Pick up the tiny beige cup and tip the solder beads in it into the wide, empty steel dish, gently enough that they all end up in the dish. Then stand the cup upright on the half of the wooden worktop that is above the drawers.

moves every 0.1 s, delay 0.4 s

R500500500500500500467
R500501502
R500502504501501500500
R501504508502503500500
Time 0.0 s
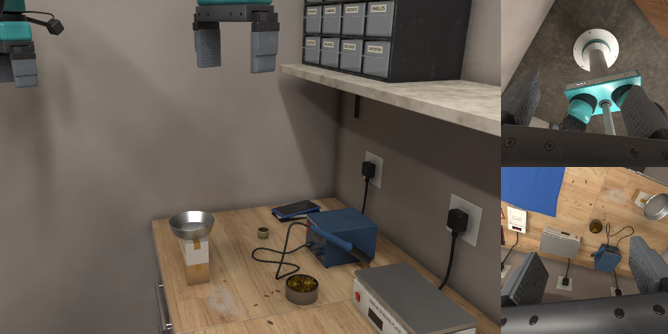C519 R496516405500600500428500569094 L388529466500600500572500431094

R501507513502505501500
R501511518503506502500
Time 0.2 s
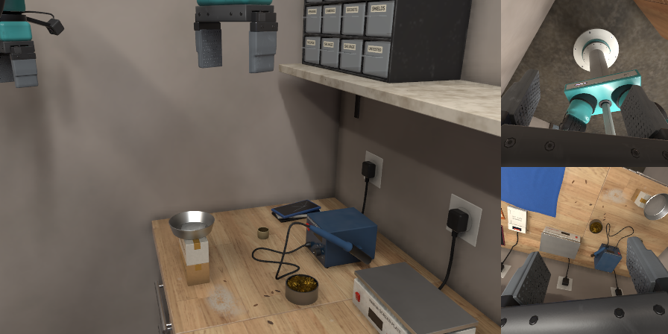C519 R496516405500600500428500569084 L388529466500600500572500431094

R502513522504508502500
R503514526505509502500
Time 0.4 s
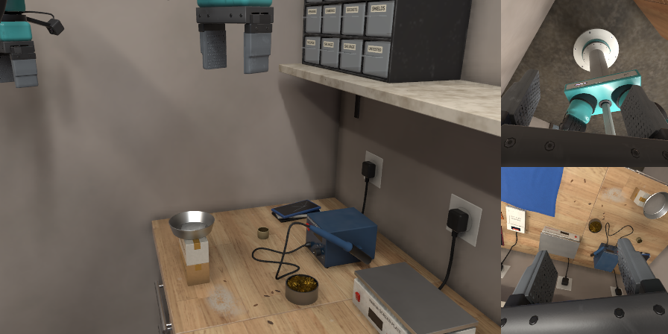C519 R496517406500600501429499570066 L388529466500600500572500431094

R503516530506510502500
R503517530506511502500
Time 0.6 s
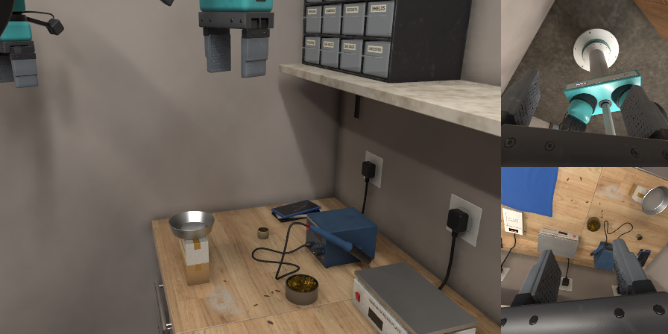C519 R496519409499600503432498573061 L388529466500600500572500431094

R503519531506512503500
R503519532506513504500
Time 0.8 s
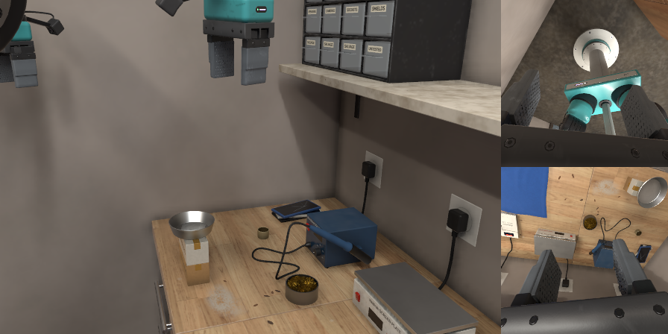C519 R497522414498600506437494577061 L388529466500600500572500431094

R503519532506513504500
R502520532506513505500
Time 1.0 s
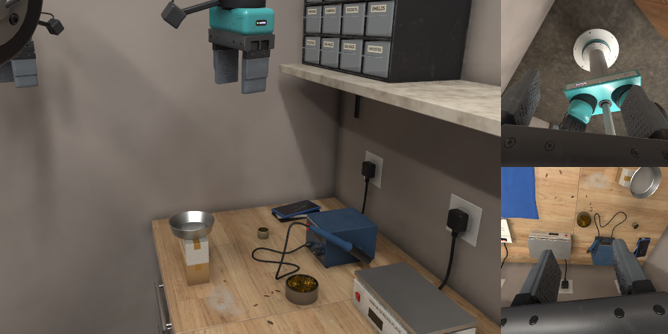C519 R497524419497600510441491580061 L388529466500600500572500431094

R502520530506513505500
R502521530506513505500
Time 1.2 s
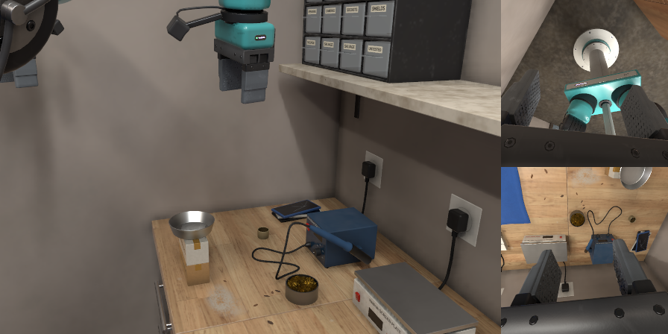C519 R498530428495599515451485586061 L388529466500600500572500431094

R501521530506514505500
R501521530505514506500
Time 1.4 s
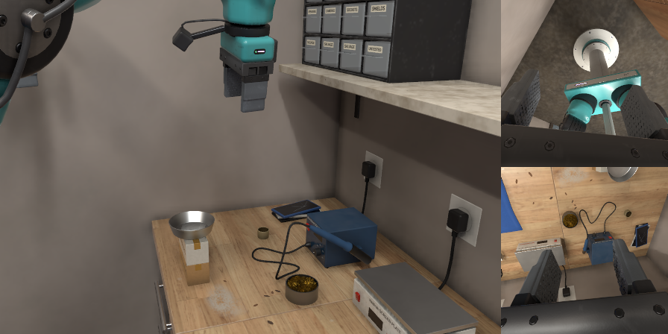C519 R498534435494598520461479590061 L388529466500600500572500431094

R501520530505513506500
R502520529505514506500
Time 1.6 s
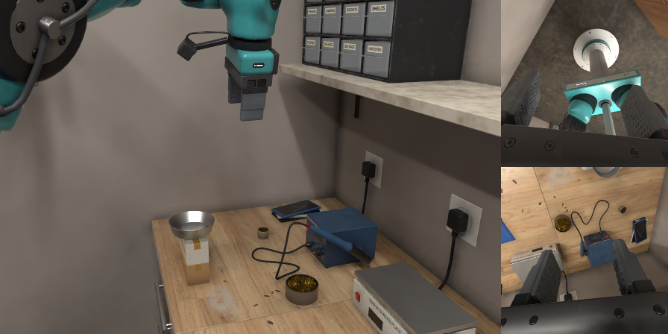C519 R499539442492597525471474592061 L388529466500600500572500431094

R501520526505514507500
R502521525505514507500
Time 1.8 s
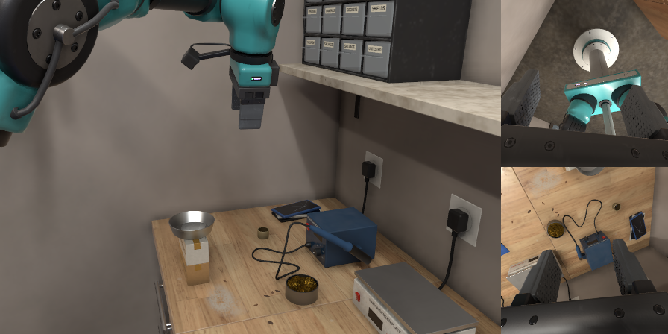C519 R499543449491595530482469593061 L388529466500600500572500431094

R502521525505514507500
R501522526505514507500
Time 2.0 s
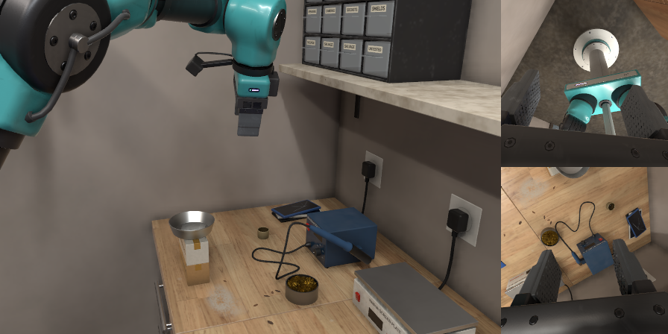C519 R499547454490594533491466594061 L388529466500600500572500431094

R502521525505514507500
R503521525505515508500
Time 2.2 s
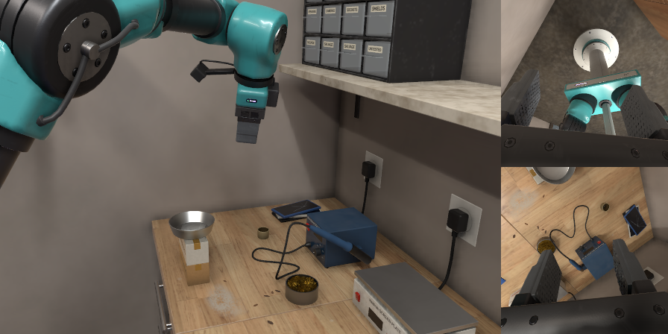C519 R499552461489592538506462592061 L388529466500600500572500431094

R503521524505515508500
R503522524504515509500
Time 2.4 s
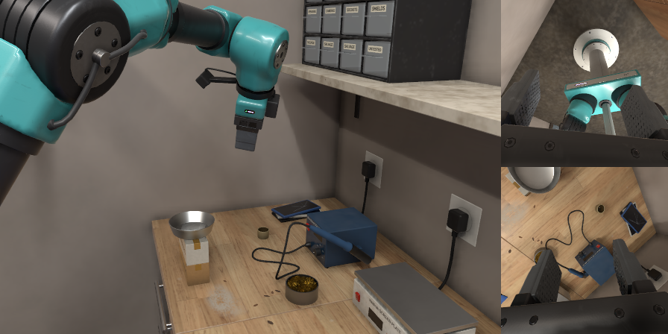C519 R500557467488589543518459590061 L388529466500600500572500431094

R504522523504514509500
R504523522504514508500
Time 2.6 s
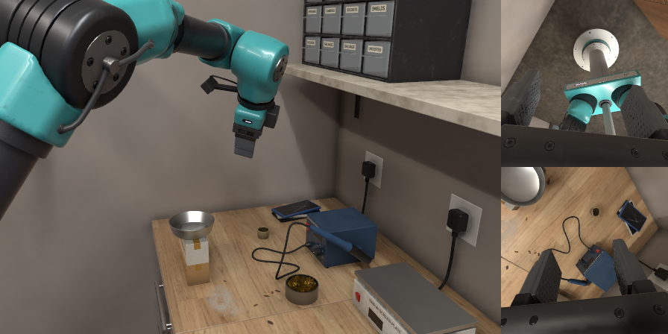C519 R500562473488587547530458585061 L388529466500600500572500431094

R503522521504515508500
R502523520505515509500
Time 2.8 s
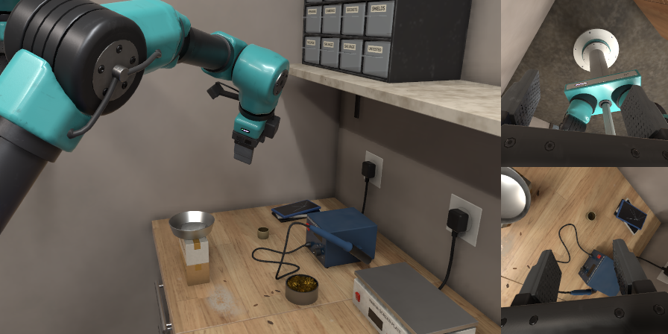C519 R501567478488585552543457580061 L388529466500600500572500431094

R503524520505515510500
R503524519504515510500
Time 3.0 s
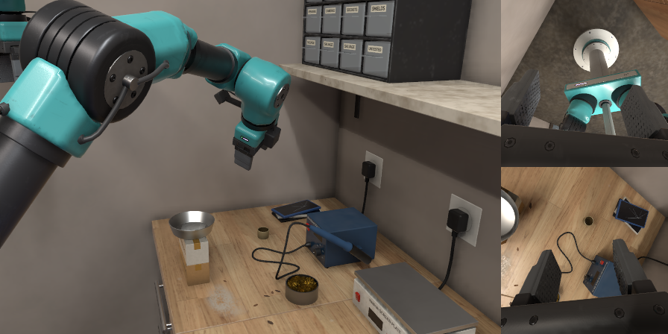C519 R502571482488583554552458575061 L388529466500600500572500431094

R504523518504515509500
R504523517504515509500
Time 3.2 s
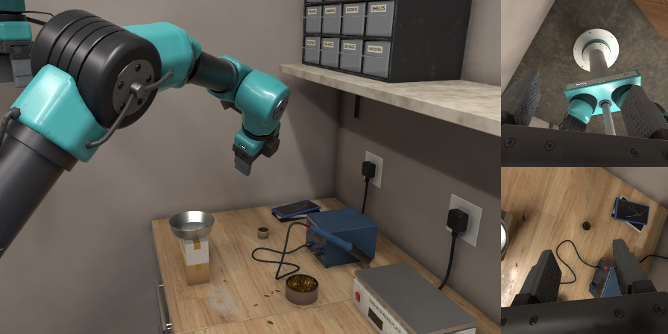C519 R502577488489580559565461565061 L388529466500600500572500431094

R504524516504515510500
R505524515504515510500
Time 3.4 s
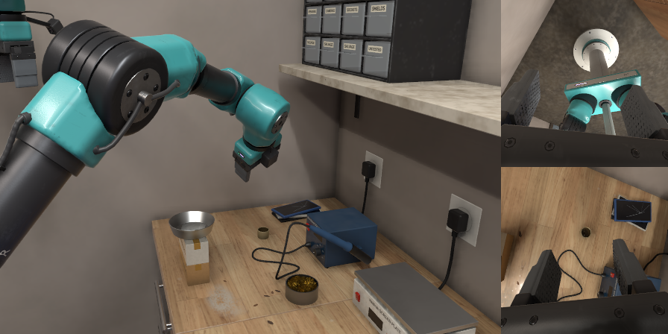C519 R503582492490577563575464555061 L388529466500600500572500431094

R505523513504514510500
R505523512503513509500
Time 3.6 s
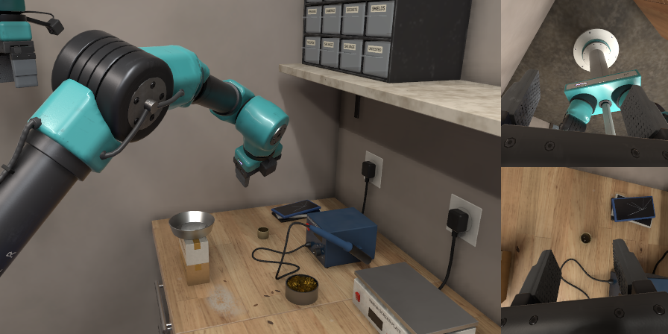C519 R504586495492575565581467548061 L388529466500600500572500431094

R505521511503513508500
R504519510503512508500
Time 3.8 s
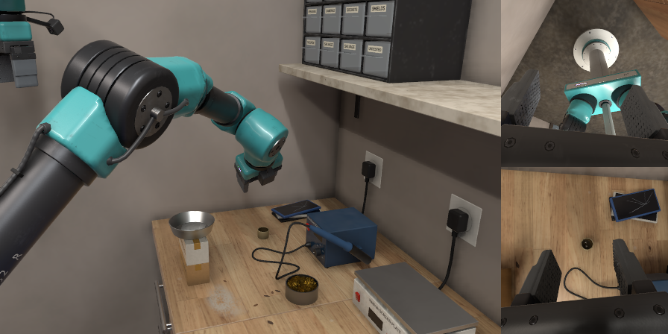C519 R504592499494573568589473537061 L388529466500600500572500431094

R504518509503511508500
R505516508503510506500
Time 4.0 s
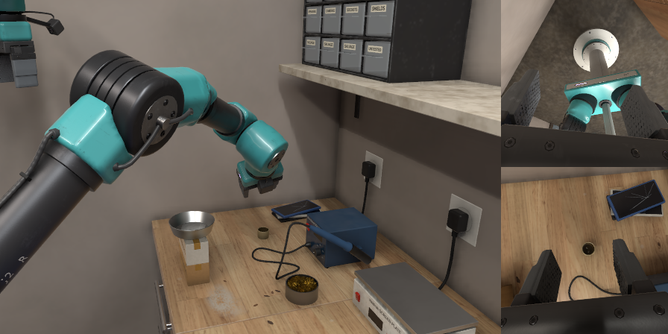C519 R506598503496570571595481524061 L388529466500600500572500431094

R504514506503509505500
R503511504502507505500
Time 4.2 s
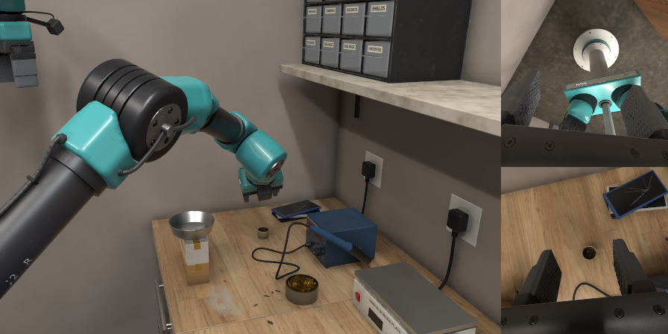C519 R507603505499568573598486514061 L388529466500600500572500431094

R502509503501506504500
R501507503501504503500
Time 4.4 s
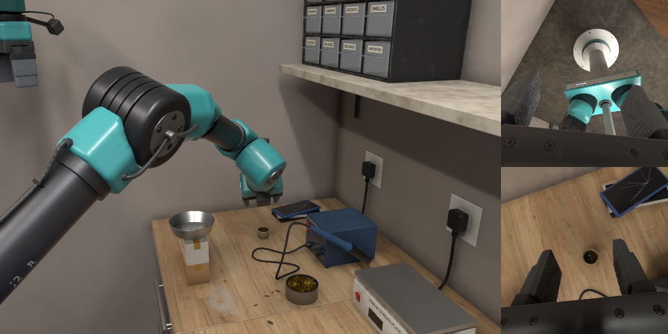C519 R508606507501567575600492506061 L388529466500600500572500431094

R501505502501502502500
hold
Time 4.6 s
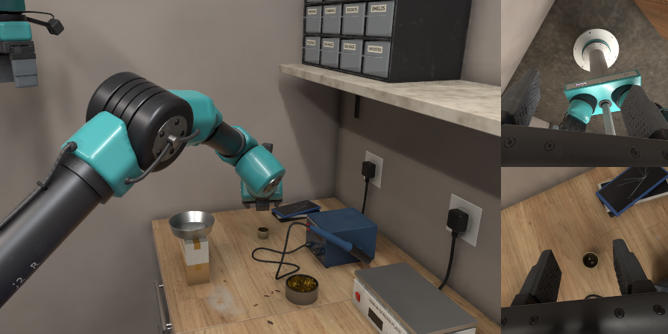C519 R509609508503565576600496499061 L388529466500600500572500431094

R500500500500501500500
hold
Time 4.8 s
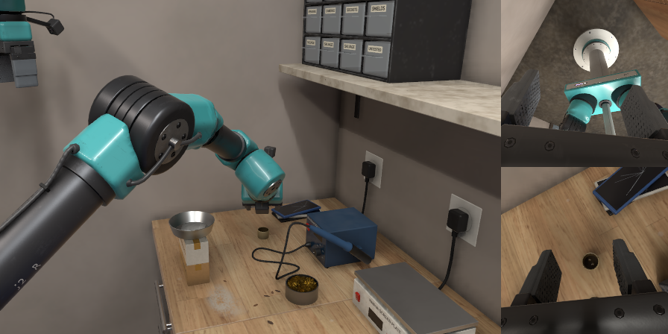C519 R509611509505565576600499495061 L388529466500600500572500431094

hold
R500501500
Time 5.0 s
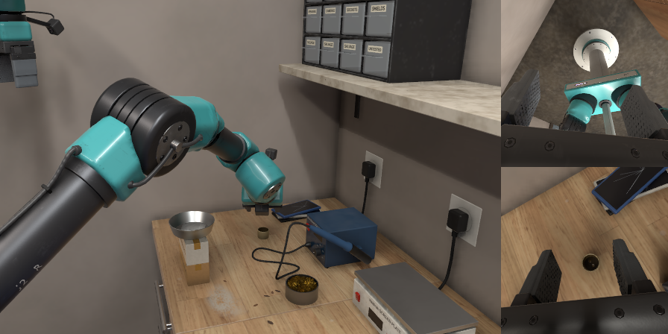C519 R509612509505564576600500494061 L388529466500600500572500431094

R500502501
R500504502
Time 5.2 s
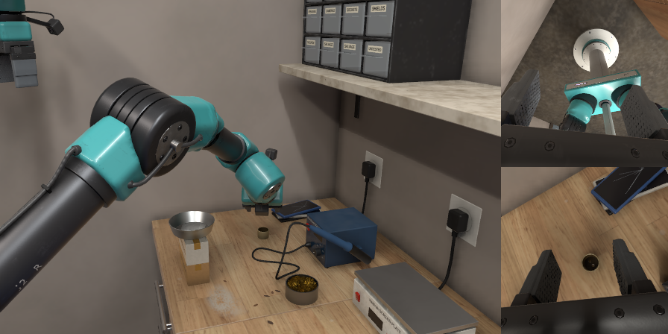C519 R509612509505564576600500493061 L388529466500600500572500431094

R500508503
R500513504
R501515505
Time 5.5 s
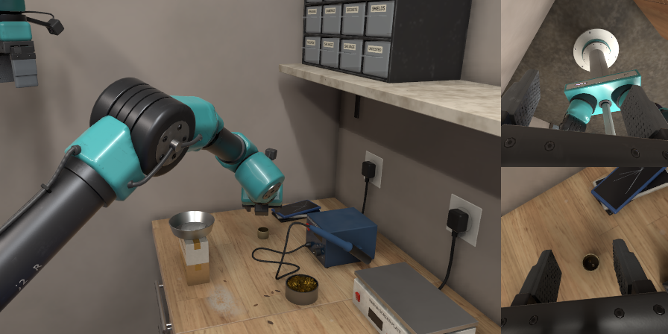C519 R509612509505564576600500493061 L388529466500600500572500431094

R501516505
R500515504
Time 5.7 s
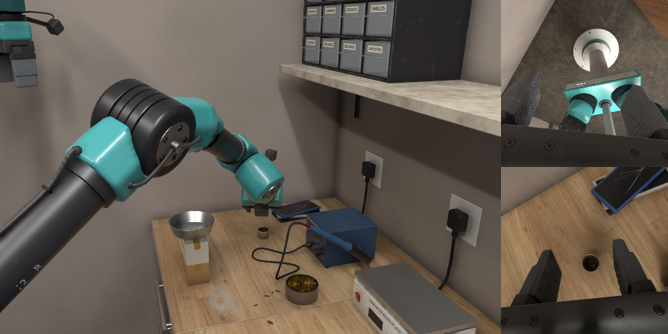C519 R509613510505564576600500493061 L388529466500600500572500431094

R500516504
R500515503
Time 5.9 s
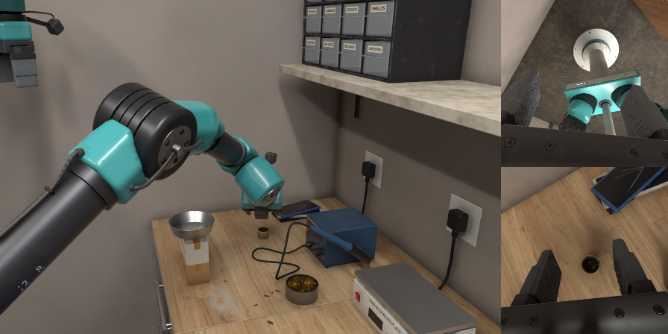C519 R509615510505564576600500493061 L388529466500600500572500431094

R500515501
R500513501
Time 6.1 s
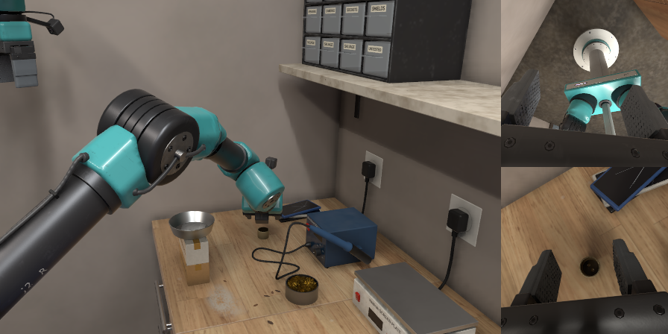C519 R510618511505564576600500493061 L388529466500600500572500431094

R501512501
R501509501
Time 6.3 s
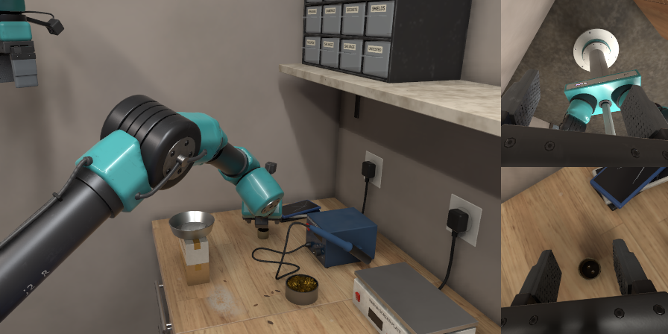C519 R510623513505564576600500493061 L388529466500600500572500431094

R501508500
R500506500
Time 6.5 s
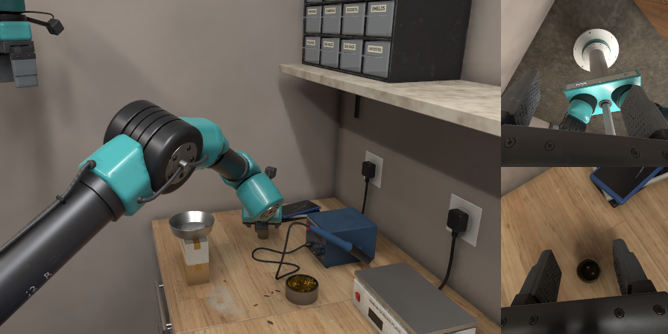C519 R509625513505564576600500493061 L388529466500600500572500431094

R500504500
hold
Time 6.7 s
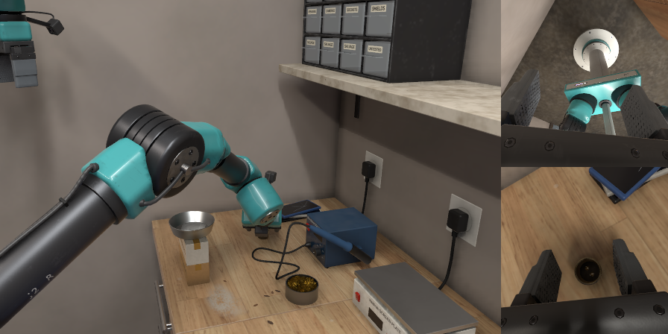C519 R510629513505564576600500493061 L388529466500600500572500431094

hold
R500500500500500500497
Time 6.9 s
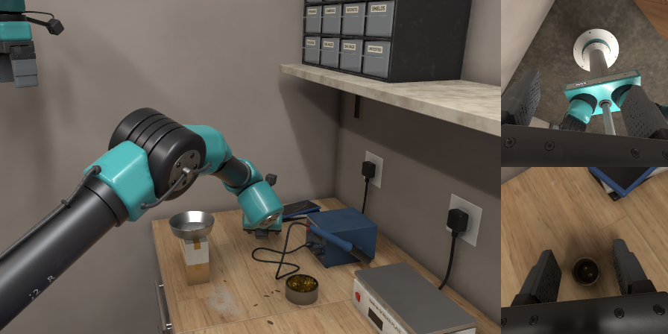C519 R510630513505564576600500493061 L388529466500600500572500431094

hold
R500500500500500500497
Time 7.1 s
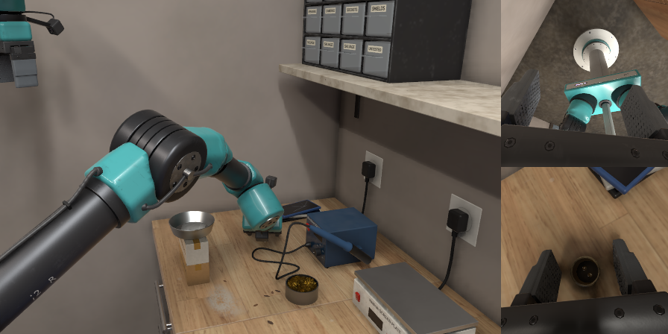C519 R510631513505564576600500493061 L388529466500600500572500431094

hold
R500500500500500500497
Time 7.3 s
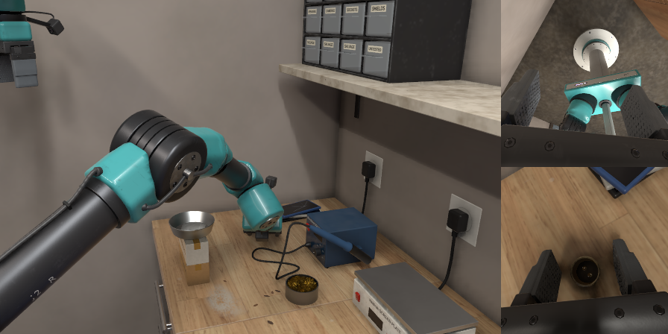C519 R510631513505564576600500493061 L388529466500600500572500431094

hold
R500500500500500500497
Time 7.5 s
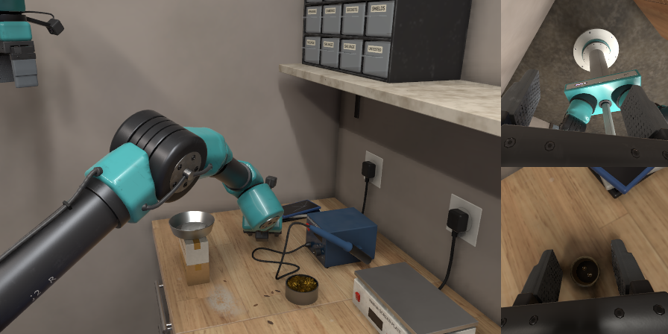C519 R510631513505564576600500493055 L388529466500600500572500431094

hold
R500500500500500500497
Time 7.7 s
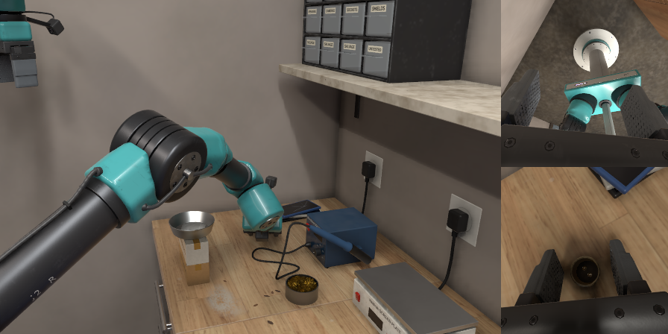C519 R510631513505564576600500493055 L388529466500600500572500431094

hold
R500500500500500500497
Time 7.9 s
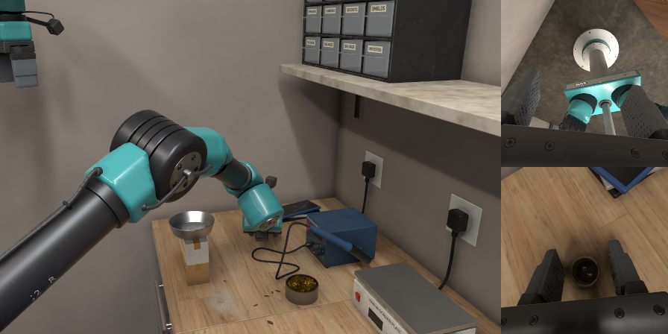C519 R510631513505564576600500493049 L388529466500600500572500431094

hold
R500500500500500500497
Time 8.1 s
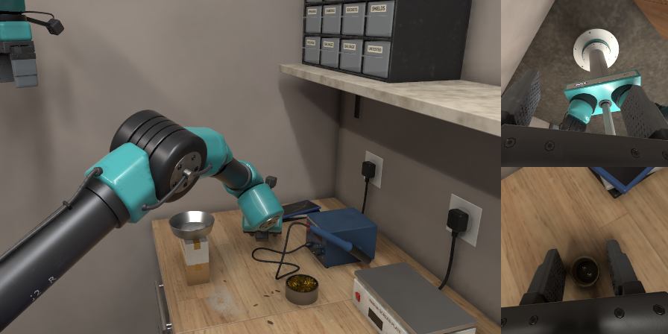C519 R510631513505564576600500493046 L388529466500600500572500431094

hold
R500500500500500500497
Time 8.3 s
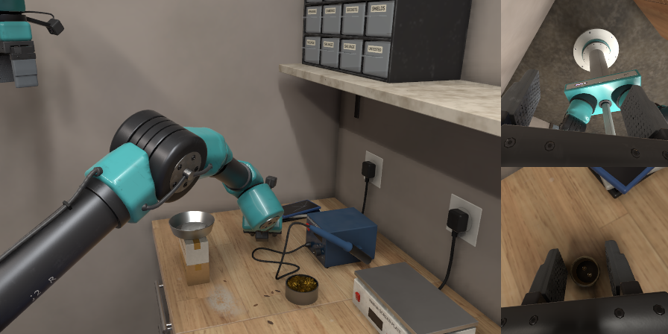C519 R510631513505564576600500493043 L388529466500600500572500431094

hold
R500500500500500500497
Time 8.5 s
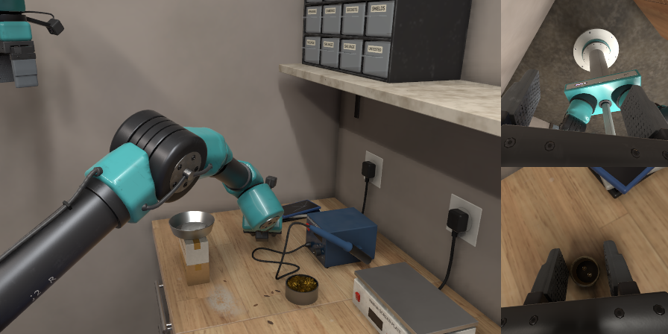C519 R510631513505564576600500493040 L388529466500600500572500431094

hold
R500500500500500500497
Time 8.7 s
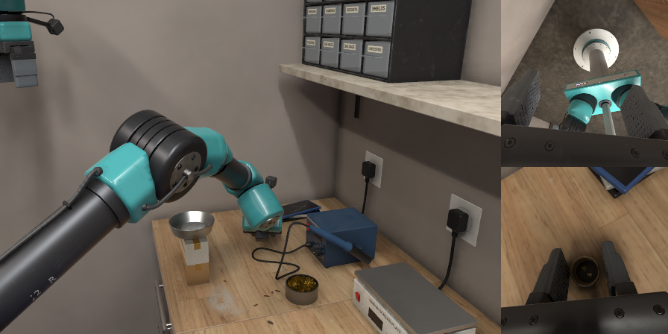C519 R510631513505564576600500493040 L388529466500600500572500431094

hold
R500500500500500500497
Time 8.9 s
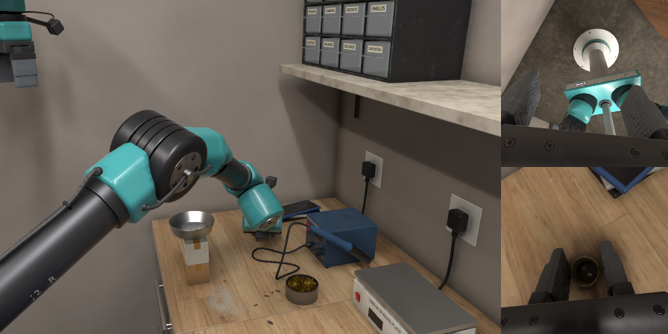C519 R510631513505564576600500493037 L388529466500600500572500431094

hold
R500500500500500500497
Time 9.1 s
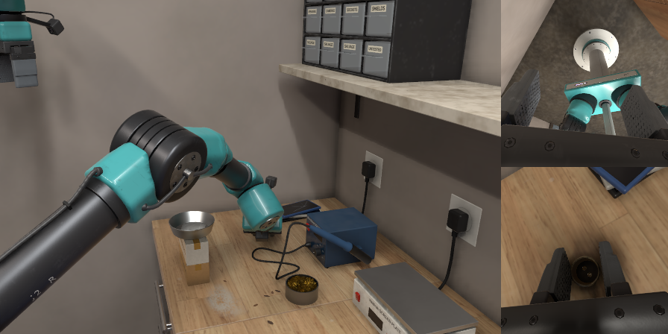C519 R510631513505564576600500493031 L388529466500600500572500431094

hold
R500500500500500500497
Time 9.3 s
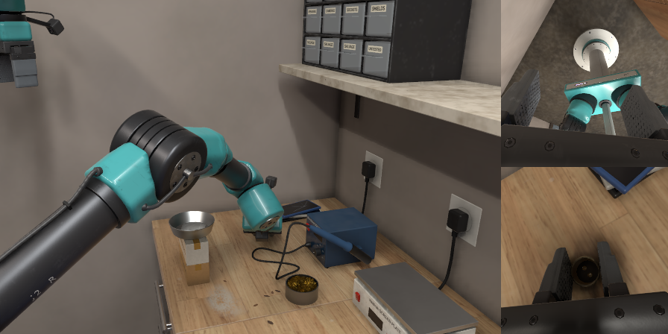C519 R510631513505564576600500493031 L388529466500600500572500431094

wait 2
R500498500
R500496500
R500493500
R500491499
R500487499
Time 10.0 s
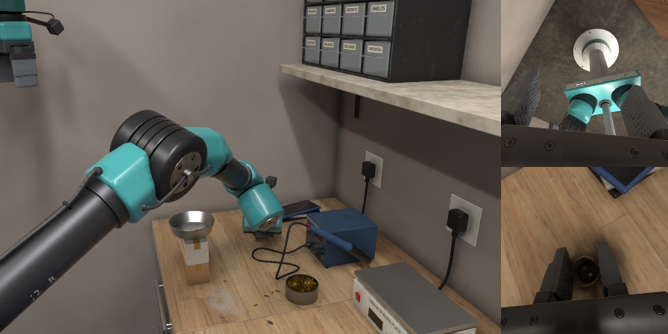C519 R510631513505564576600500493030 L388529466500600500572500431094

R499485499
R498482499
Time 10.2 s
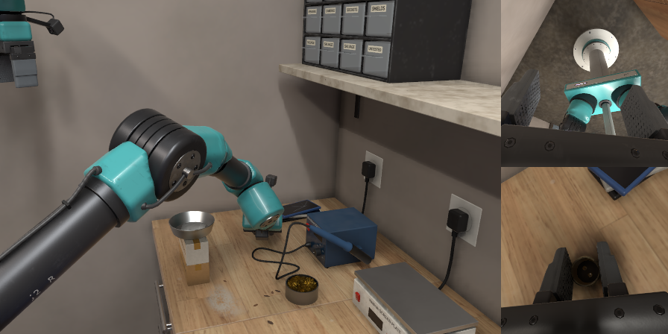C519 R510630513505564576600500493030 L388529466500600500572500431094

R497480498500499500500
R496478496500498500500
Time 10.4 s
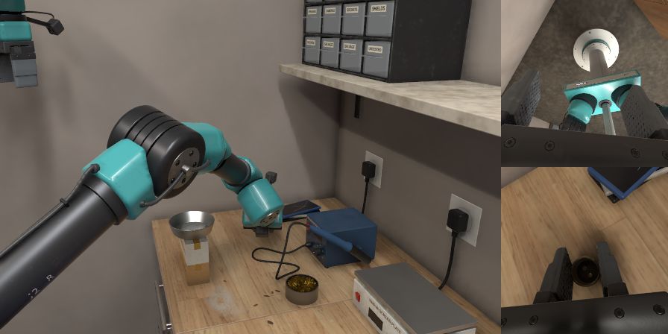C519 R510628513505564576600500493030 L388529466500600500572500431094

R495477495500496500500
R493478494500494500500
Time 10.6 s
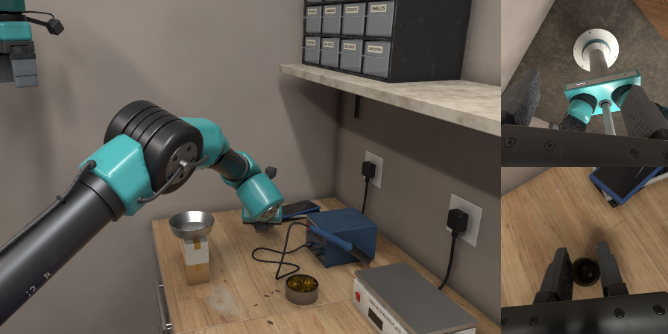C519 R510624513505564576600500493030 L388529466500600500572500431094

R492478492500492500500
R490478490500490500500
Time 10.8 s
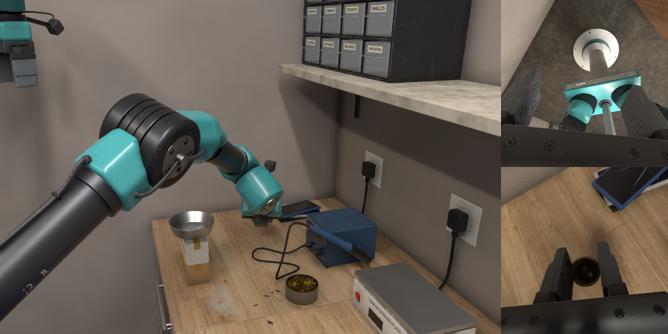C519 R509620512505564576600500494030 L388529466500600500572500431094

R489479489500488500500
R488480488500487501500
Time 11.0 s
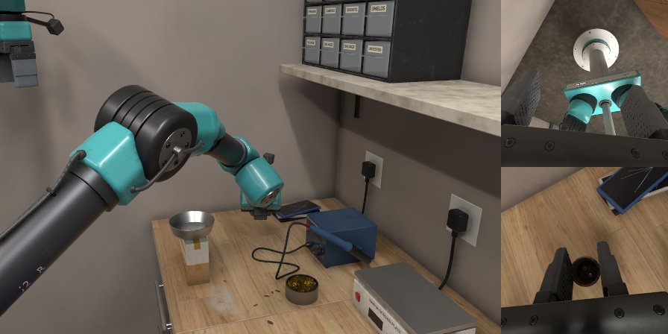C519 R508615511502564576600500498030 L388529466500600500572500431094

R487481487500486501500
R485483485500485500500
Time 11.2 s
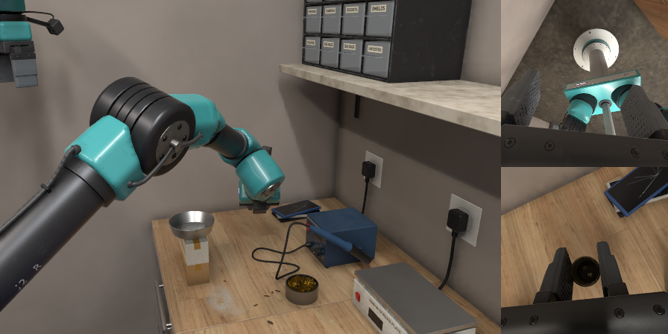C519 R506610509497564577600500504030 L388529466500600500572500431094

R484485483500484500500
R483487482500483500500
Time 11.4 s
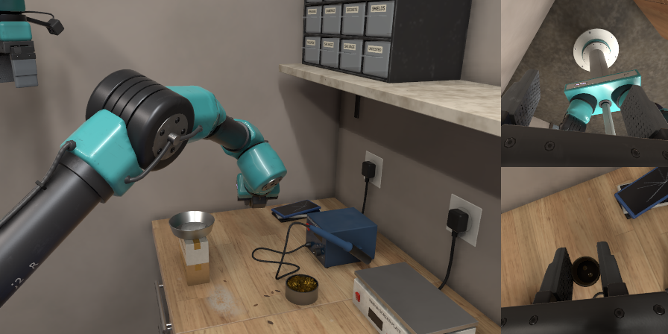C519 R503605506490564576599500513030 L388529466500600500572500431094

R483489482500483500500
R483491481499483501500
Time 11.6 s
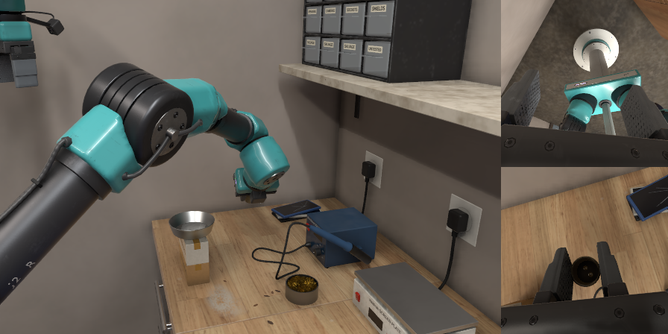C519 R500601503482564574597500524030 L388529466500600500572500431094

R483494480499483501500
R482495480500483500500
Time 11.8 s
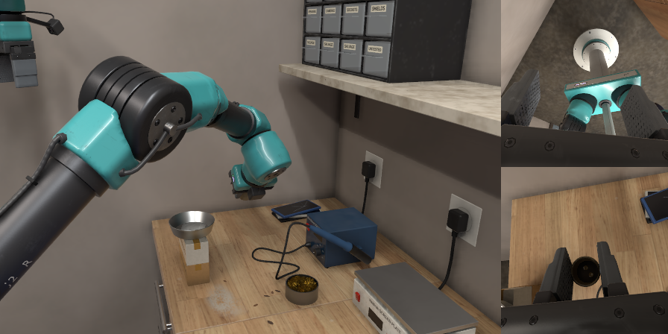C519 R497598500475564573595500533030 L388529466500600500572500431094

R482497480500484500500
R482498480500485500500
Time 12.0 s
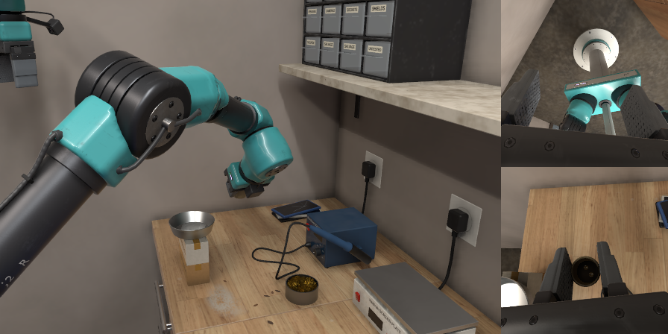C519 R492595495464564568588499547030 L388529466500600500572500431094

R482499480500486500500
R482500480499487501500
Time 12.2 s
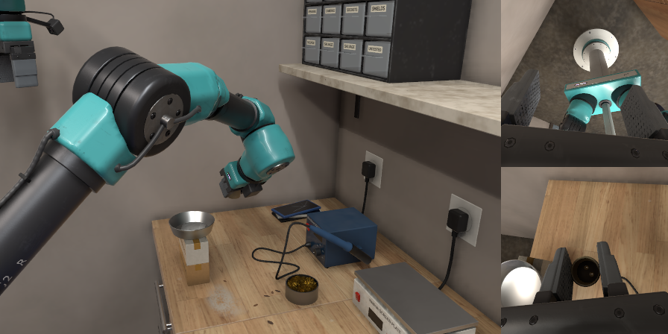C519 R489594491456564562581500558030 L388529466500600500572500431094

R482502481499489501500
R484503481500491500500
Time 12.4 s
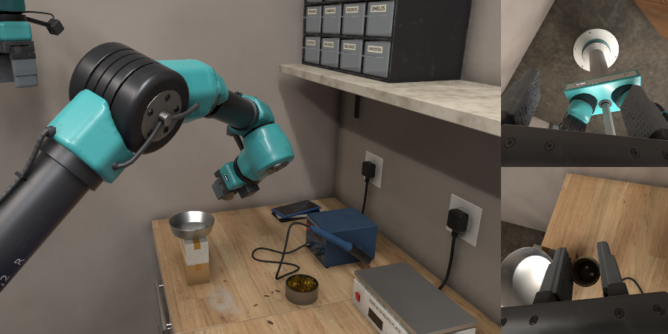C519 R485593487449564557574499567030 L388529466500600500572500431094

R485503482500493500500
R488503485500495500500
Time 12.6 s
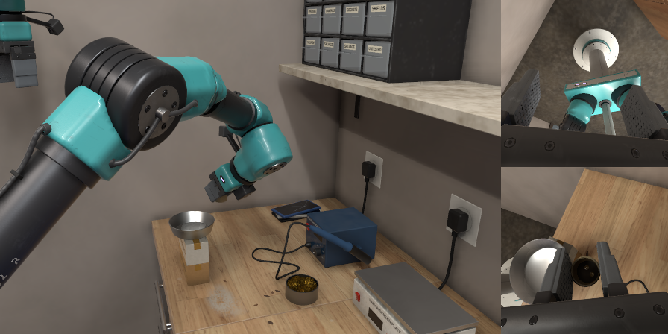C519 R482593483445564553569499573030 L388529466500600500572500431094

R490503487500496500500
R492503489
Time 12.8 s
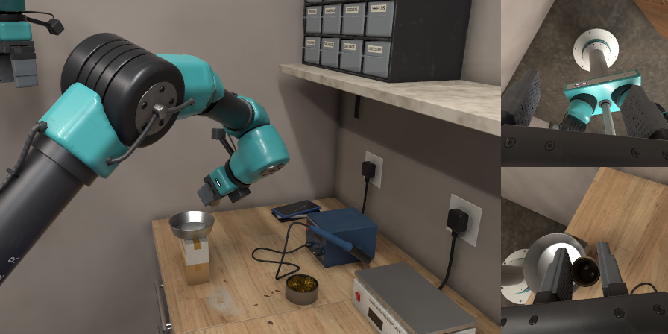C519 R477593478439564547561500579030 L388529466500600500572500431094

R493503492499499500500
R495502495
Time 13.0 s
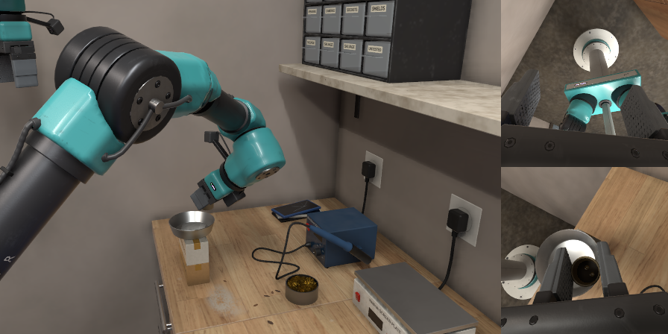C519 R474594475437564544558500582030 L388529466500600500572500431094

R498501497
hold
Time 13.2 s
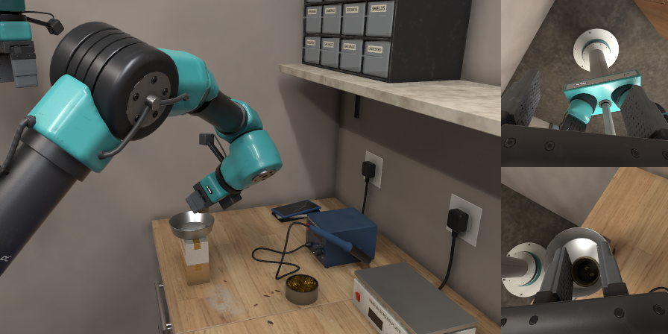C519 R472595471436564542555500584030 L388529466500600500572500431094

hold
R499500500
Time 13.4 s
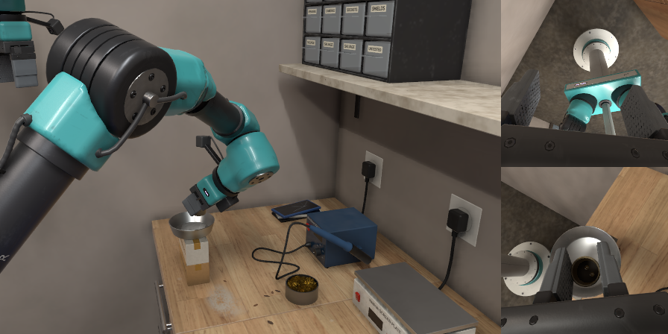C519 R470595470436564542555500584030 L388529466500600500572500431094

hold
R500500500
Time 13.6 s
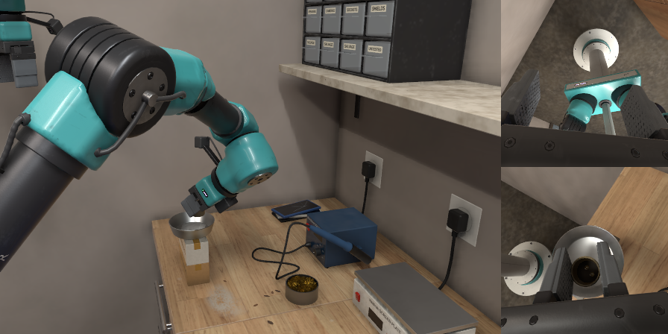C519 R470595469436564542555500584030 L388529466500600500572500431094

hold
R500500500500500499500
R499501499499500498500
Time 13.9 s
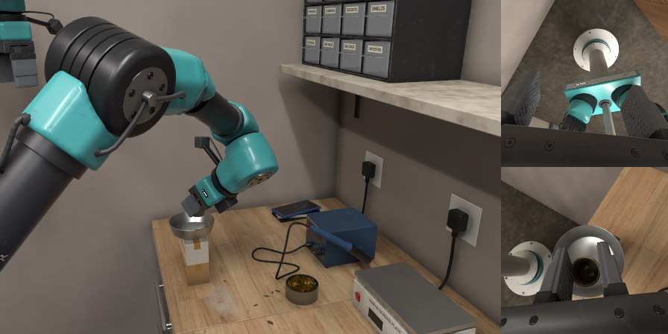C519 R470595469436564542555500584030 L388529466500600500572500431094

R499501499497500495500
R500502499495500492500
R500503500493500490500
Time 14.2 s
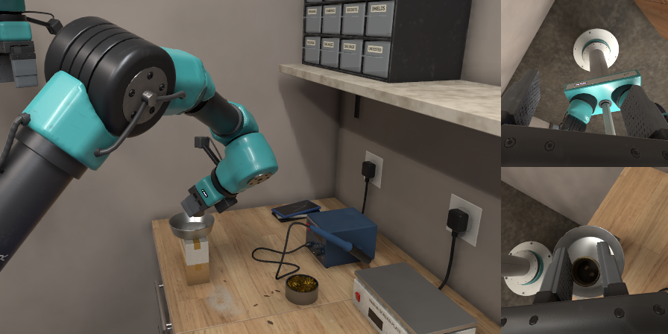C519 R470595469436564542555500584030 L388529466500600500572500431094

R501504500491500488500
R501504500490500486500
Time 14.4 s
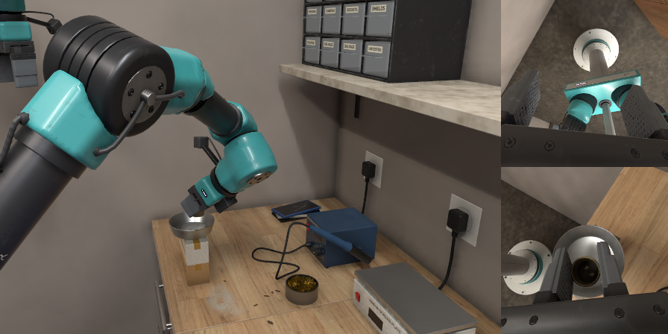C519 R470596469437565541555500584030 L388529466500600500572500431094

R500505499490500485500
R500505500490500485500
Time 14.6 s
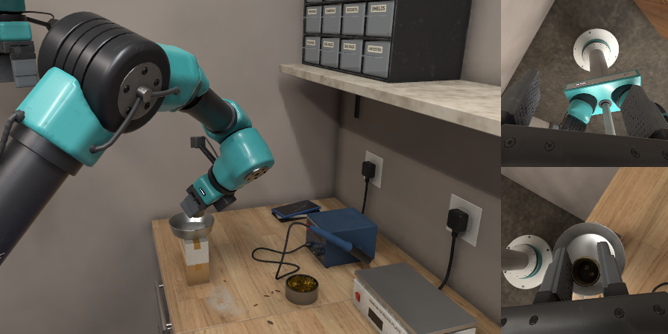C519 R470596469441571539554500584030 L388529466500600500572500431094

R501504500490500484500
R500505500490500484500
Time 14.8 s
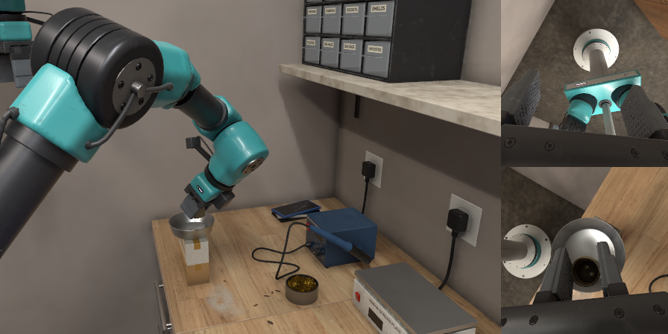C519 R470597469447578534554500584030 L388529466500600500572500431094

R500505500490500485500
R500505500490500485500
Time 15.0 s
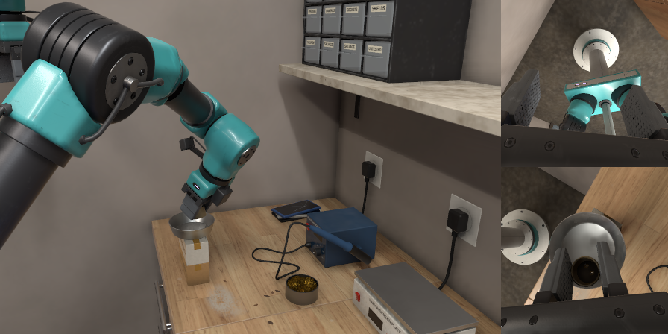C519 R470598469454584529554501584030 L388529466500600500572500431094

R500504499490500484500
R500504499490500484500
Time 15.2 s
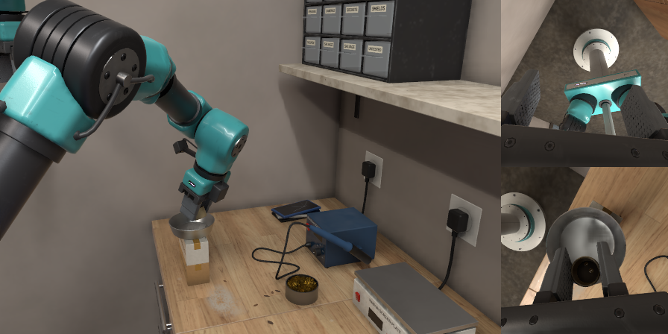C519 R470599469467592521554501584030 L388529466500600500572500431094

R501503500490500485500
R501503500490500485500
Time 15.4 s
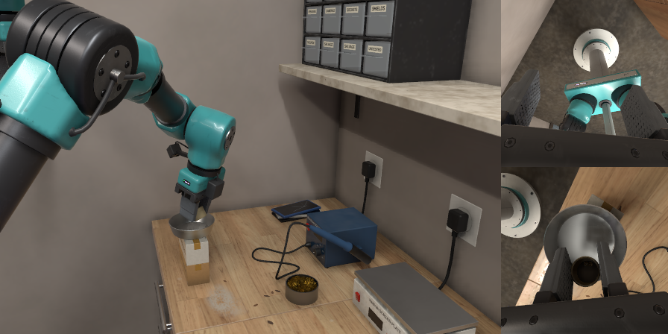C519 R470600468475596515554501584030 L388529466500600500572500431094

R501503501491500485500
R500503501491500486500
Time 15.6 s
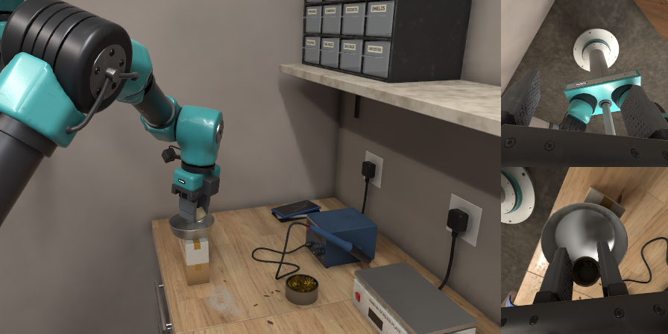C519 R470601468490599506555501584030 L388529466500600500572500431094

R500502499491500487500
R500502499492500488497
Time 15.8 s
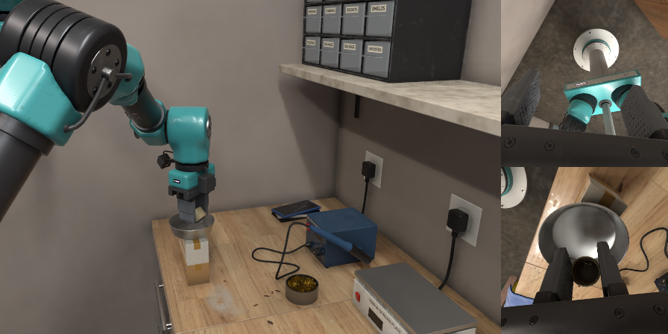C519 R470601468499600500555500584030 L388529466500600500572500431094

R501502499493500489500
R501502499494499491500
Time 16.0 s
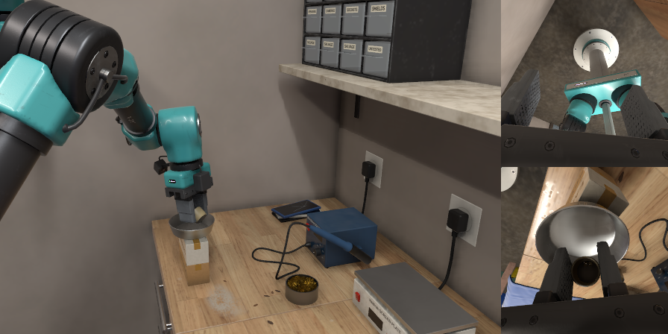C519 R471602468513599491555500584030 L388529466500600500572500431094

R500501500495499492500
R500501500495500492500
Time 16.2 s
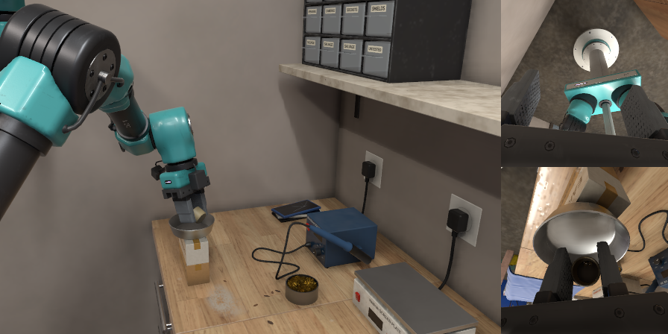C519 R471603468523596485555500584030 L388529466500600500572500431094

R500501499496500493500
R500501499496500494500
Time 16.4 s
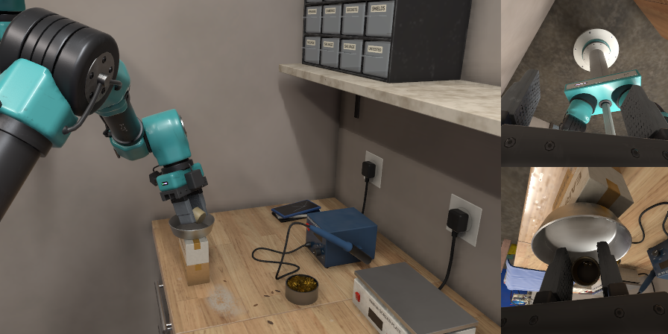C519 R471603468531593480555500584030 L388529466500600500572500431094

R500501500496500495500
R500501501497500495500
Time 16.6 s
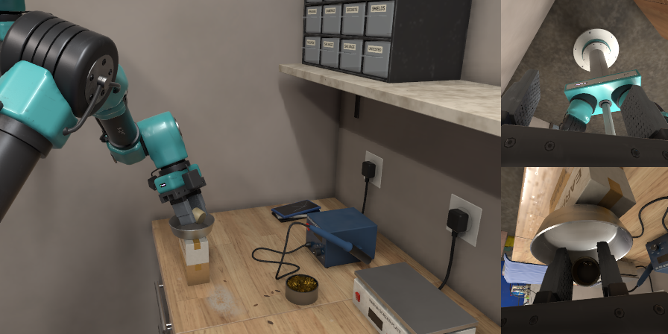C519 R471603468537590476554500584030 L388529466500600500572500431094

R500500500497500495500
R500500500497500496500
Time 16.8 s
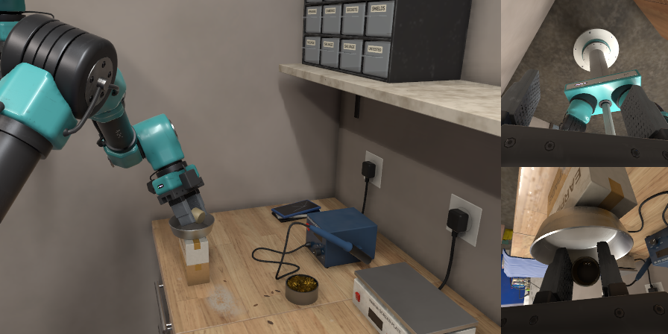C519 R471603468542587473554500584030 L388529466500600500572500431094

R500500500497500496500
R500499500497500496500
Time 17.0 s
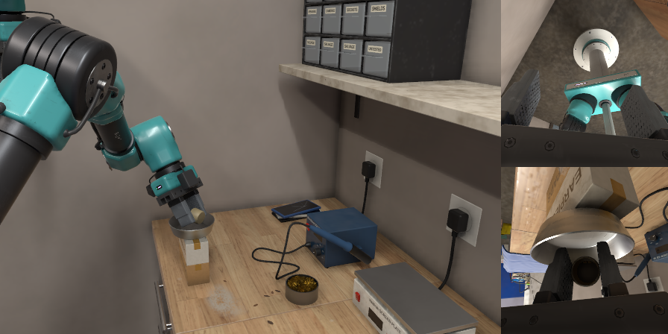C519 R471604468545584471554500584030 L388529466500600500572500431094

R499500500498500496500
R499500500498500496500
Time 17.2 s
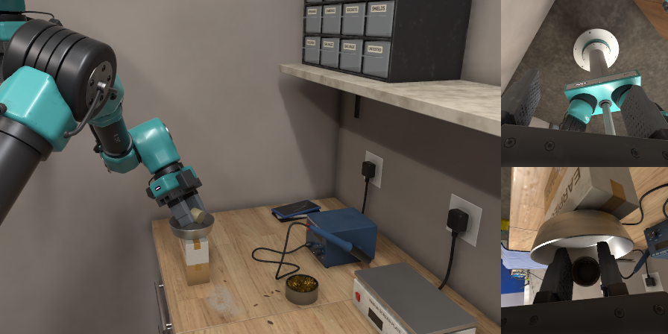C519 R471604468547583470554500584030 L388529466500600500572500431094

R500500500497500497500
R501500500497500497500
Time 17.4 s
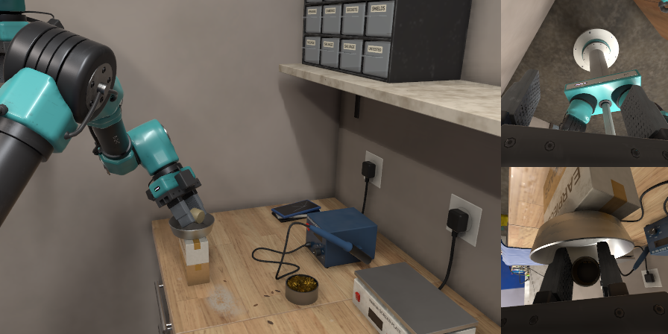C519 R471604468550580468554500584030 L388529466500600500572500431094

R500500500498500496500
R500500500498500496500
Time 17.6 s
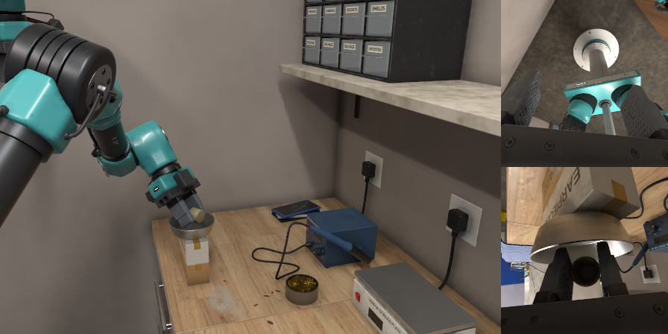C519 R471604468553578466554500584030 L388529466500600500572500431094

R500500500497500496500
R500500500497500496500
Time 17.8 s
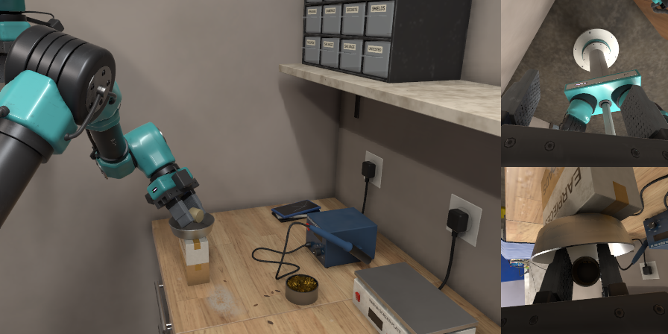C519 R471604468555576464554500584030 L388529466500600500572500431094

R500500500498500496500
R501499500498500496500
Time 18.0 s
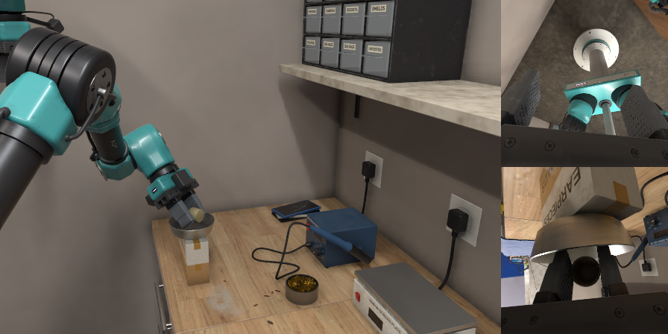C519 R471603468557573463554500584030 L388529466500600500572500431094

R500500501497500496500
R499500500497500496500
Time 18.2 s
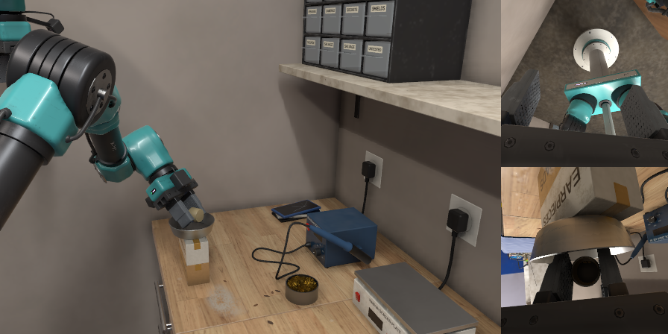C519 R471603468559571461554500584030 L388529466500600500572500431094

R500500500498500496500
R500499500498500496500
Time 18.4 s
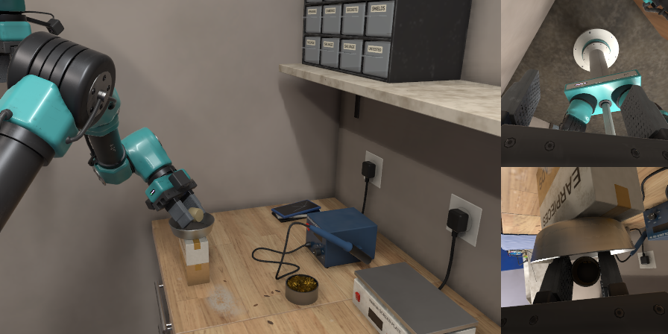C519 R471603468561569461554500584030 L388529466500600500572500431094

R500500500497500497500
R500500500497500497500
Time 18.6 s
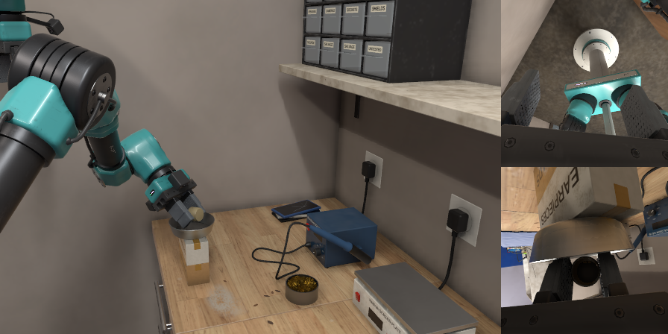C519 R471603468563566459554500584030 L388529466500600500572500431094

R500499500497500496500
R500499500498500496500
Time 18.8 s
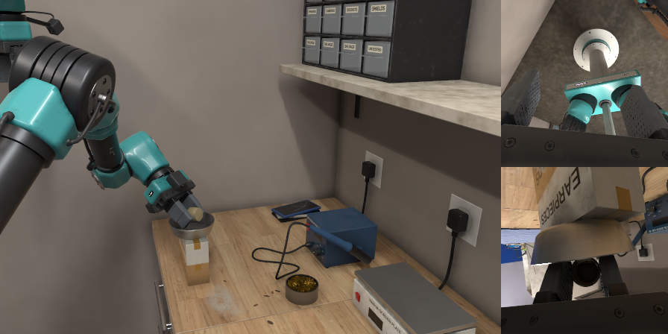C519 R471603468565563458554500584030 L388529466500600500572500431094

R500499500498500496500
R500499500498500497500
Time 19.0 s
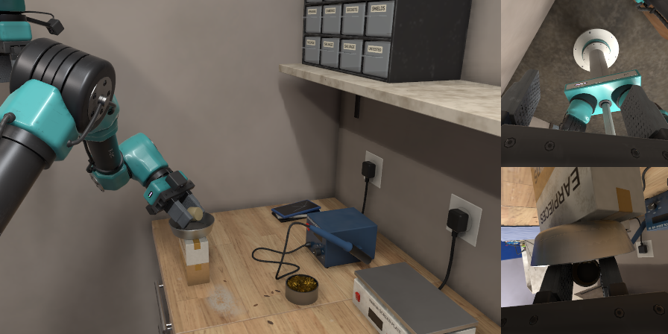C519 R471603468567560457554500584030 L388529466500600500572500431094

R499499500498500497500
R500499500498500497500
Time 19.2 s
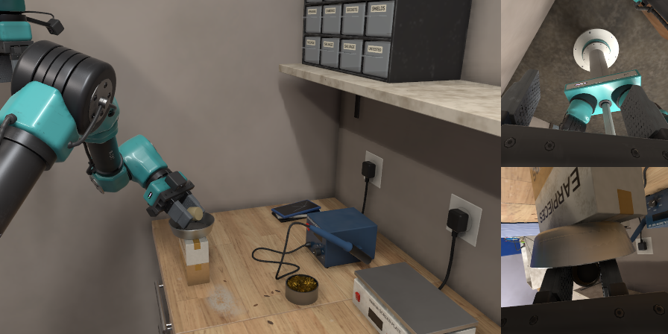C519 R471603468569557455554500584030 L388529466500600500572500431094

R500499500498500498500
hold
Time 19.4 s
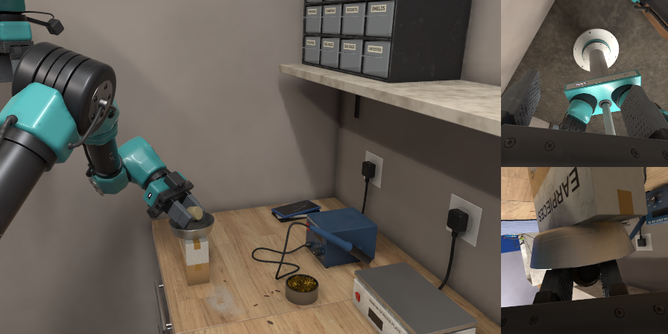C519 R471603468570555454554500584030 L388529466500600500572500431094

R500500500500500499500
hold
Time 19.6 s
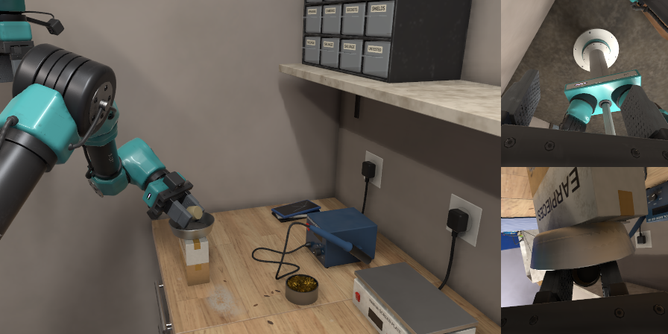C519 R471603468571552454554500584030 L388529466500600500572500431094

hold
hold
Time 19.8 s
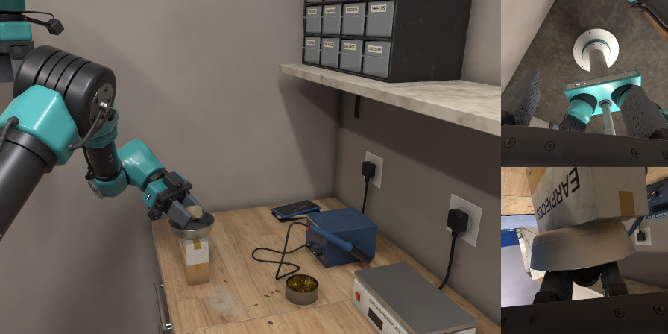C519 R471602468572551453554500584030 L388529466500600500572500431094

R500499500
R500498500
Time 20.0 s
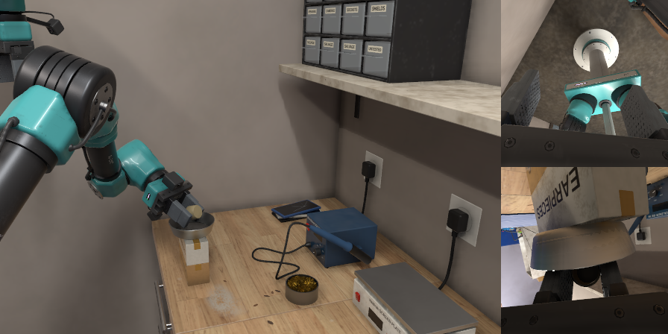C519 R471602468572550453554500584030 L388529466500600500572500431094

R500496500
R500495500
R500496500
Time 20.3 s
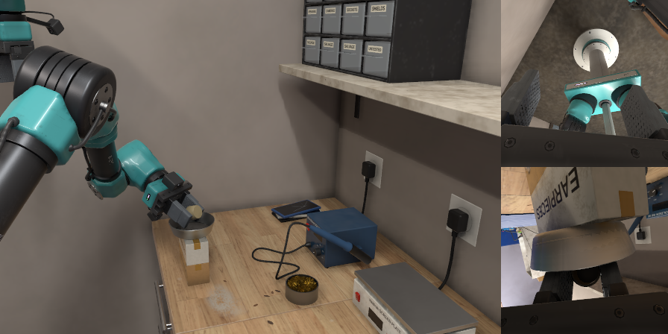C519 R471602468573550453554500584030 L388529466500600500572500431094

R500497500
hold
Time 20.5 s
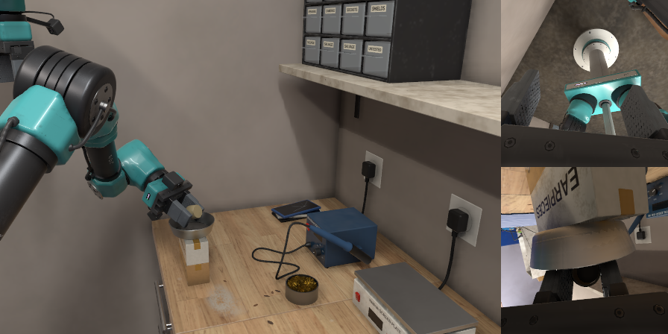C519 R471602468573550453554500584030 L388529466500600500572500431094

hold
hold
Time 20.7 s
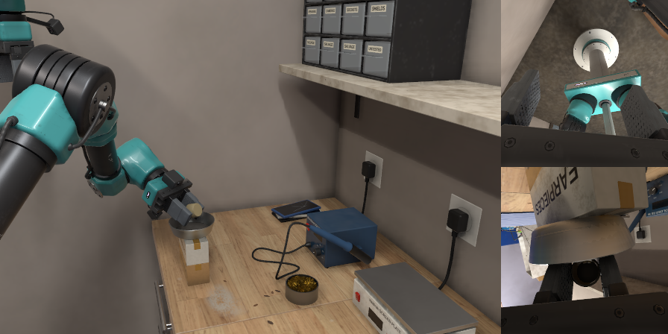C519 R471601468573550453554500584030 L388529466500600500572500431094

hold
R500500500499500499500
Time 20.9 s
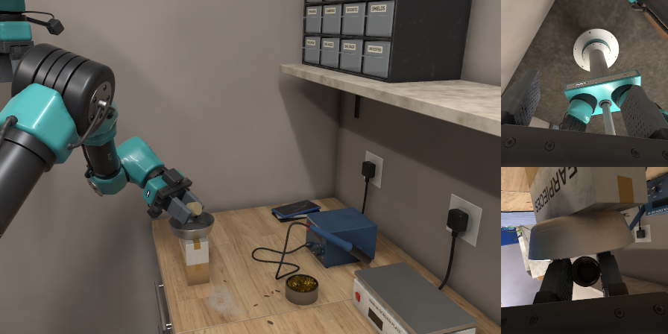C519 R471600468573550453554500584030 L388529466500600500572500431094

hold
R500500500499500498500
R500500500498500497500
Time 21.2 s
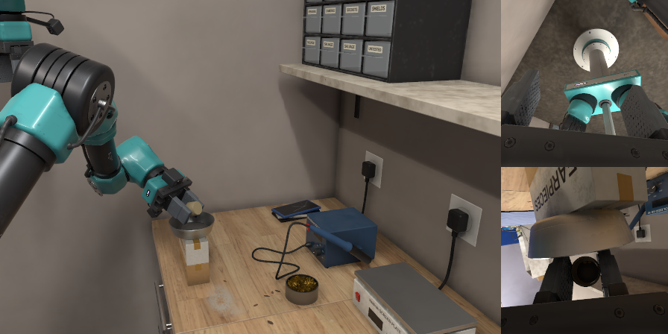C519 R471600468573550453554500584030 L388529466500600500572500431094

R500500500498500497500
R499500500498500498500
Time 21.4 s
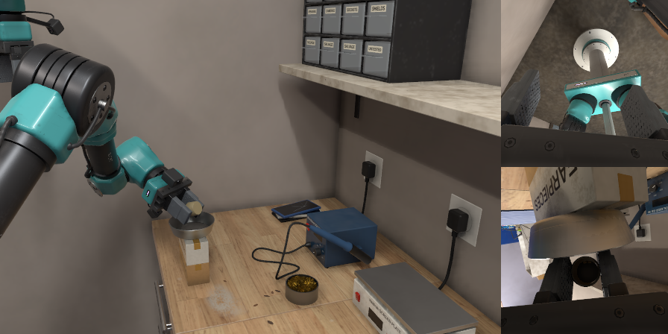C519 R471600468573549452554500584030 L388529466500600500572500431094

R499501500498500498500
R500500500498500497500
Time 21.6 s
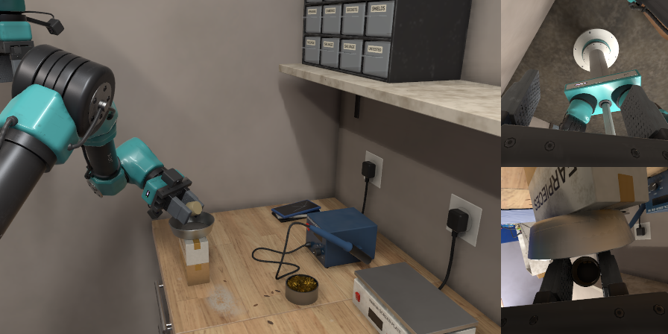C519 R471600468574547452554500584030 L388529466500600500572500431094

R500500500498500497500
R500500500498500497500
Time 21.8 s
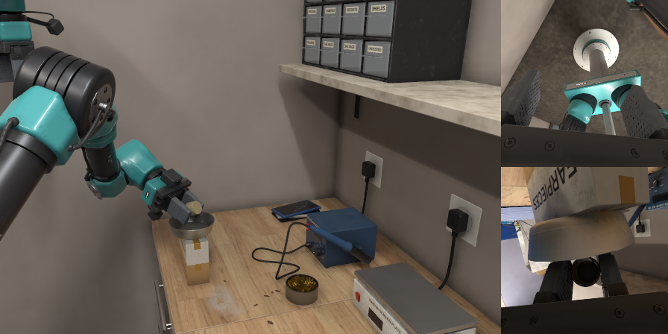C519 R471600468575545451555500584030 L388529466500600500572500431094

R500499500498500497500
R500499500498500497500
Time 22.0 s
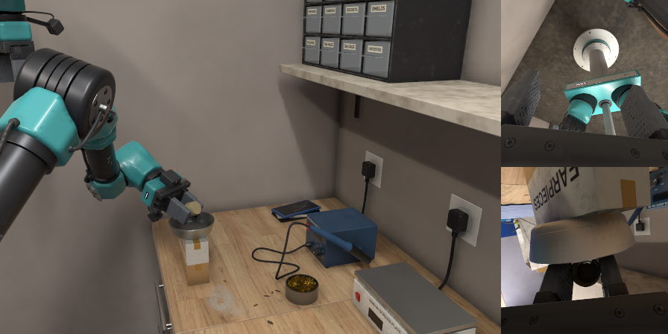C519 R471600468576543451554500584030 L388529466500600500572500431094

R500500500499500497500
R500501500499500497500
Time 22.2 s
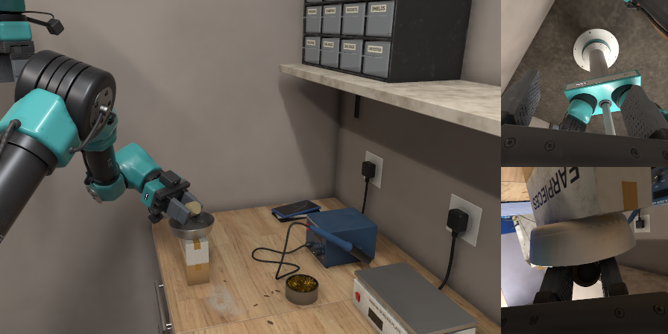C519 R471600468577541450554500584030 L388529466500600500572500431094

R500500500498500498500
R500500500498500498500
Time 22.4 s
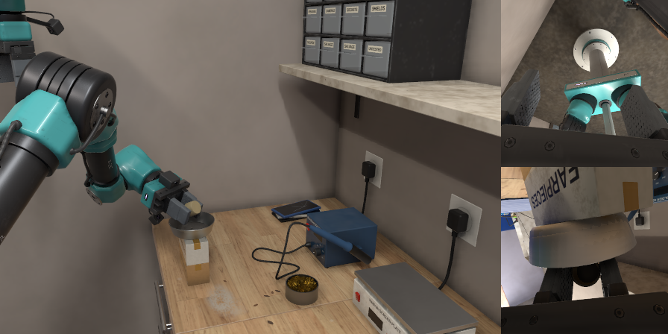C519 R471600468577538449554500584030 L388529466500600500572500431094

R500500500498500497500
R500500500498500497500
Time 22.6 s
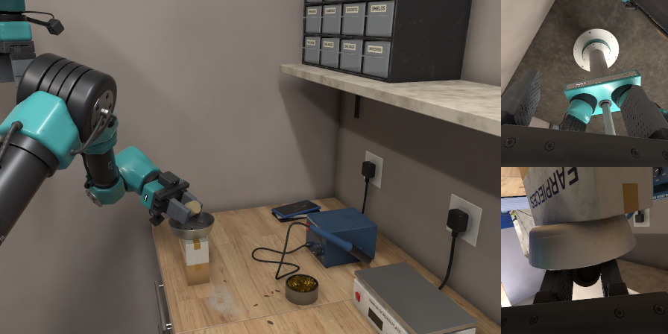C519 R471600468578536449554500584030 L388529466500600500572500431094

R500499500498500497500
R500499500498500497500
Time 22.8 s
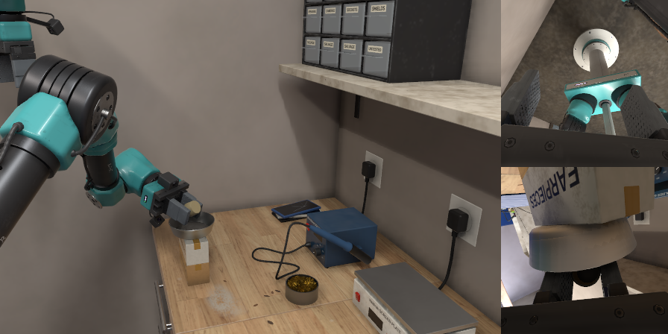C519 R471600468579534449554500584030 L388529466500600500572500431094

R500499500498500497500
R500499500498500497500
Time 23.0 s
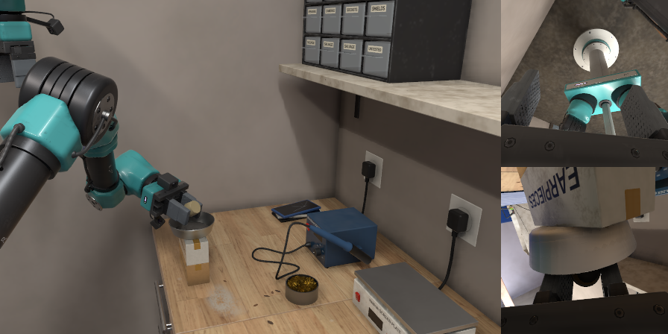C519 R471600468580531448554500584030 L388529466500600500572500431094

R500499500498500497500
R500499500498500498500
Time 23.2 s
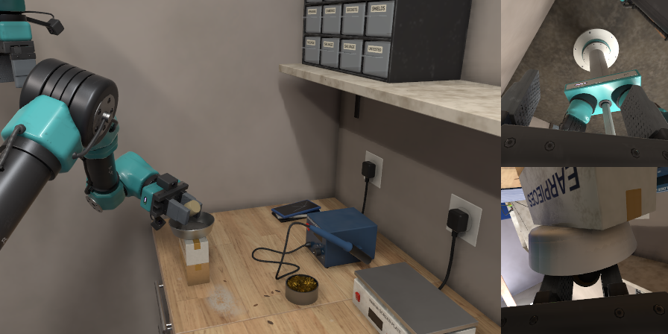C519 R471600468580529448554500584030 L388529466500600500572500431094

R500499499498500498500
R501500500498500497500
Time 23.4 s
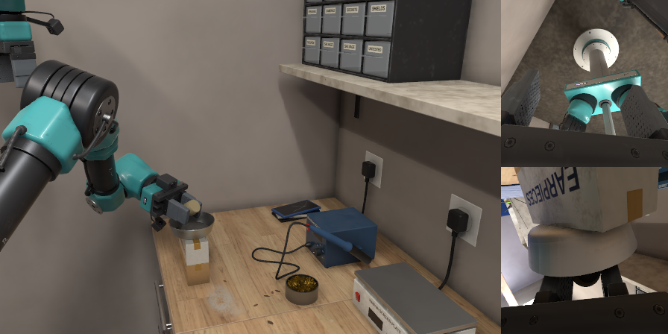C519 R471599468581526447554500584030 L388529466500600500572500431094

R501500500499500497500
R500499500499500497500
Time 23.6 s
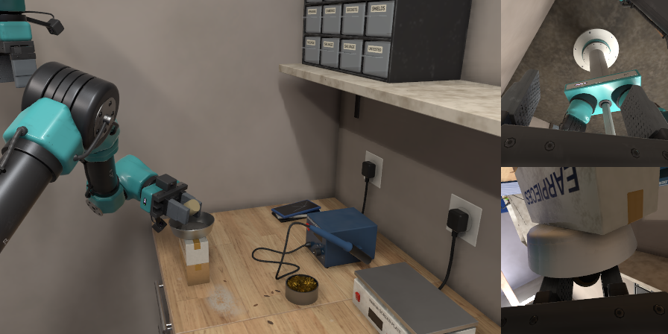C519 R471599468581524447554500584030 L388529466500600500572500431094

R499498500498500497500
R500499501498500498500
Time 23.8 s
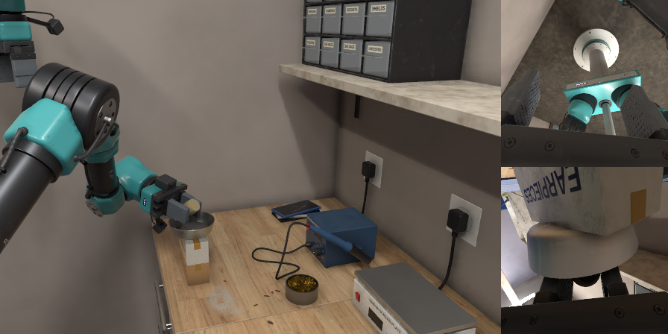C519 R471599468582521447554501584030 L388529466500600500572500431094

R500499500499500498500
R500500500499500498500
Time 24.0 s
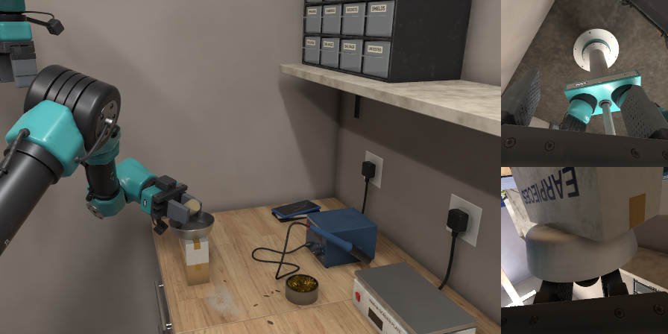C519 R471599468582519447554500584030 L388529466500600500572500431094

R500500500
hold
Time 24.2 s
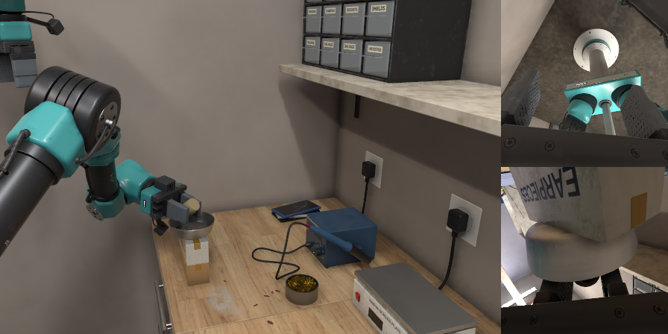C519 R471599468583516446554500584030 L388529466500600500572500431094

hold
hold
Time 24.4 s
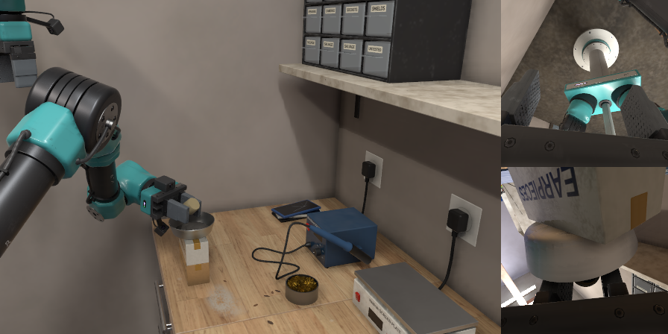C519 R471598468583515446554500584030 L388529466500600500572500431094

R500499500500500501500
R500499500501500502500
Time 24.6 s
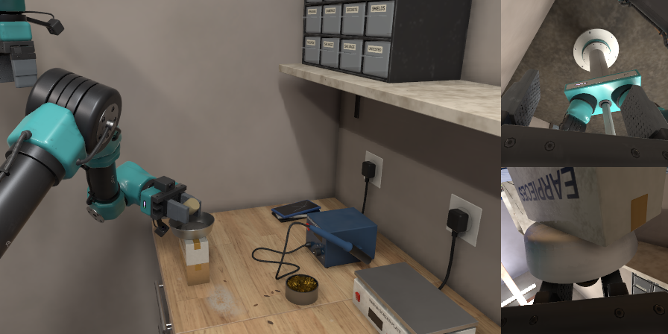C519 R471598468583514446554500584030 L388529466500600500572500431094

R500499500503500504500
R501499500504500506500
R501498500506500509500
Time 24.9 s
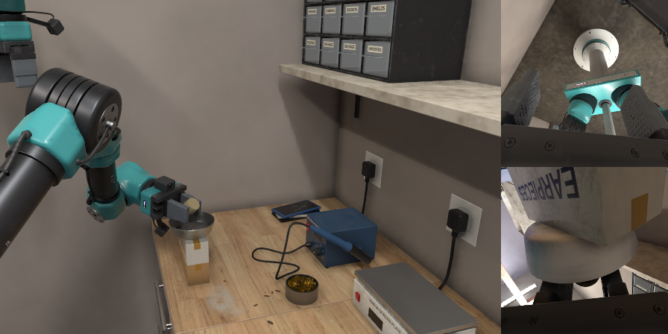C519 R471598468583514446554500584030 L388529466500600500572500431094

R501498500507500510500
R502498501507500511500
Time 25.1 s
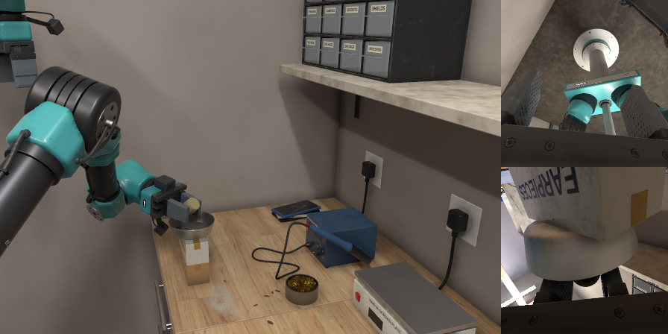C519 R471598468583516446554500584030 L388529466500600500572500431094

R502498502508500512500
R502497502509500513500
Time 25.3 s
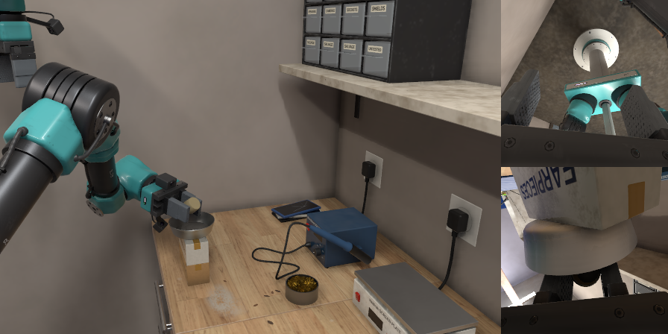C519 R471598468582521447554500584030 L388529466500600500572500431094

R503497502509500513500
R503498503508500513500
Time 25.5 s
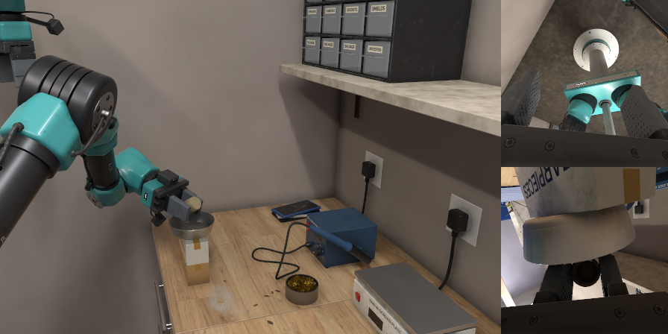C519 R471598468579532449554500584030 L388529466500600500572500431094

R503499503508500513500
R504498504509500513500
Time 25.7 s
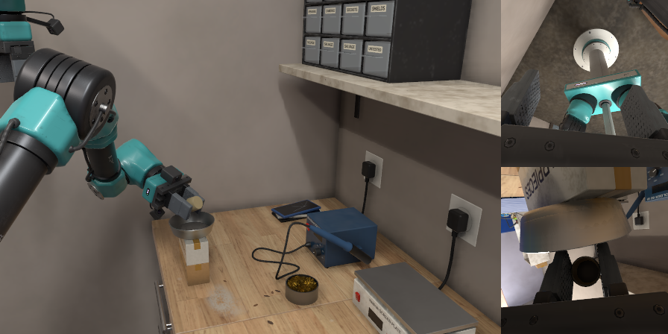C519 R472597469576543451554500584030 L388529466500600500572500431094

R504498505509500513500
R504498505508500513500
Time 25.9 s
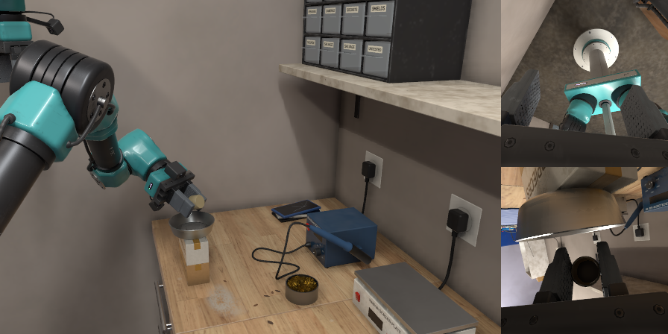C519 R472597469571553454554500584030 L388529466500600500572500431094

R504498505508501513500
R504499506509501513500
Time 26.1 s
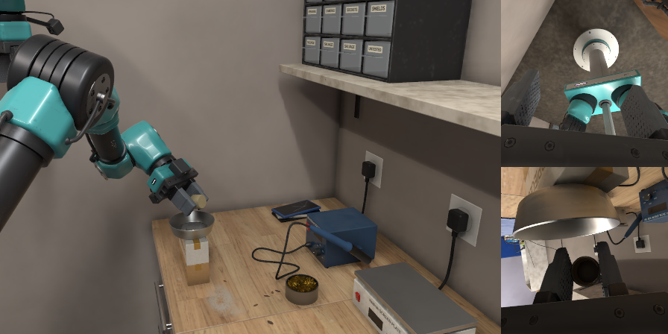C519 R473596470565563458554500584030 L388529466500600500572500431094

R505499507509502513500
R505498506509503512500
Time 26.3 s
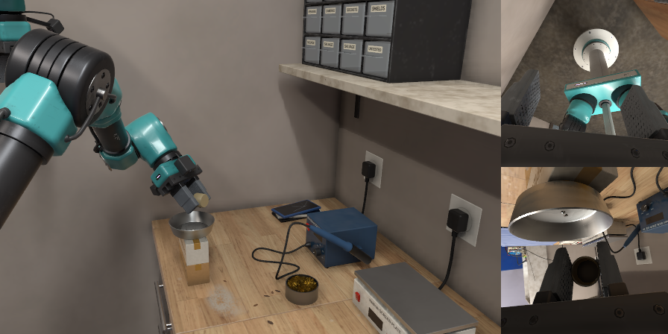C519 R474596471558572462554500584030 L388529466500600500572500431094

R505499506509504512500
R505499507509505513500
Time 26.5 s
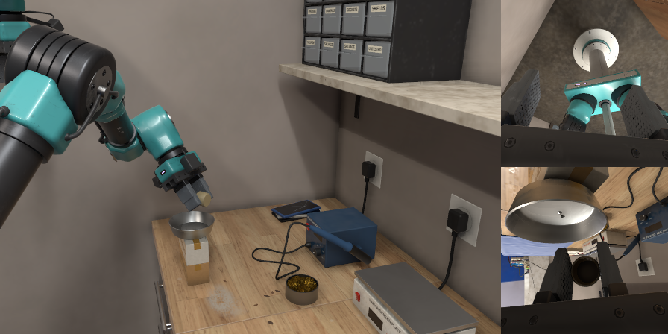C519 R475596472550580466555501583030 L388529466500600500572500431094

R505500508510505513500
R505499508510506512500
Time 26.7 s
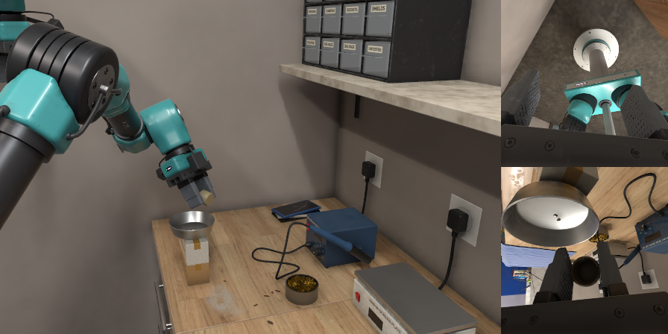C519 R476595473544585470556500583030 L388529466500600500572500431094

R507499508510507512500
R507499509510508511500
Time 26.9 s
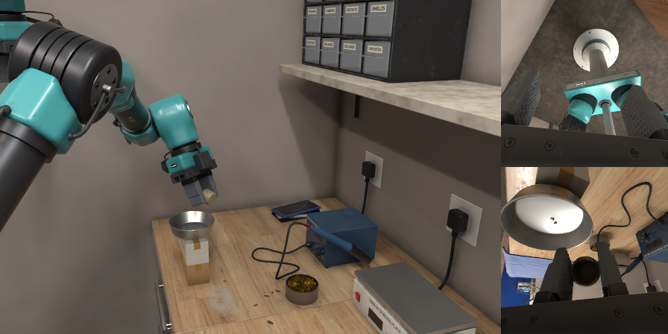C519 R477595475532592476559500581030 L388529466500600500572500431094

R508499510511509511500
R508499511511509511500
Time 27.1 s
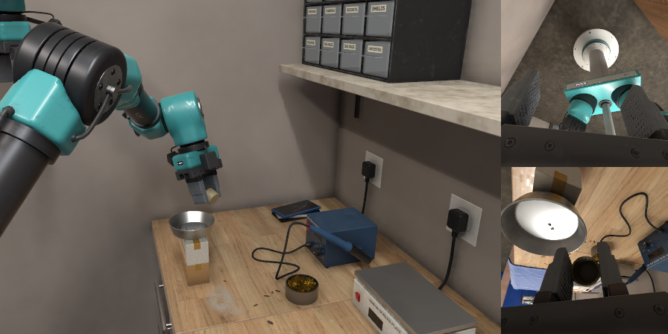C519 R478595477522596482562500578030 L388529466500600500572500431094

R509499512511509510500
R510500514512510510500
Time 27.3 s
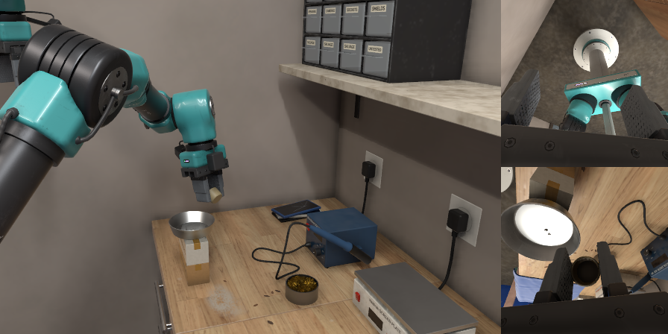C519 R479595479513599488567500574030 L388529466500600500572500431094

R511501515513510510500
R513502515513510509500
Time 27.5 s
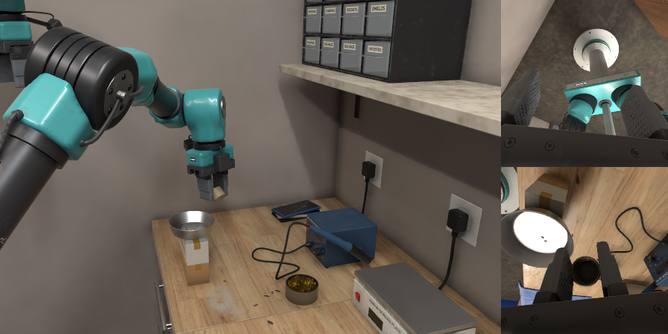C519 R481595481504600496572500569030 L388529466500600500572500431094

R513502516513510508500
R514502516513511508500
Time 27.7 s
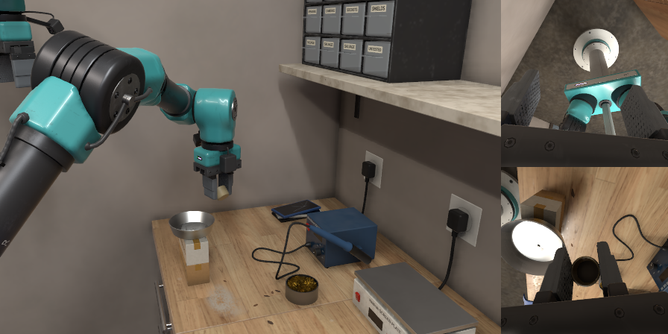C519 R483594483498600502576500566030 L388529466500600500572500431094

R514503516513511508500
R515504516514511507500
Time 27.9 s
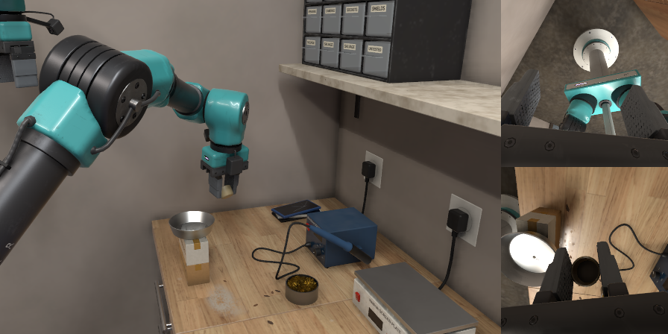C519 R486595487489598515582500558030 L388529466500600500572500431094

R514504516514511506500
R515505516514511505500
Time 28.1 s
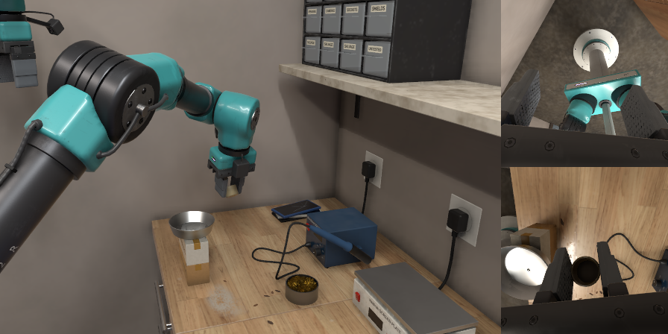C519 R489595491485596525586500551030 L388529466500600500572500431094

R514507516514510505500
R515508515514510504500
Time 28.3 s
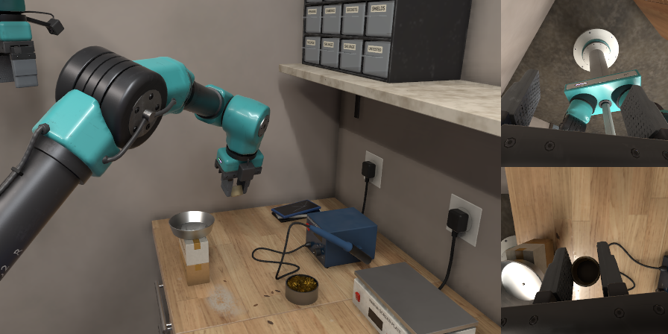C519 R492596495482592536590501544030 L388529466500600500572500431094

R514509514513510503500
R514510513511510502500
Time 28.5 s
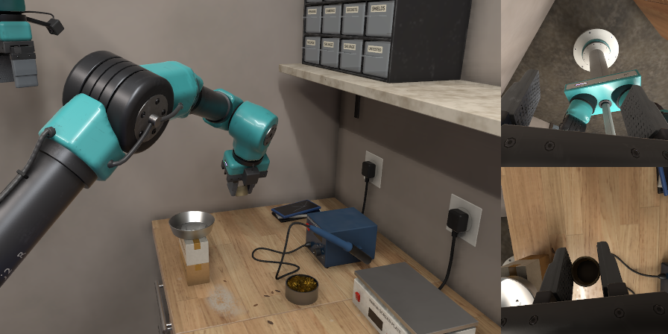C519 R495597498482586547593500536030 L388529466500600500572500431094

R513513512510510501500
R511514511508509501500
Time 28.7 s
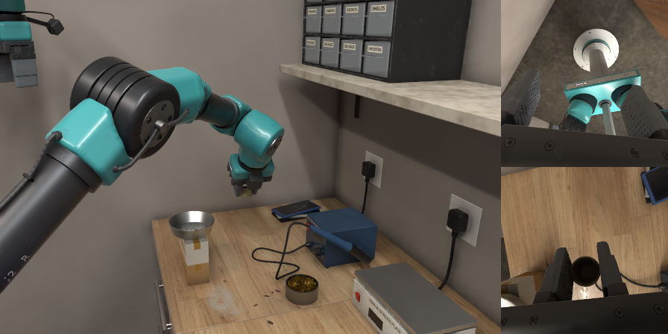C519 R498599502483580557596501528030 L388529466500600500572500431094

R510516509506508501500
R509517508505508500500
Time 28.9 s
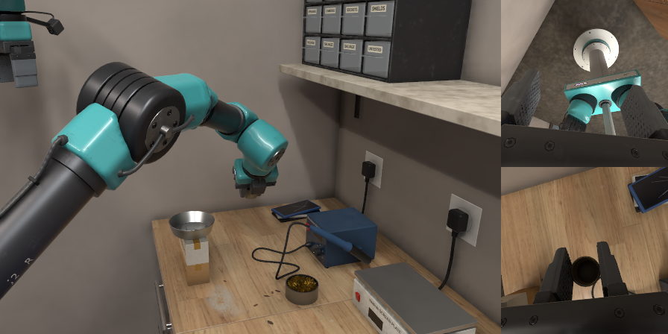C519 R501601505486574566598500521030 L388529466500600500572500431094

R508518507503507500500
R506519506501506500500
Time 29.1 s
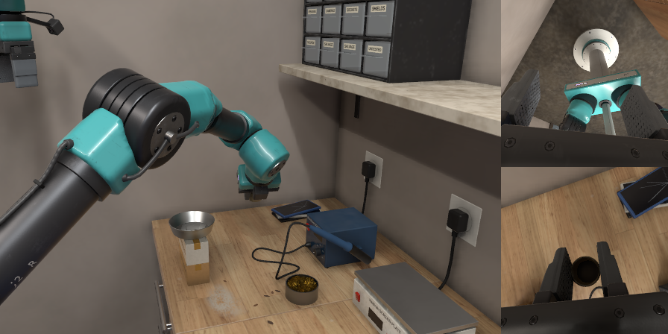C519 R504604508490569572599500514030 L388529466500600500572500431094

R504520506501506500500
R503520504500505500500
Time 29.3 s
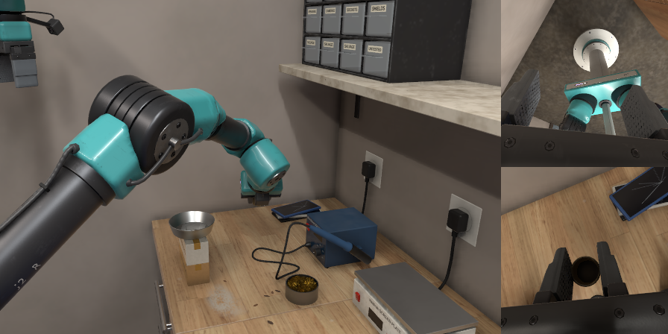C519 R506607510494566575600500508030 L388529466500600500572500431094

R503519502500504500500
R502518502500503500500
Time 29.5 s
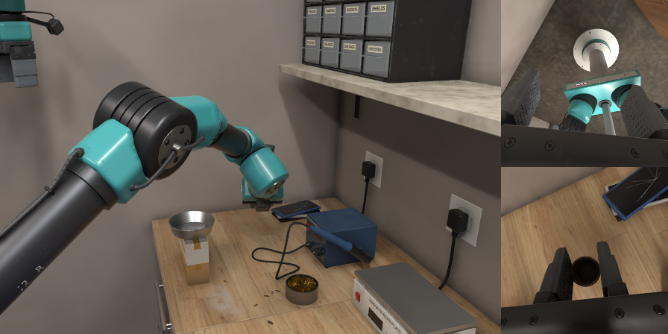C519 R508610511497565576600500503030 L388529466500600500572500431094

R501517501500503500500
R501514500
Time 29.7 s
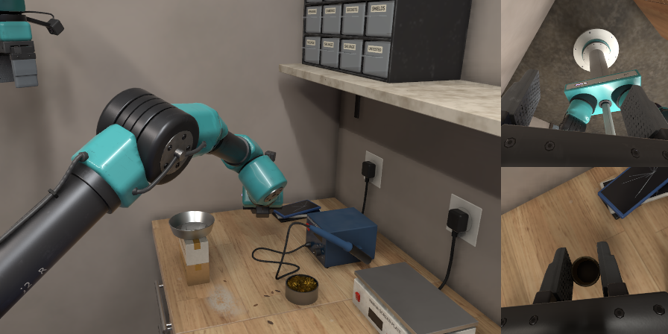C519 R509615512501564577600500499030 L388529466500600500572500431094

R501513500
R500511500
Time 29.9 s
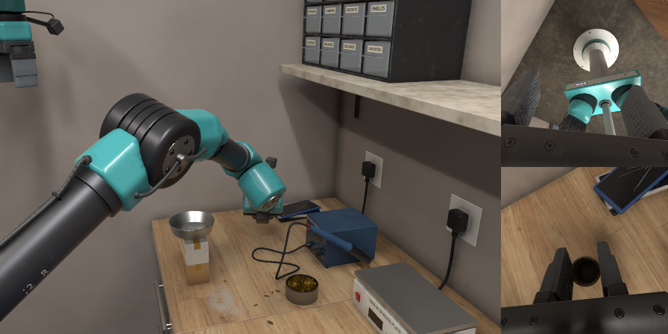C519 R509620513503564577600500495030 L388529466500600500572500431094

R500509500
R500507500
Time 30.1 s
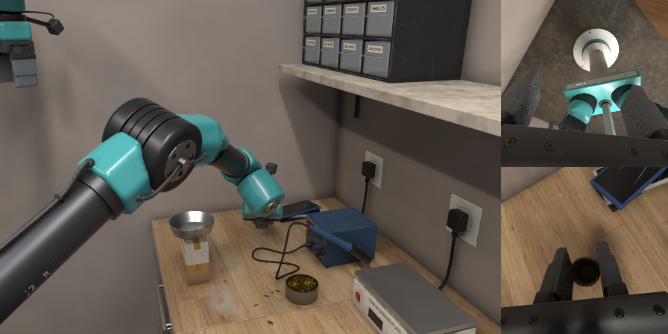C519 R510623513505564576600500493030 L388529466500600500572500431094

R500506500
hold
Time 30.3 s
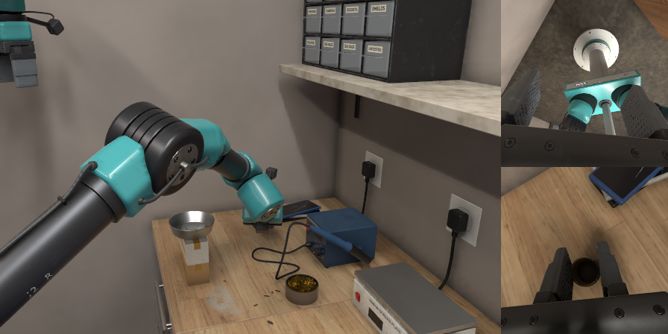C519 R510626513505564576600500493030 L388529466500600500572500431094

R500502500
hold
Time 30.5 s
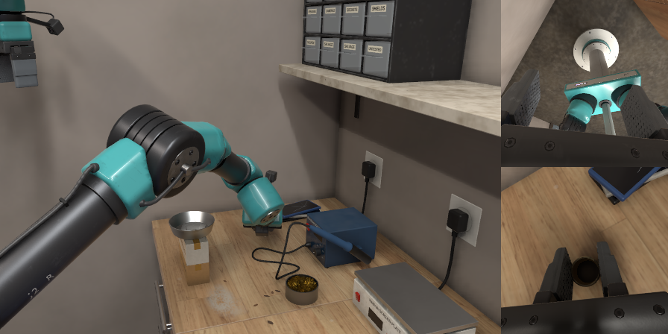C519 R510628513505564576600500493030 L388529466500600500572500431094

hold
hold
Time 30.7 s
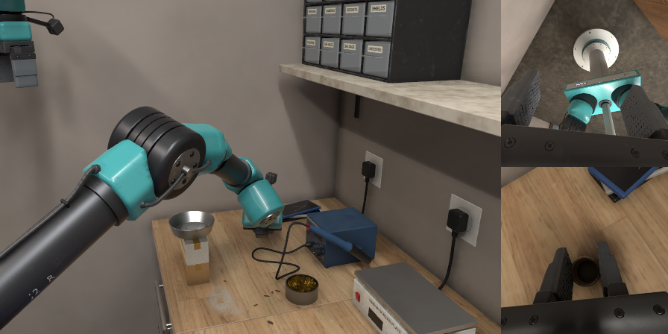C519 R510629513505564576600500493030 L388529466500600500572500431094

R500501500
R500502500
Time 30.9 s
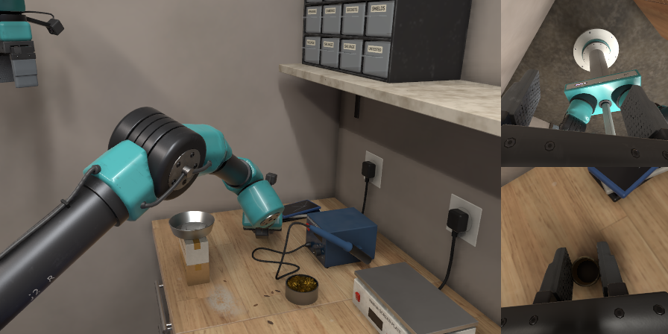C519 R510629513505564576600500493030 L388529466500600500572500431094

R500503500
R500503500
R500503500
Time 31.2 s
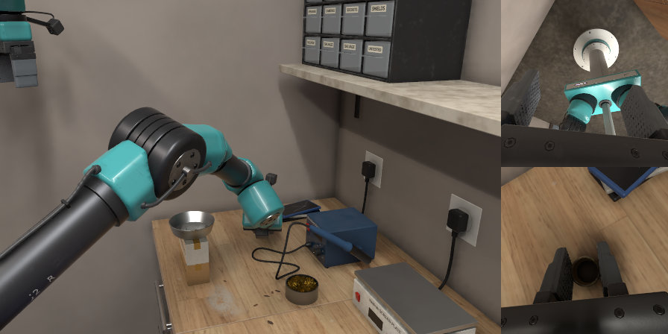C519 R510629513505564576600500493030 L388529466500600500572500431094

R500503500
hold
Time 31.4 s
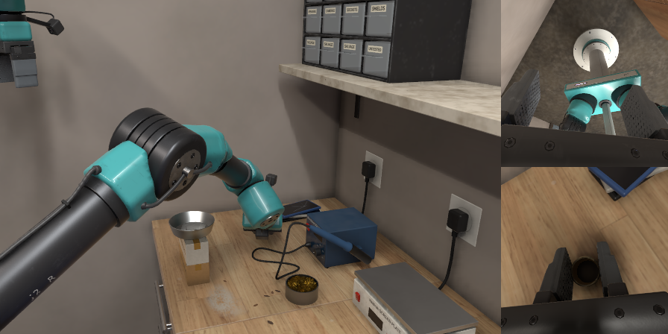C519 R510630513505564576600500493030 L388529466500600500572500431094

R500501500
hold
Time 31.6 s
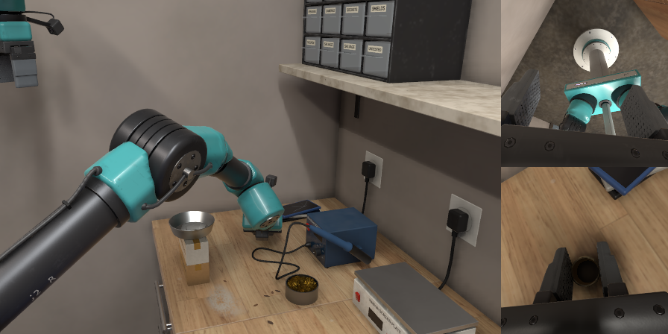C519 R510631513505564576600500493030 L388529466500600500572500431094

hold
R500501500500500500528
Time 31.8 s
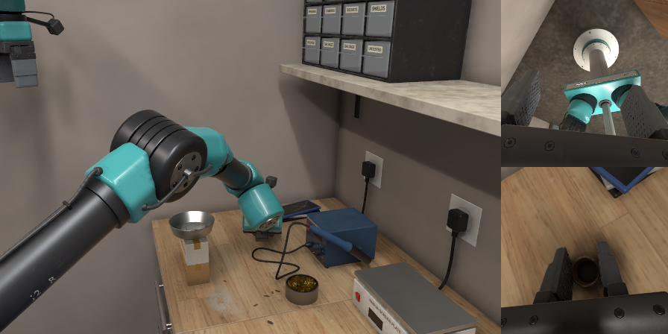C519 R510631513505564576600500493030 L388529466500600500572500431094

hold
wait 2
R501500500
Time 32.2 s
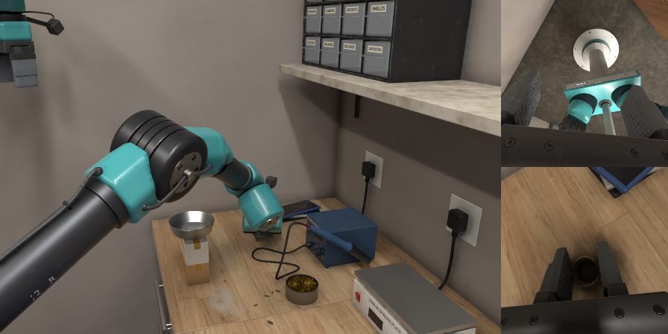C519 R510631513505564576600500493030 L388529466500600500572500431094

hold
hold
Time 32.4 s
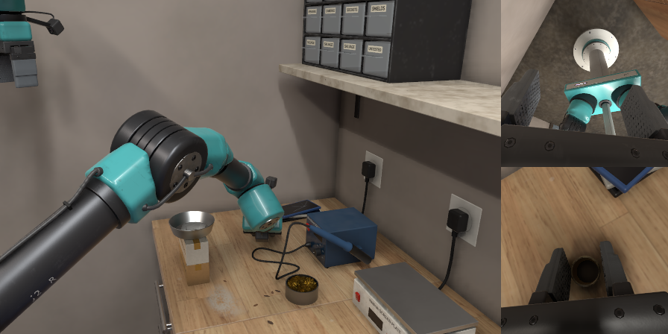C519 R510632513505564576600500493040 L388529466500600500572500431094

hold
R500497500500500500536
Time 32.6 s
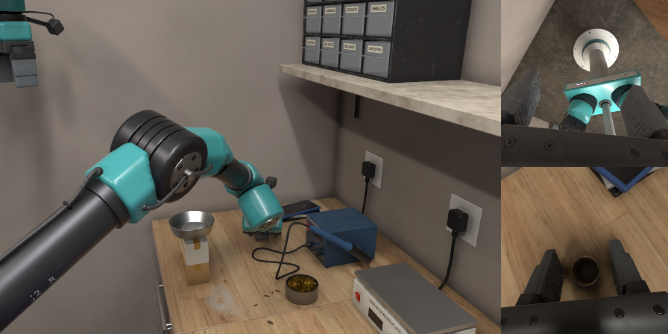C519 R510632513505564576600500493054 L388529466500600500572500431094

R500494501
R499488501
R498482500
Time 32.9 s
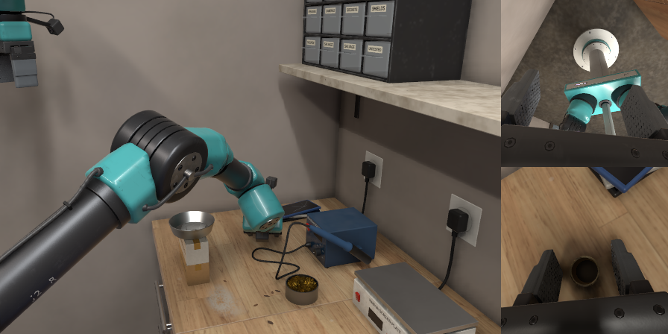C519 R510632513505564576600500493058 L388529466500600500572500431094

R499477498
R499473497
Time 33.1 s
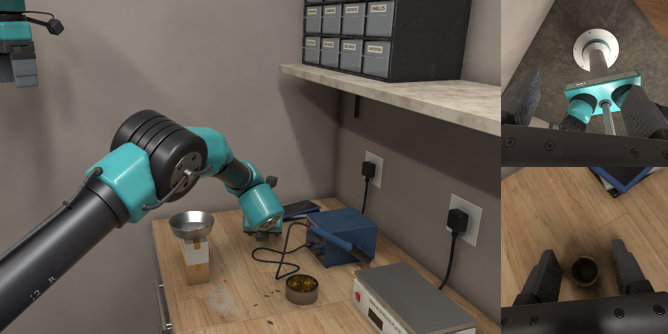C519 R510631513505564577600500493063 L388529466500600500572500431094

R498469497
R496467496500499500500
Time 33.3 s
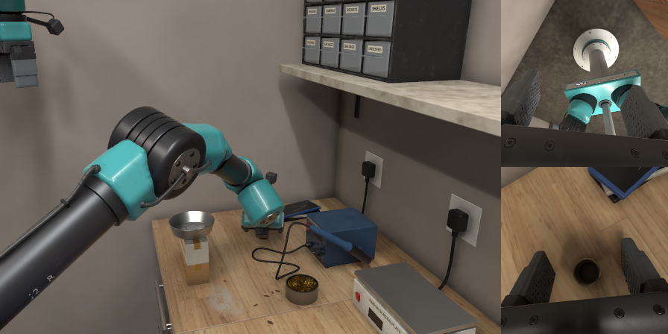C519 R510629513505564577600500493077 L388529466500600500572500431094

R493466493500496500500
R492464491500494500500
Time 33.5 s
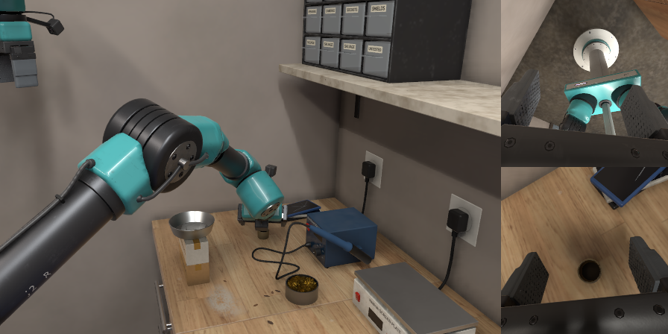C519 R510622513505564577600500493094 L388529466500600500572500431094

R490464489500492500500
R487465486500490500500
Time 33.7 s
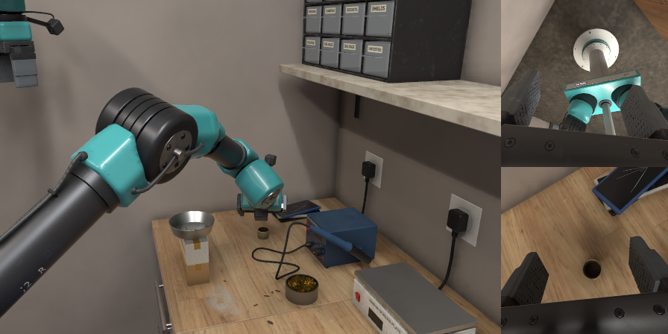C519 R509615512505564577600500493094 L388529466500600500572500431094

R485467483500489500500
R483470481500488500500
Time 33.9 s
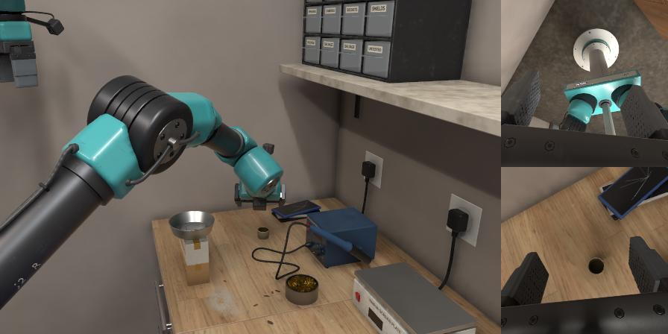C519 R507607510502564577600500497094 L388529466500600500572500431094

R481472479500487500500
R479475478500486500500
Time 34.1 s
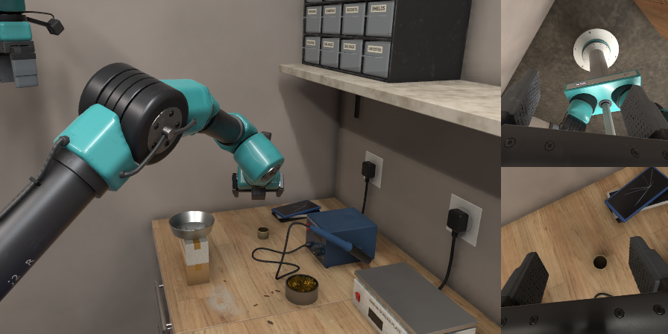C519 R505601508499564577600500502094 L388529466500600500572500431094

R478478476500486500500
R477481474499486501500
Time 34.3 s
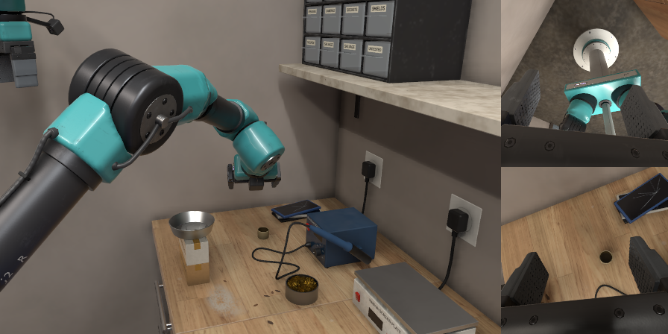C519 R501592503491564576599500512094 L388529466500600500572500431094

R475485473499487501500
R474488472500488500500
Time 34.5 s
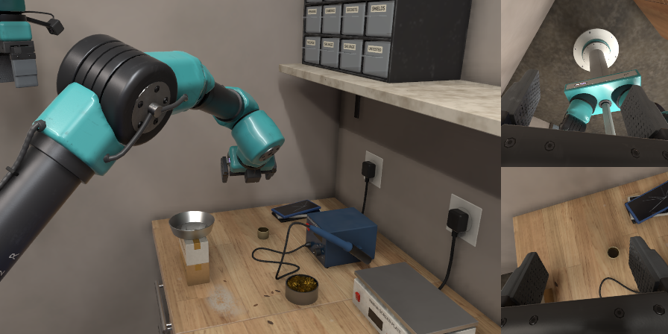C519 R497586499484564575598500522094 L388529466500600500572500431094

R474489473500489500500
R475491474500491501500
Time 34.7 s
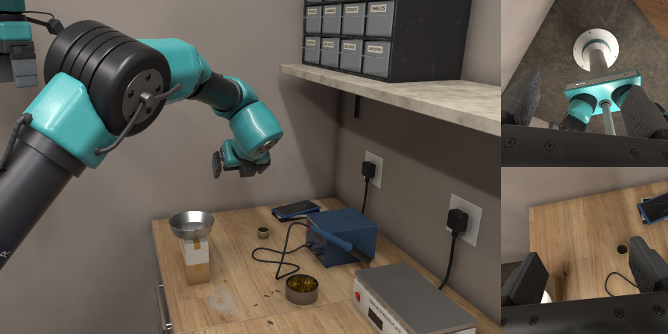C519 R492582493476564573595499532094 L388529466500600500572500431094

R478493476500493500500
R481495478499495500500
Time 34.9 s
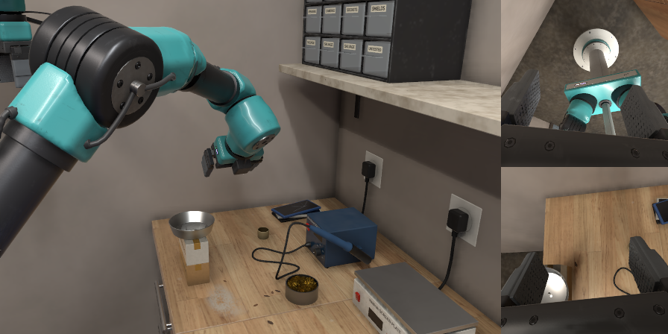C519 R486578487469564570591500540094 L388529466500600500572500431094

R484497481
R488498485
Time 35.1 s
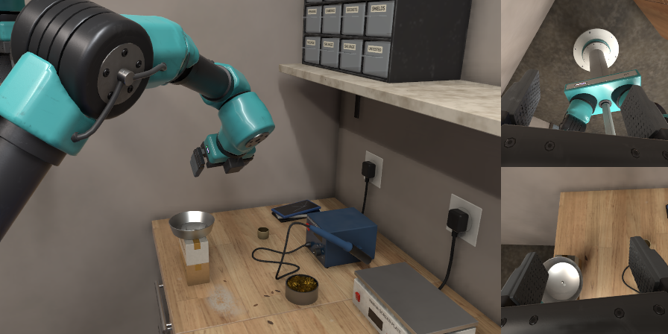C519 R481576481464564568588500547094 L388529466500600500572500431094

R492499490500499500500
R495500495
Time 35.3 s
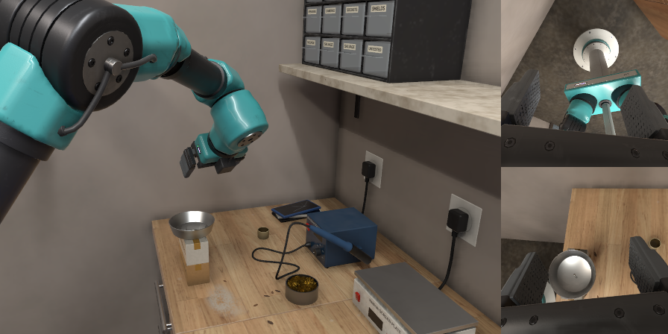C519 R477575477461564567586499551094 L388529466500600500572500431094

R498500498
hold
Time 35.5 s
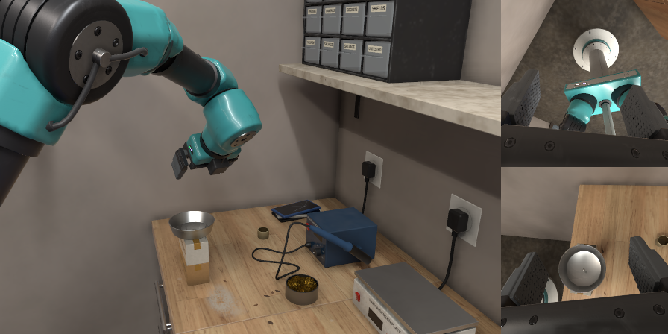C519 R473574472460564565585500552094 L388529466500600500572500431094

hold
hold
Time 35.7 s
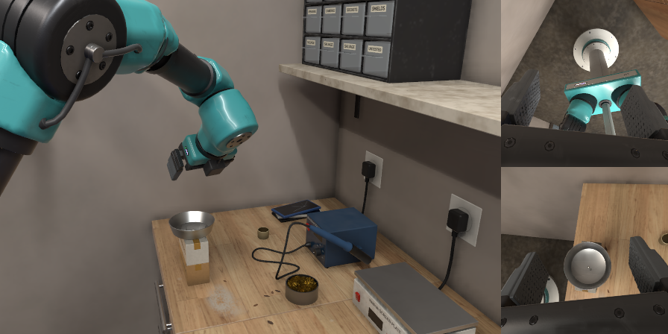C519 R472574470460564565585500553094 L388529466500600500572500431094

hold
hold
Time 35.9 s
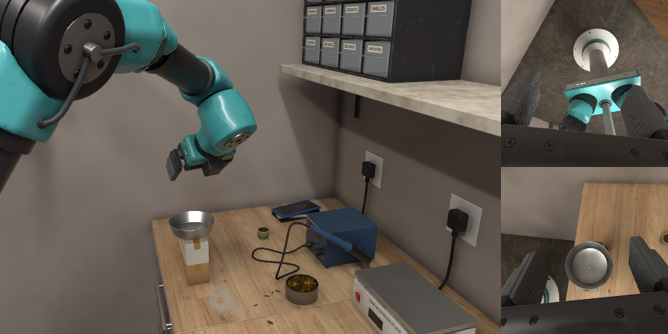C519 R471574470460564565585500553094 L388529466500600500572500431094

hold
hold
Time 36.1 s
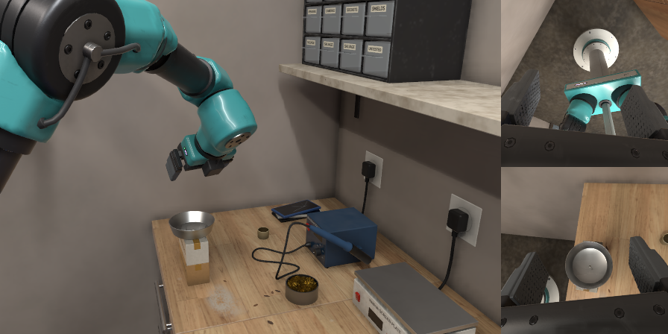C519 R471574470460564565585500553094 L388529466500600500572500431094

hold
hold
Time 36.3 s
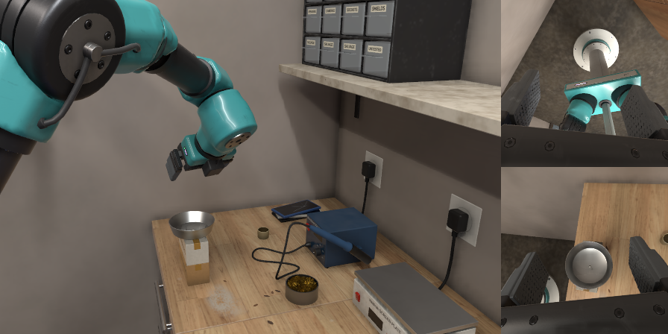C519 R471574470459564565585500553094 L388529466500600500572500431094

hold
hold
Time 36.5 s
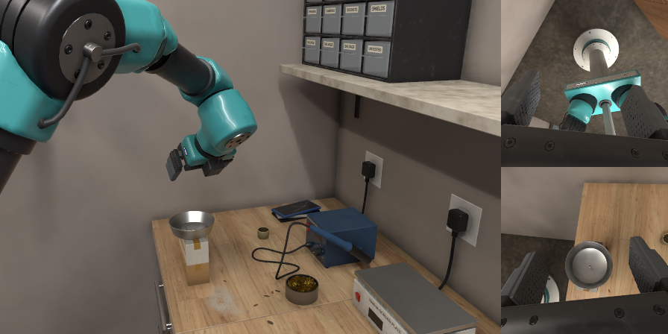C519 R471574470459564565585500553094 L388529466500600500572500431094

done
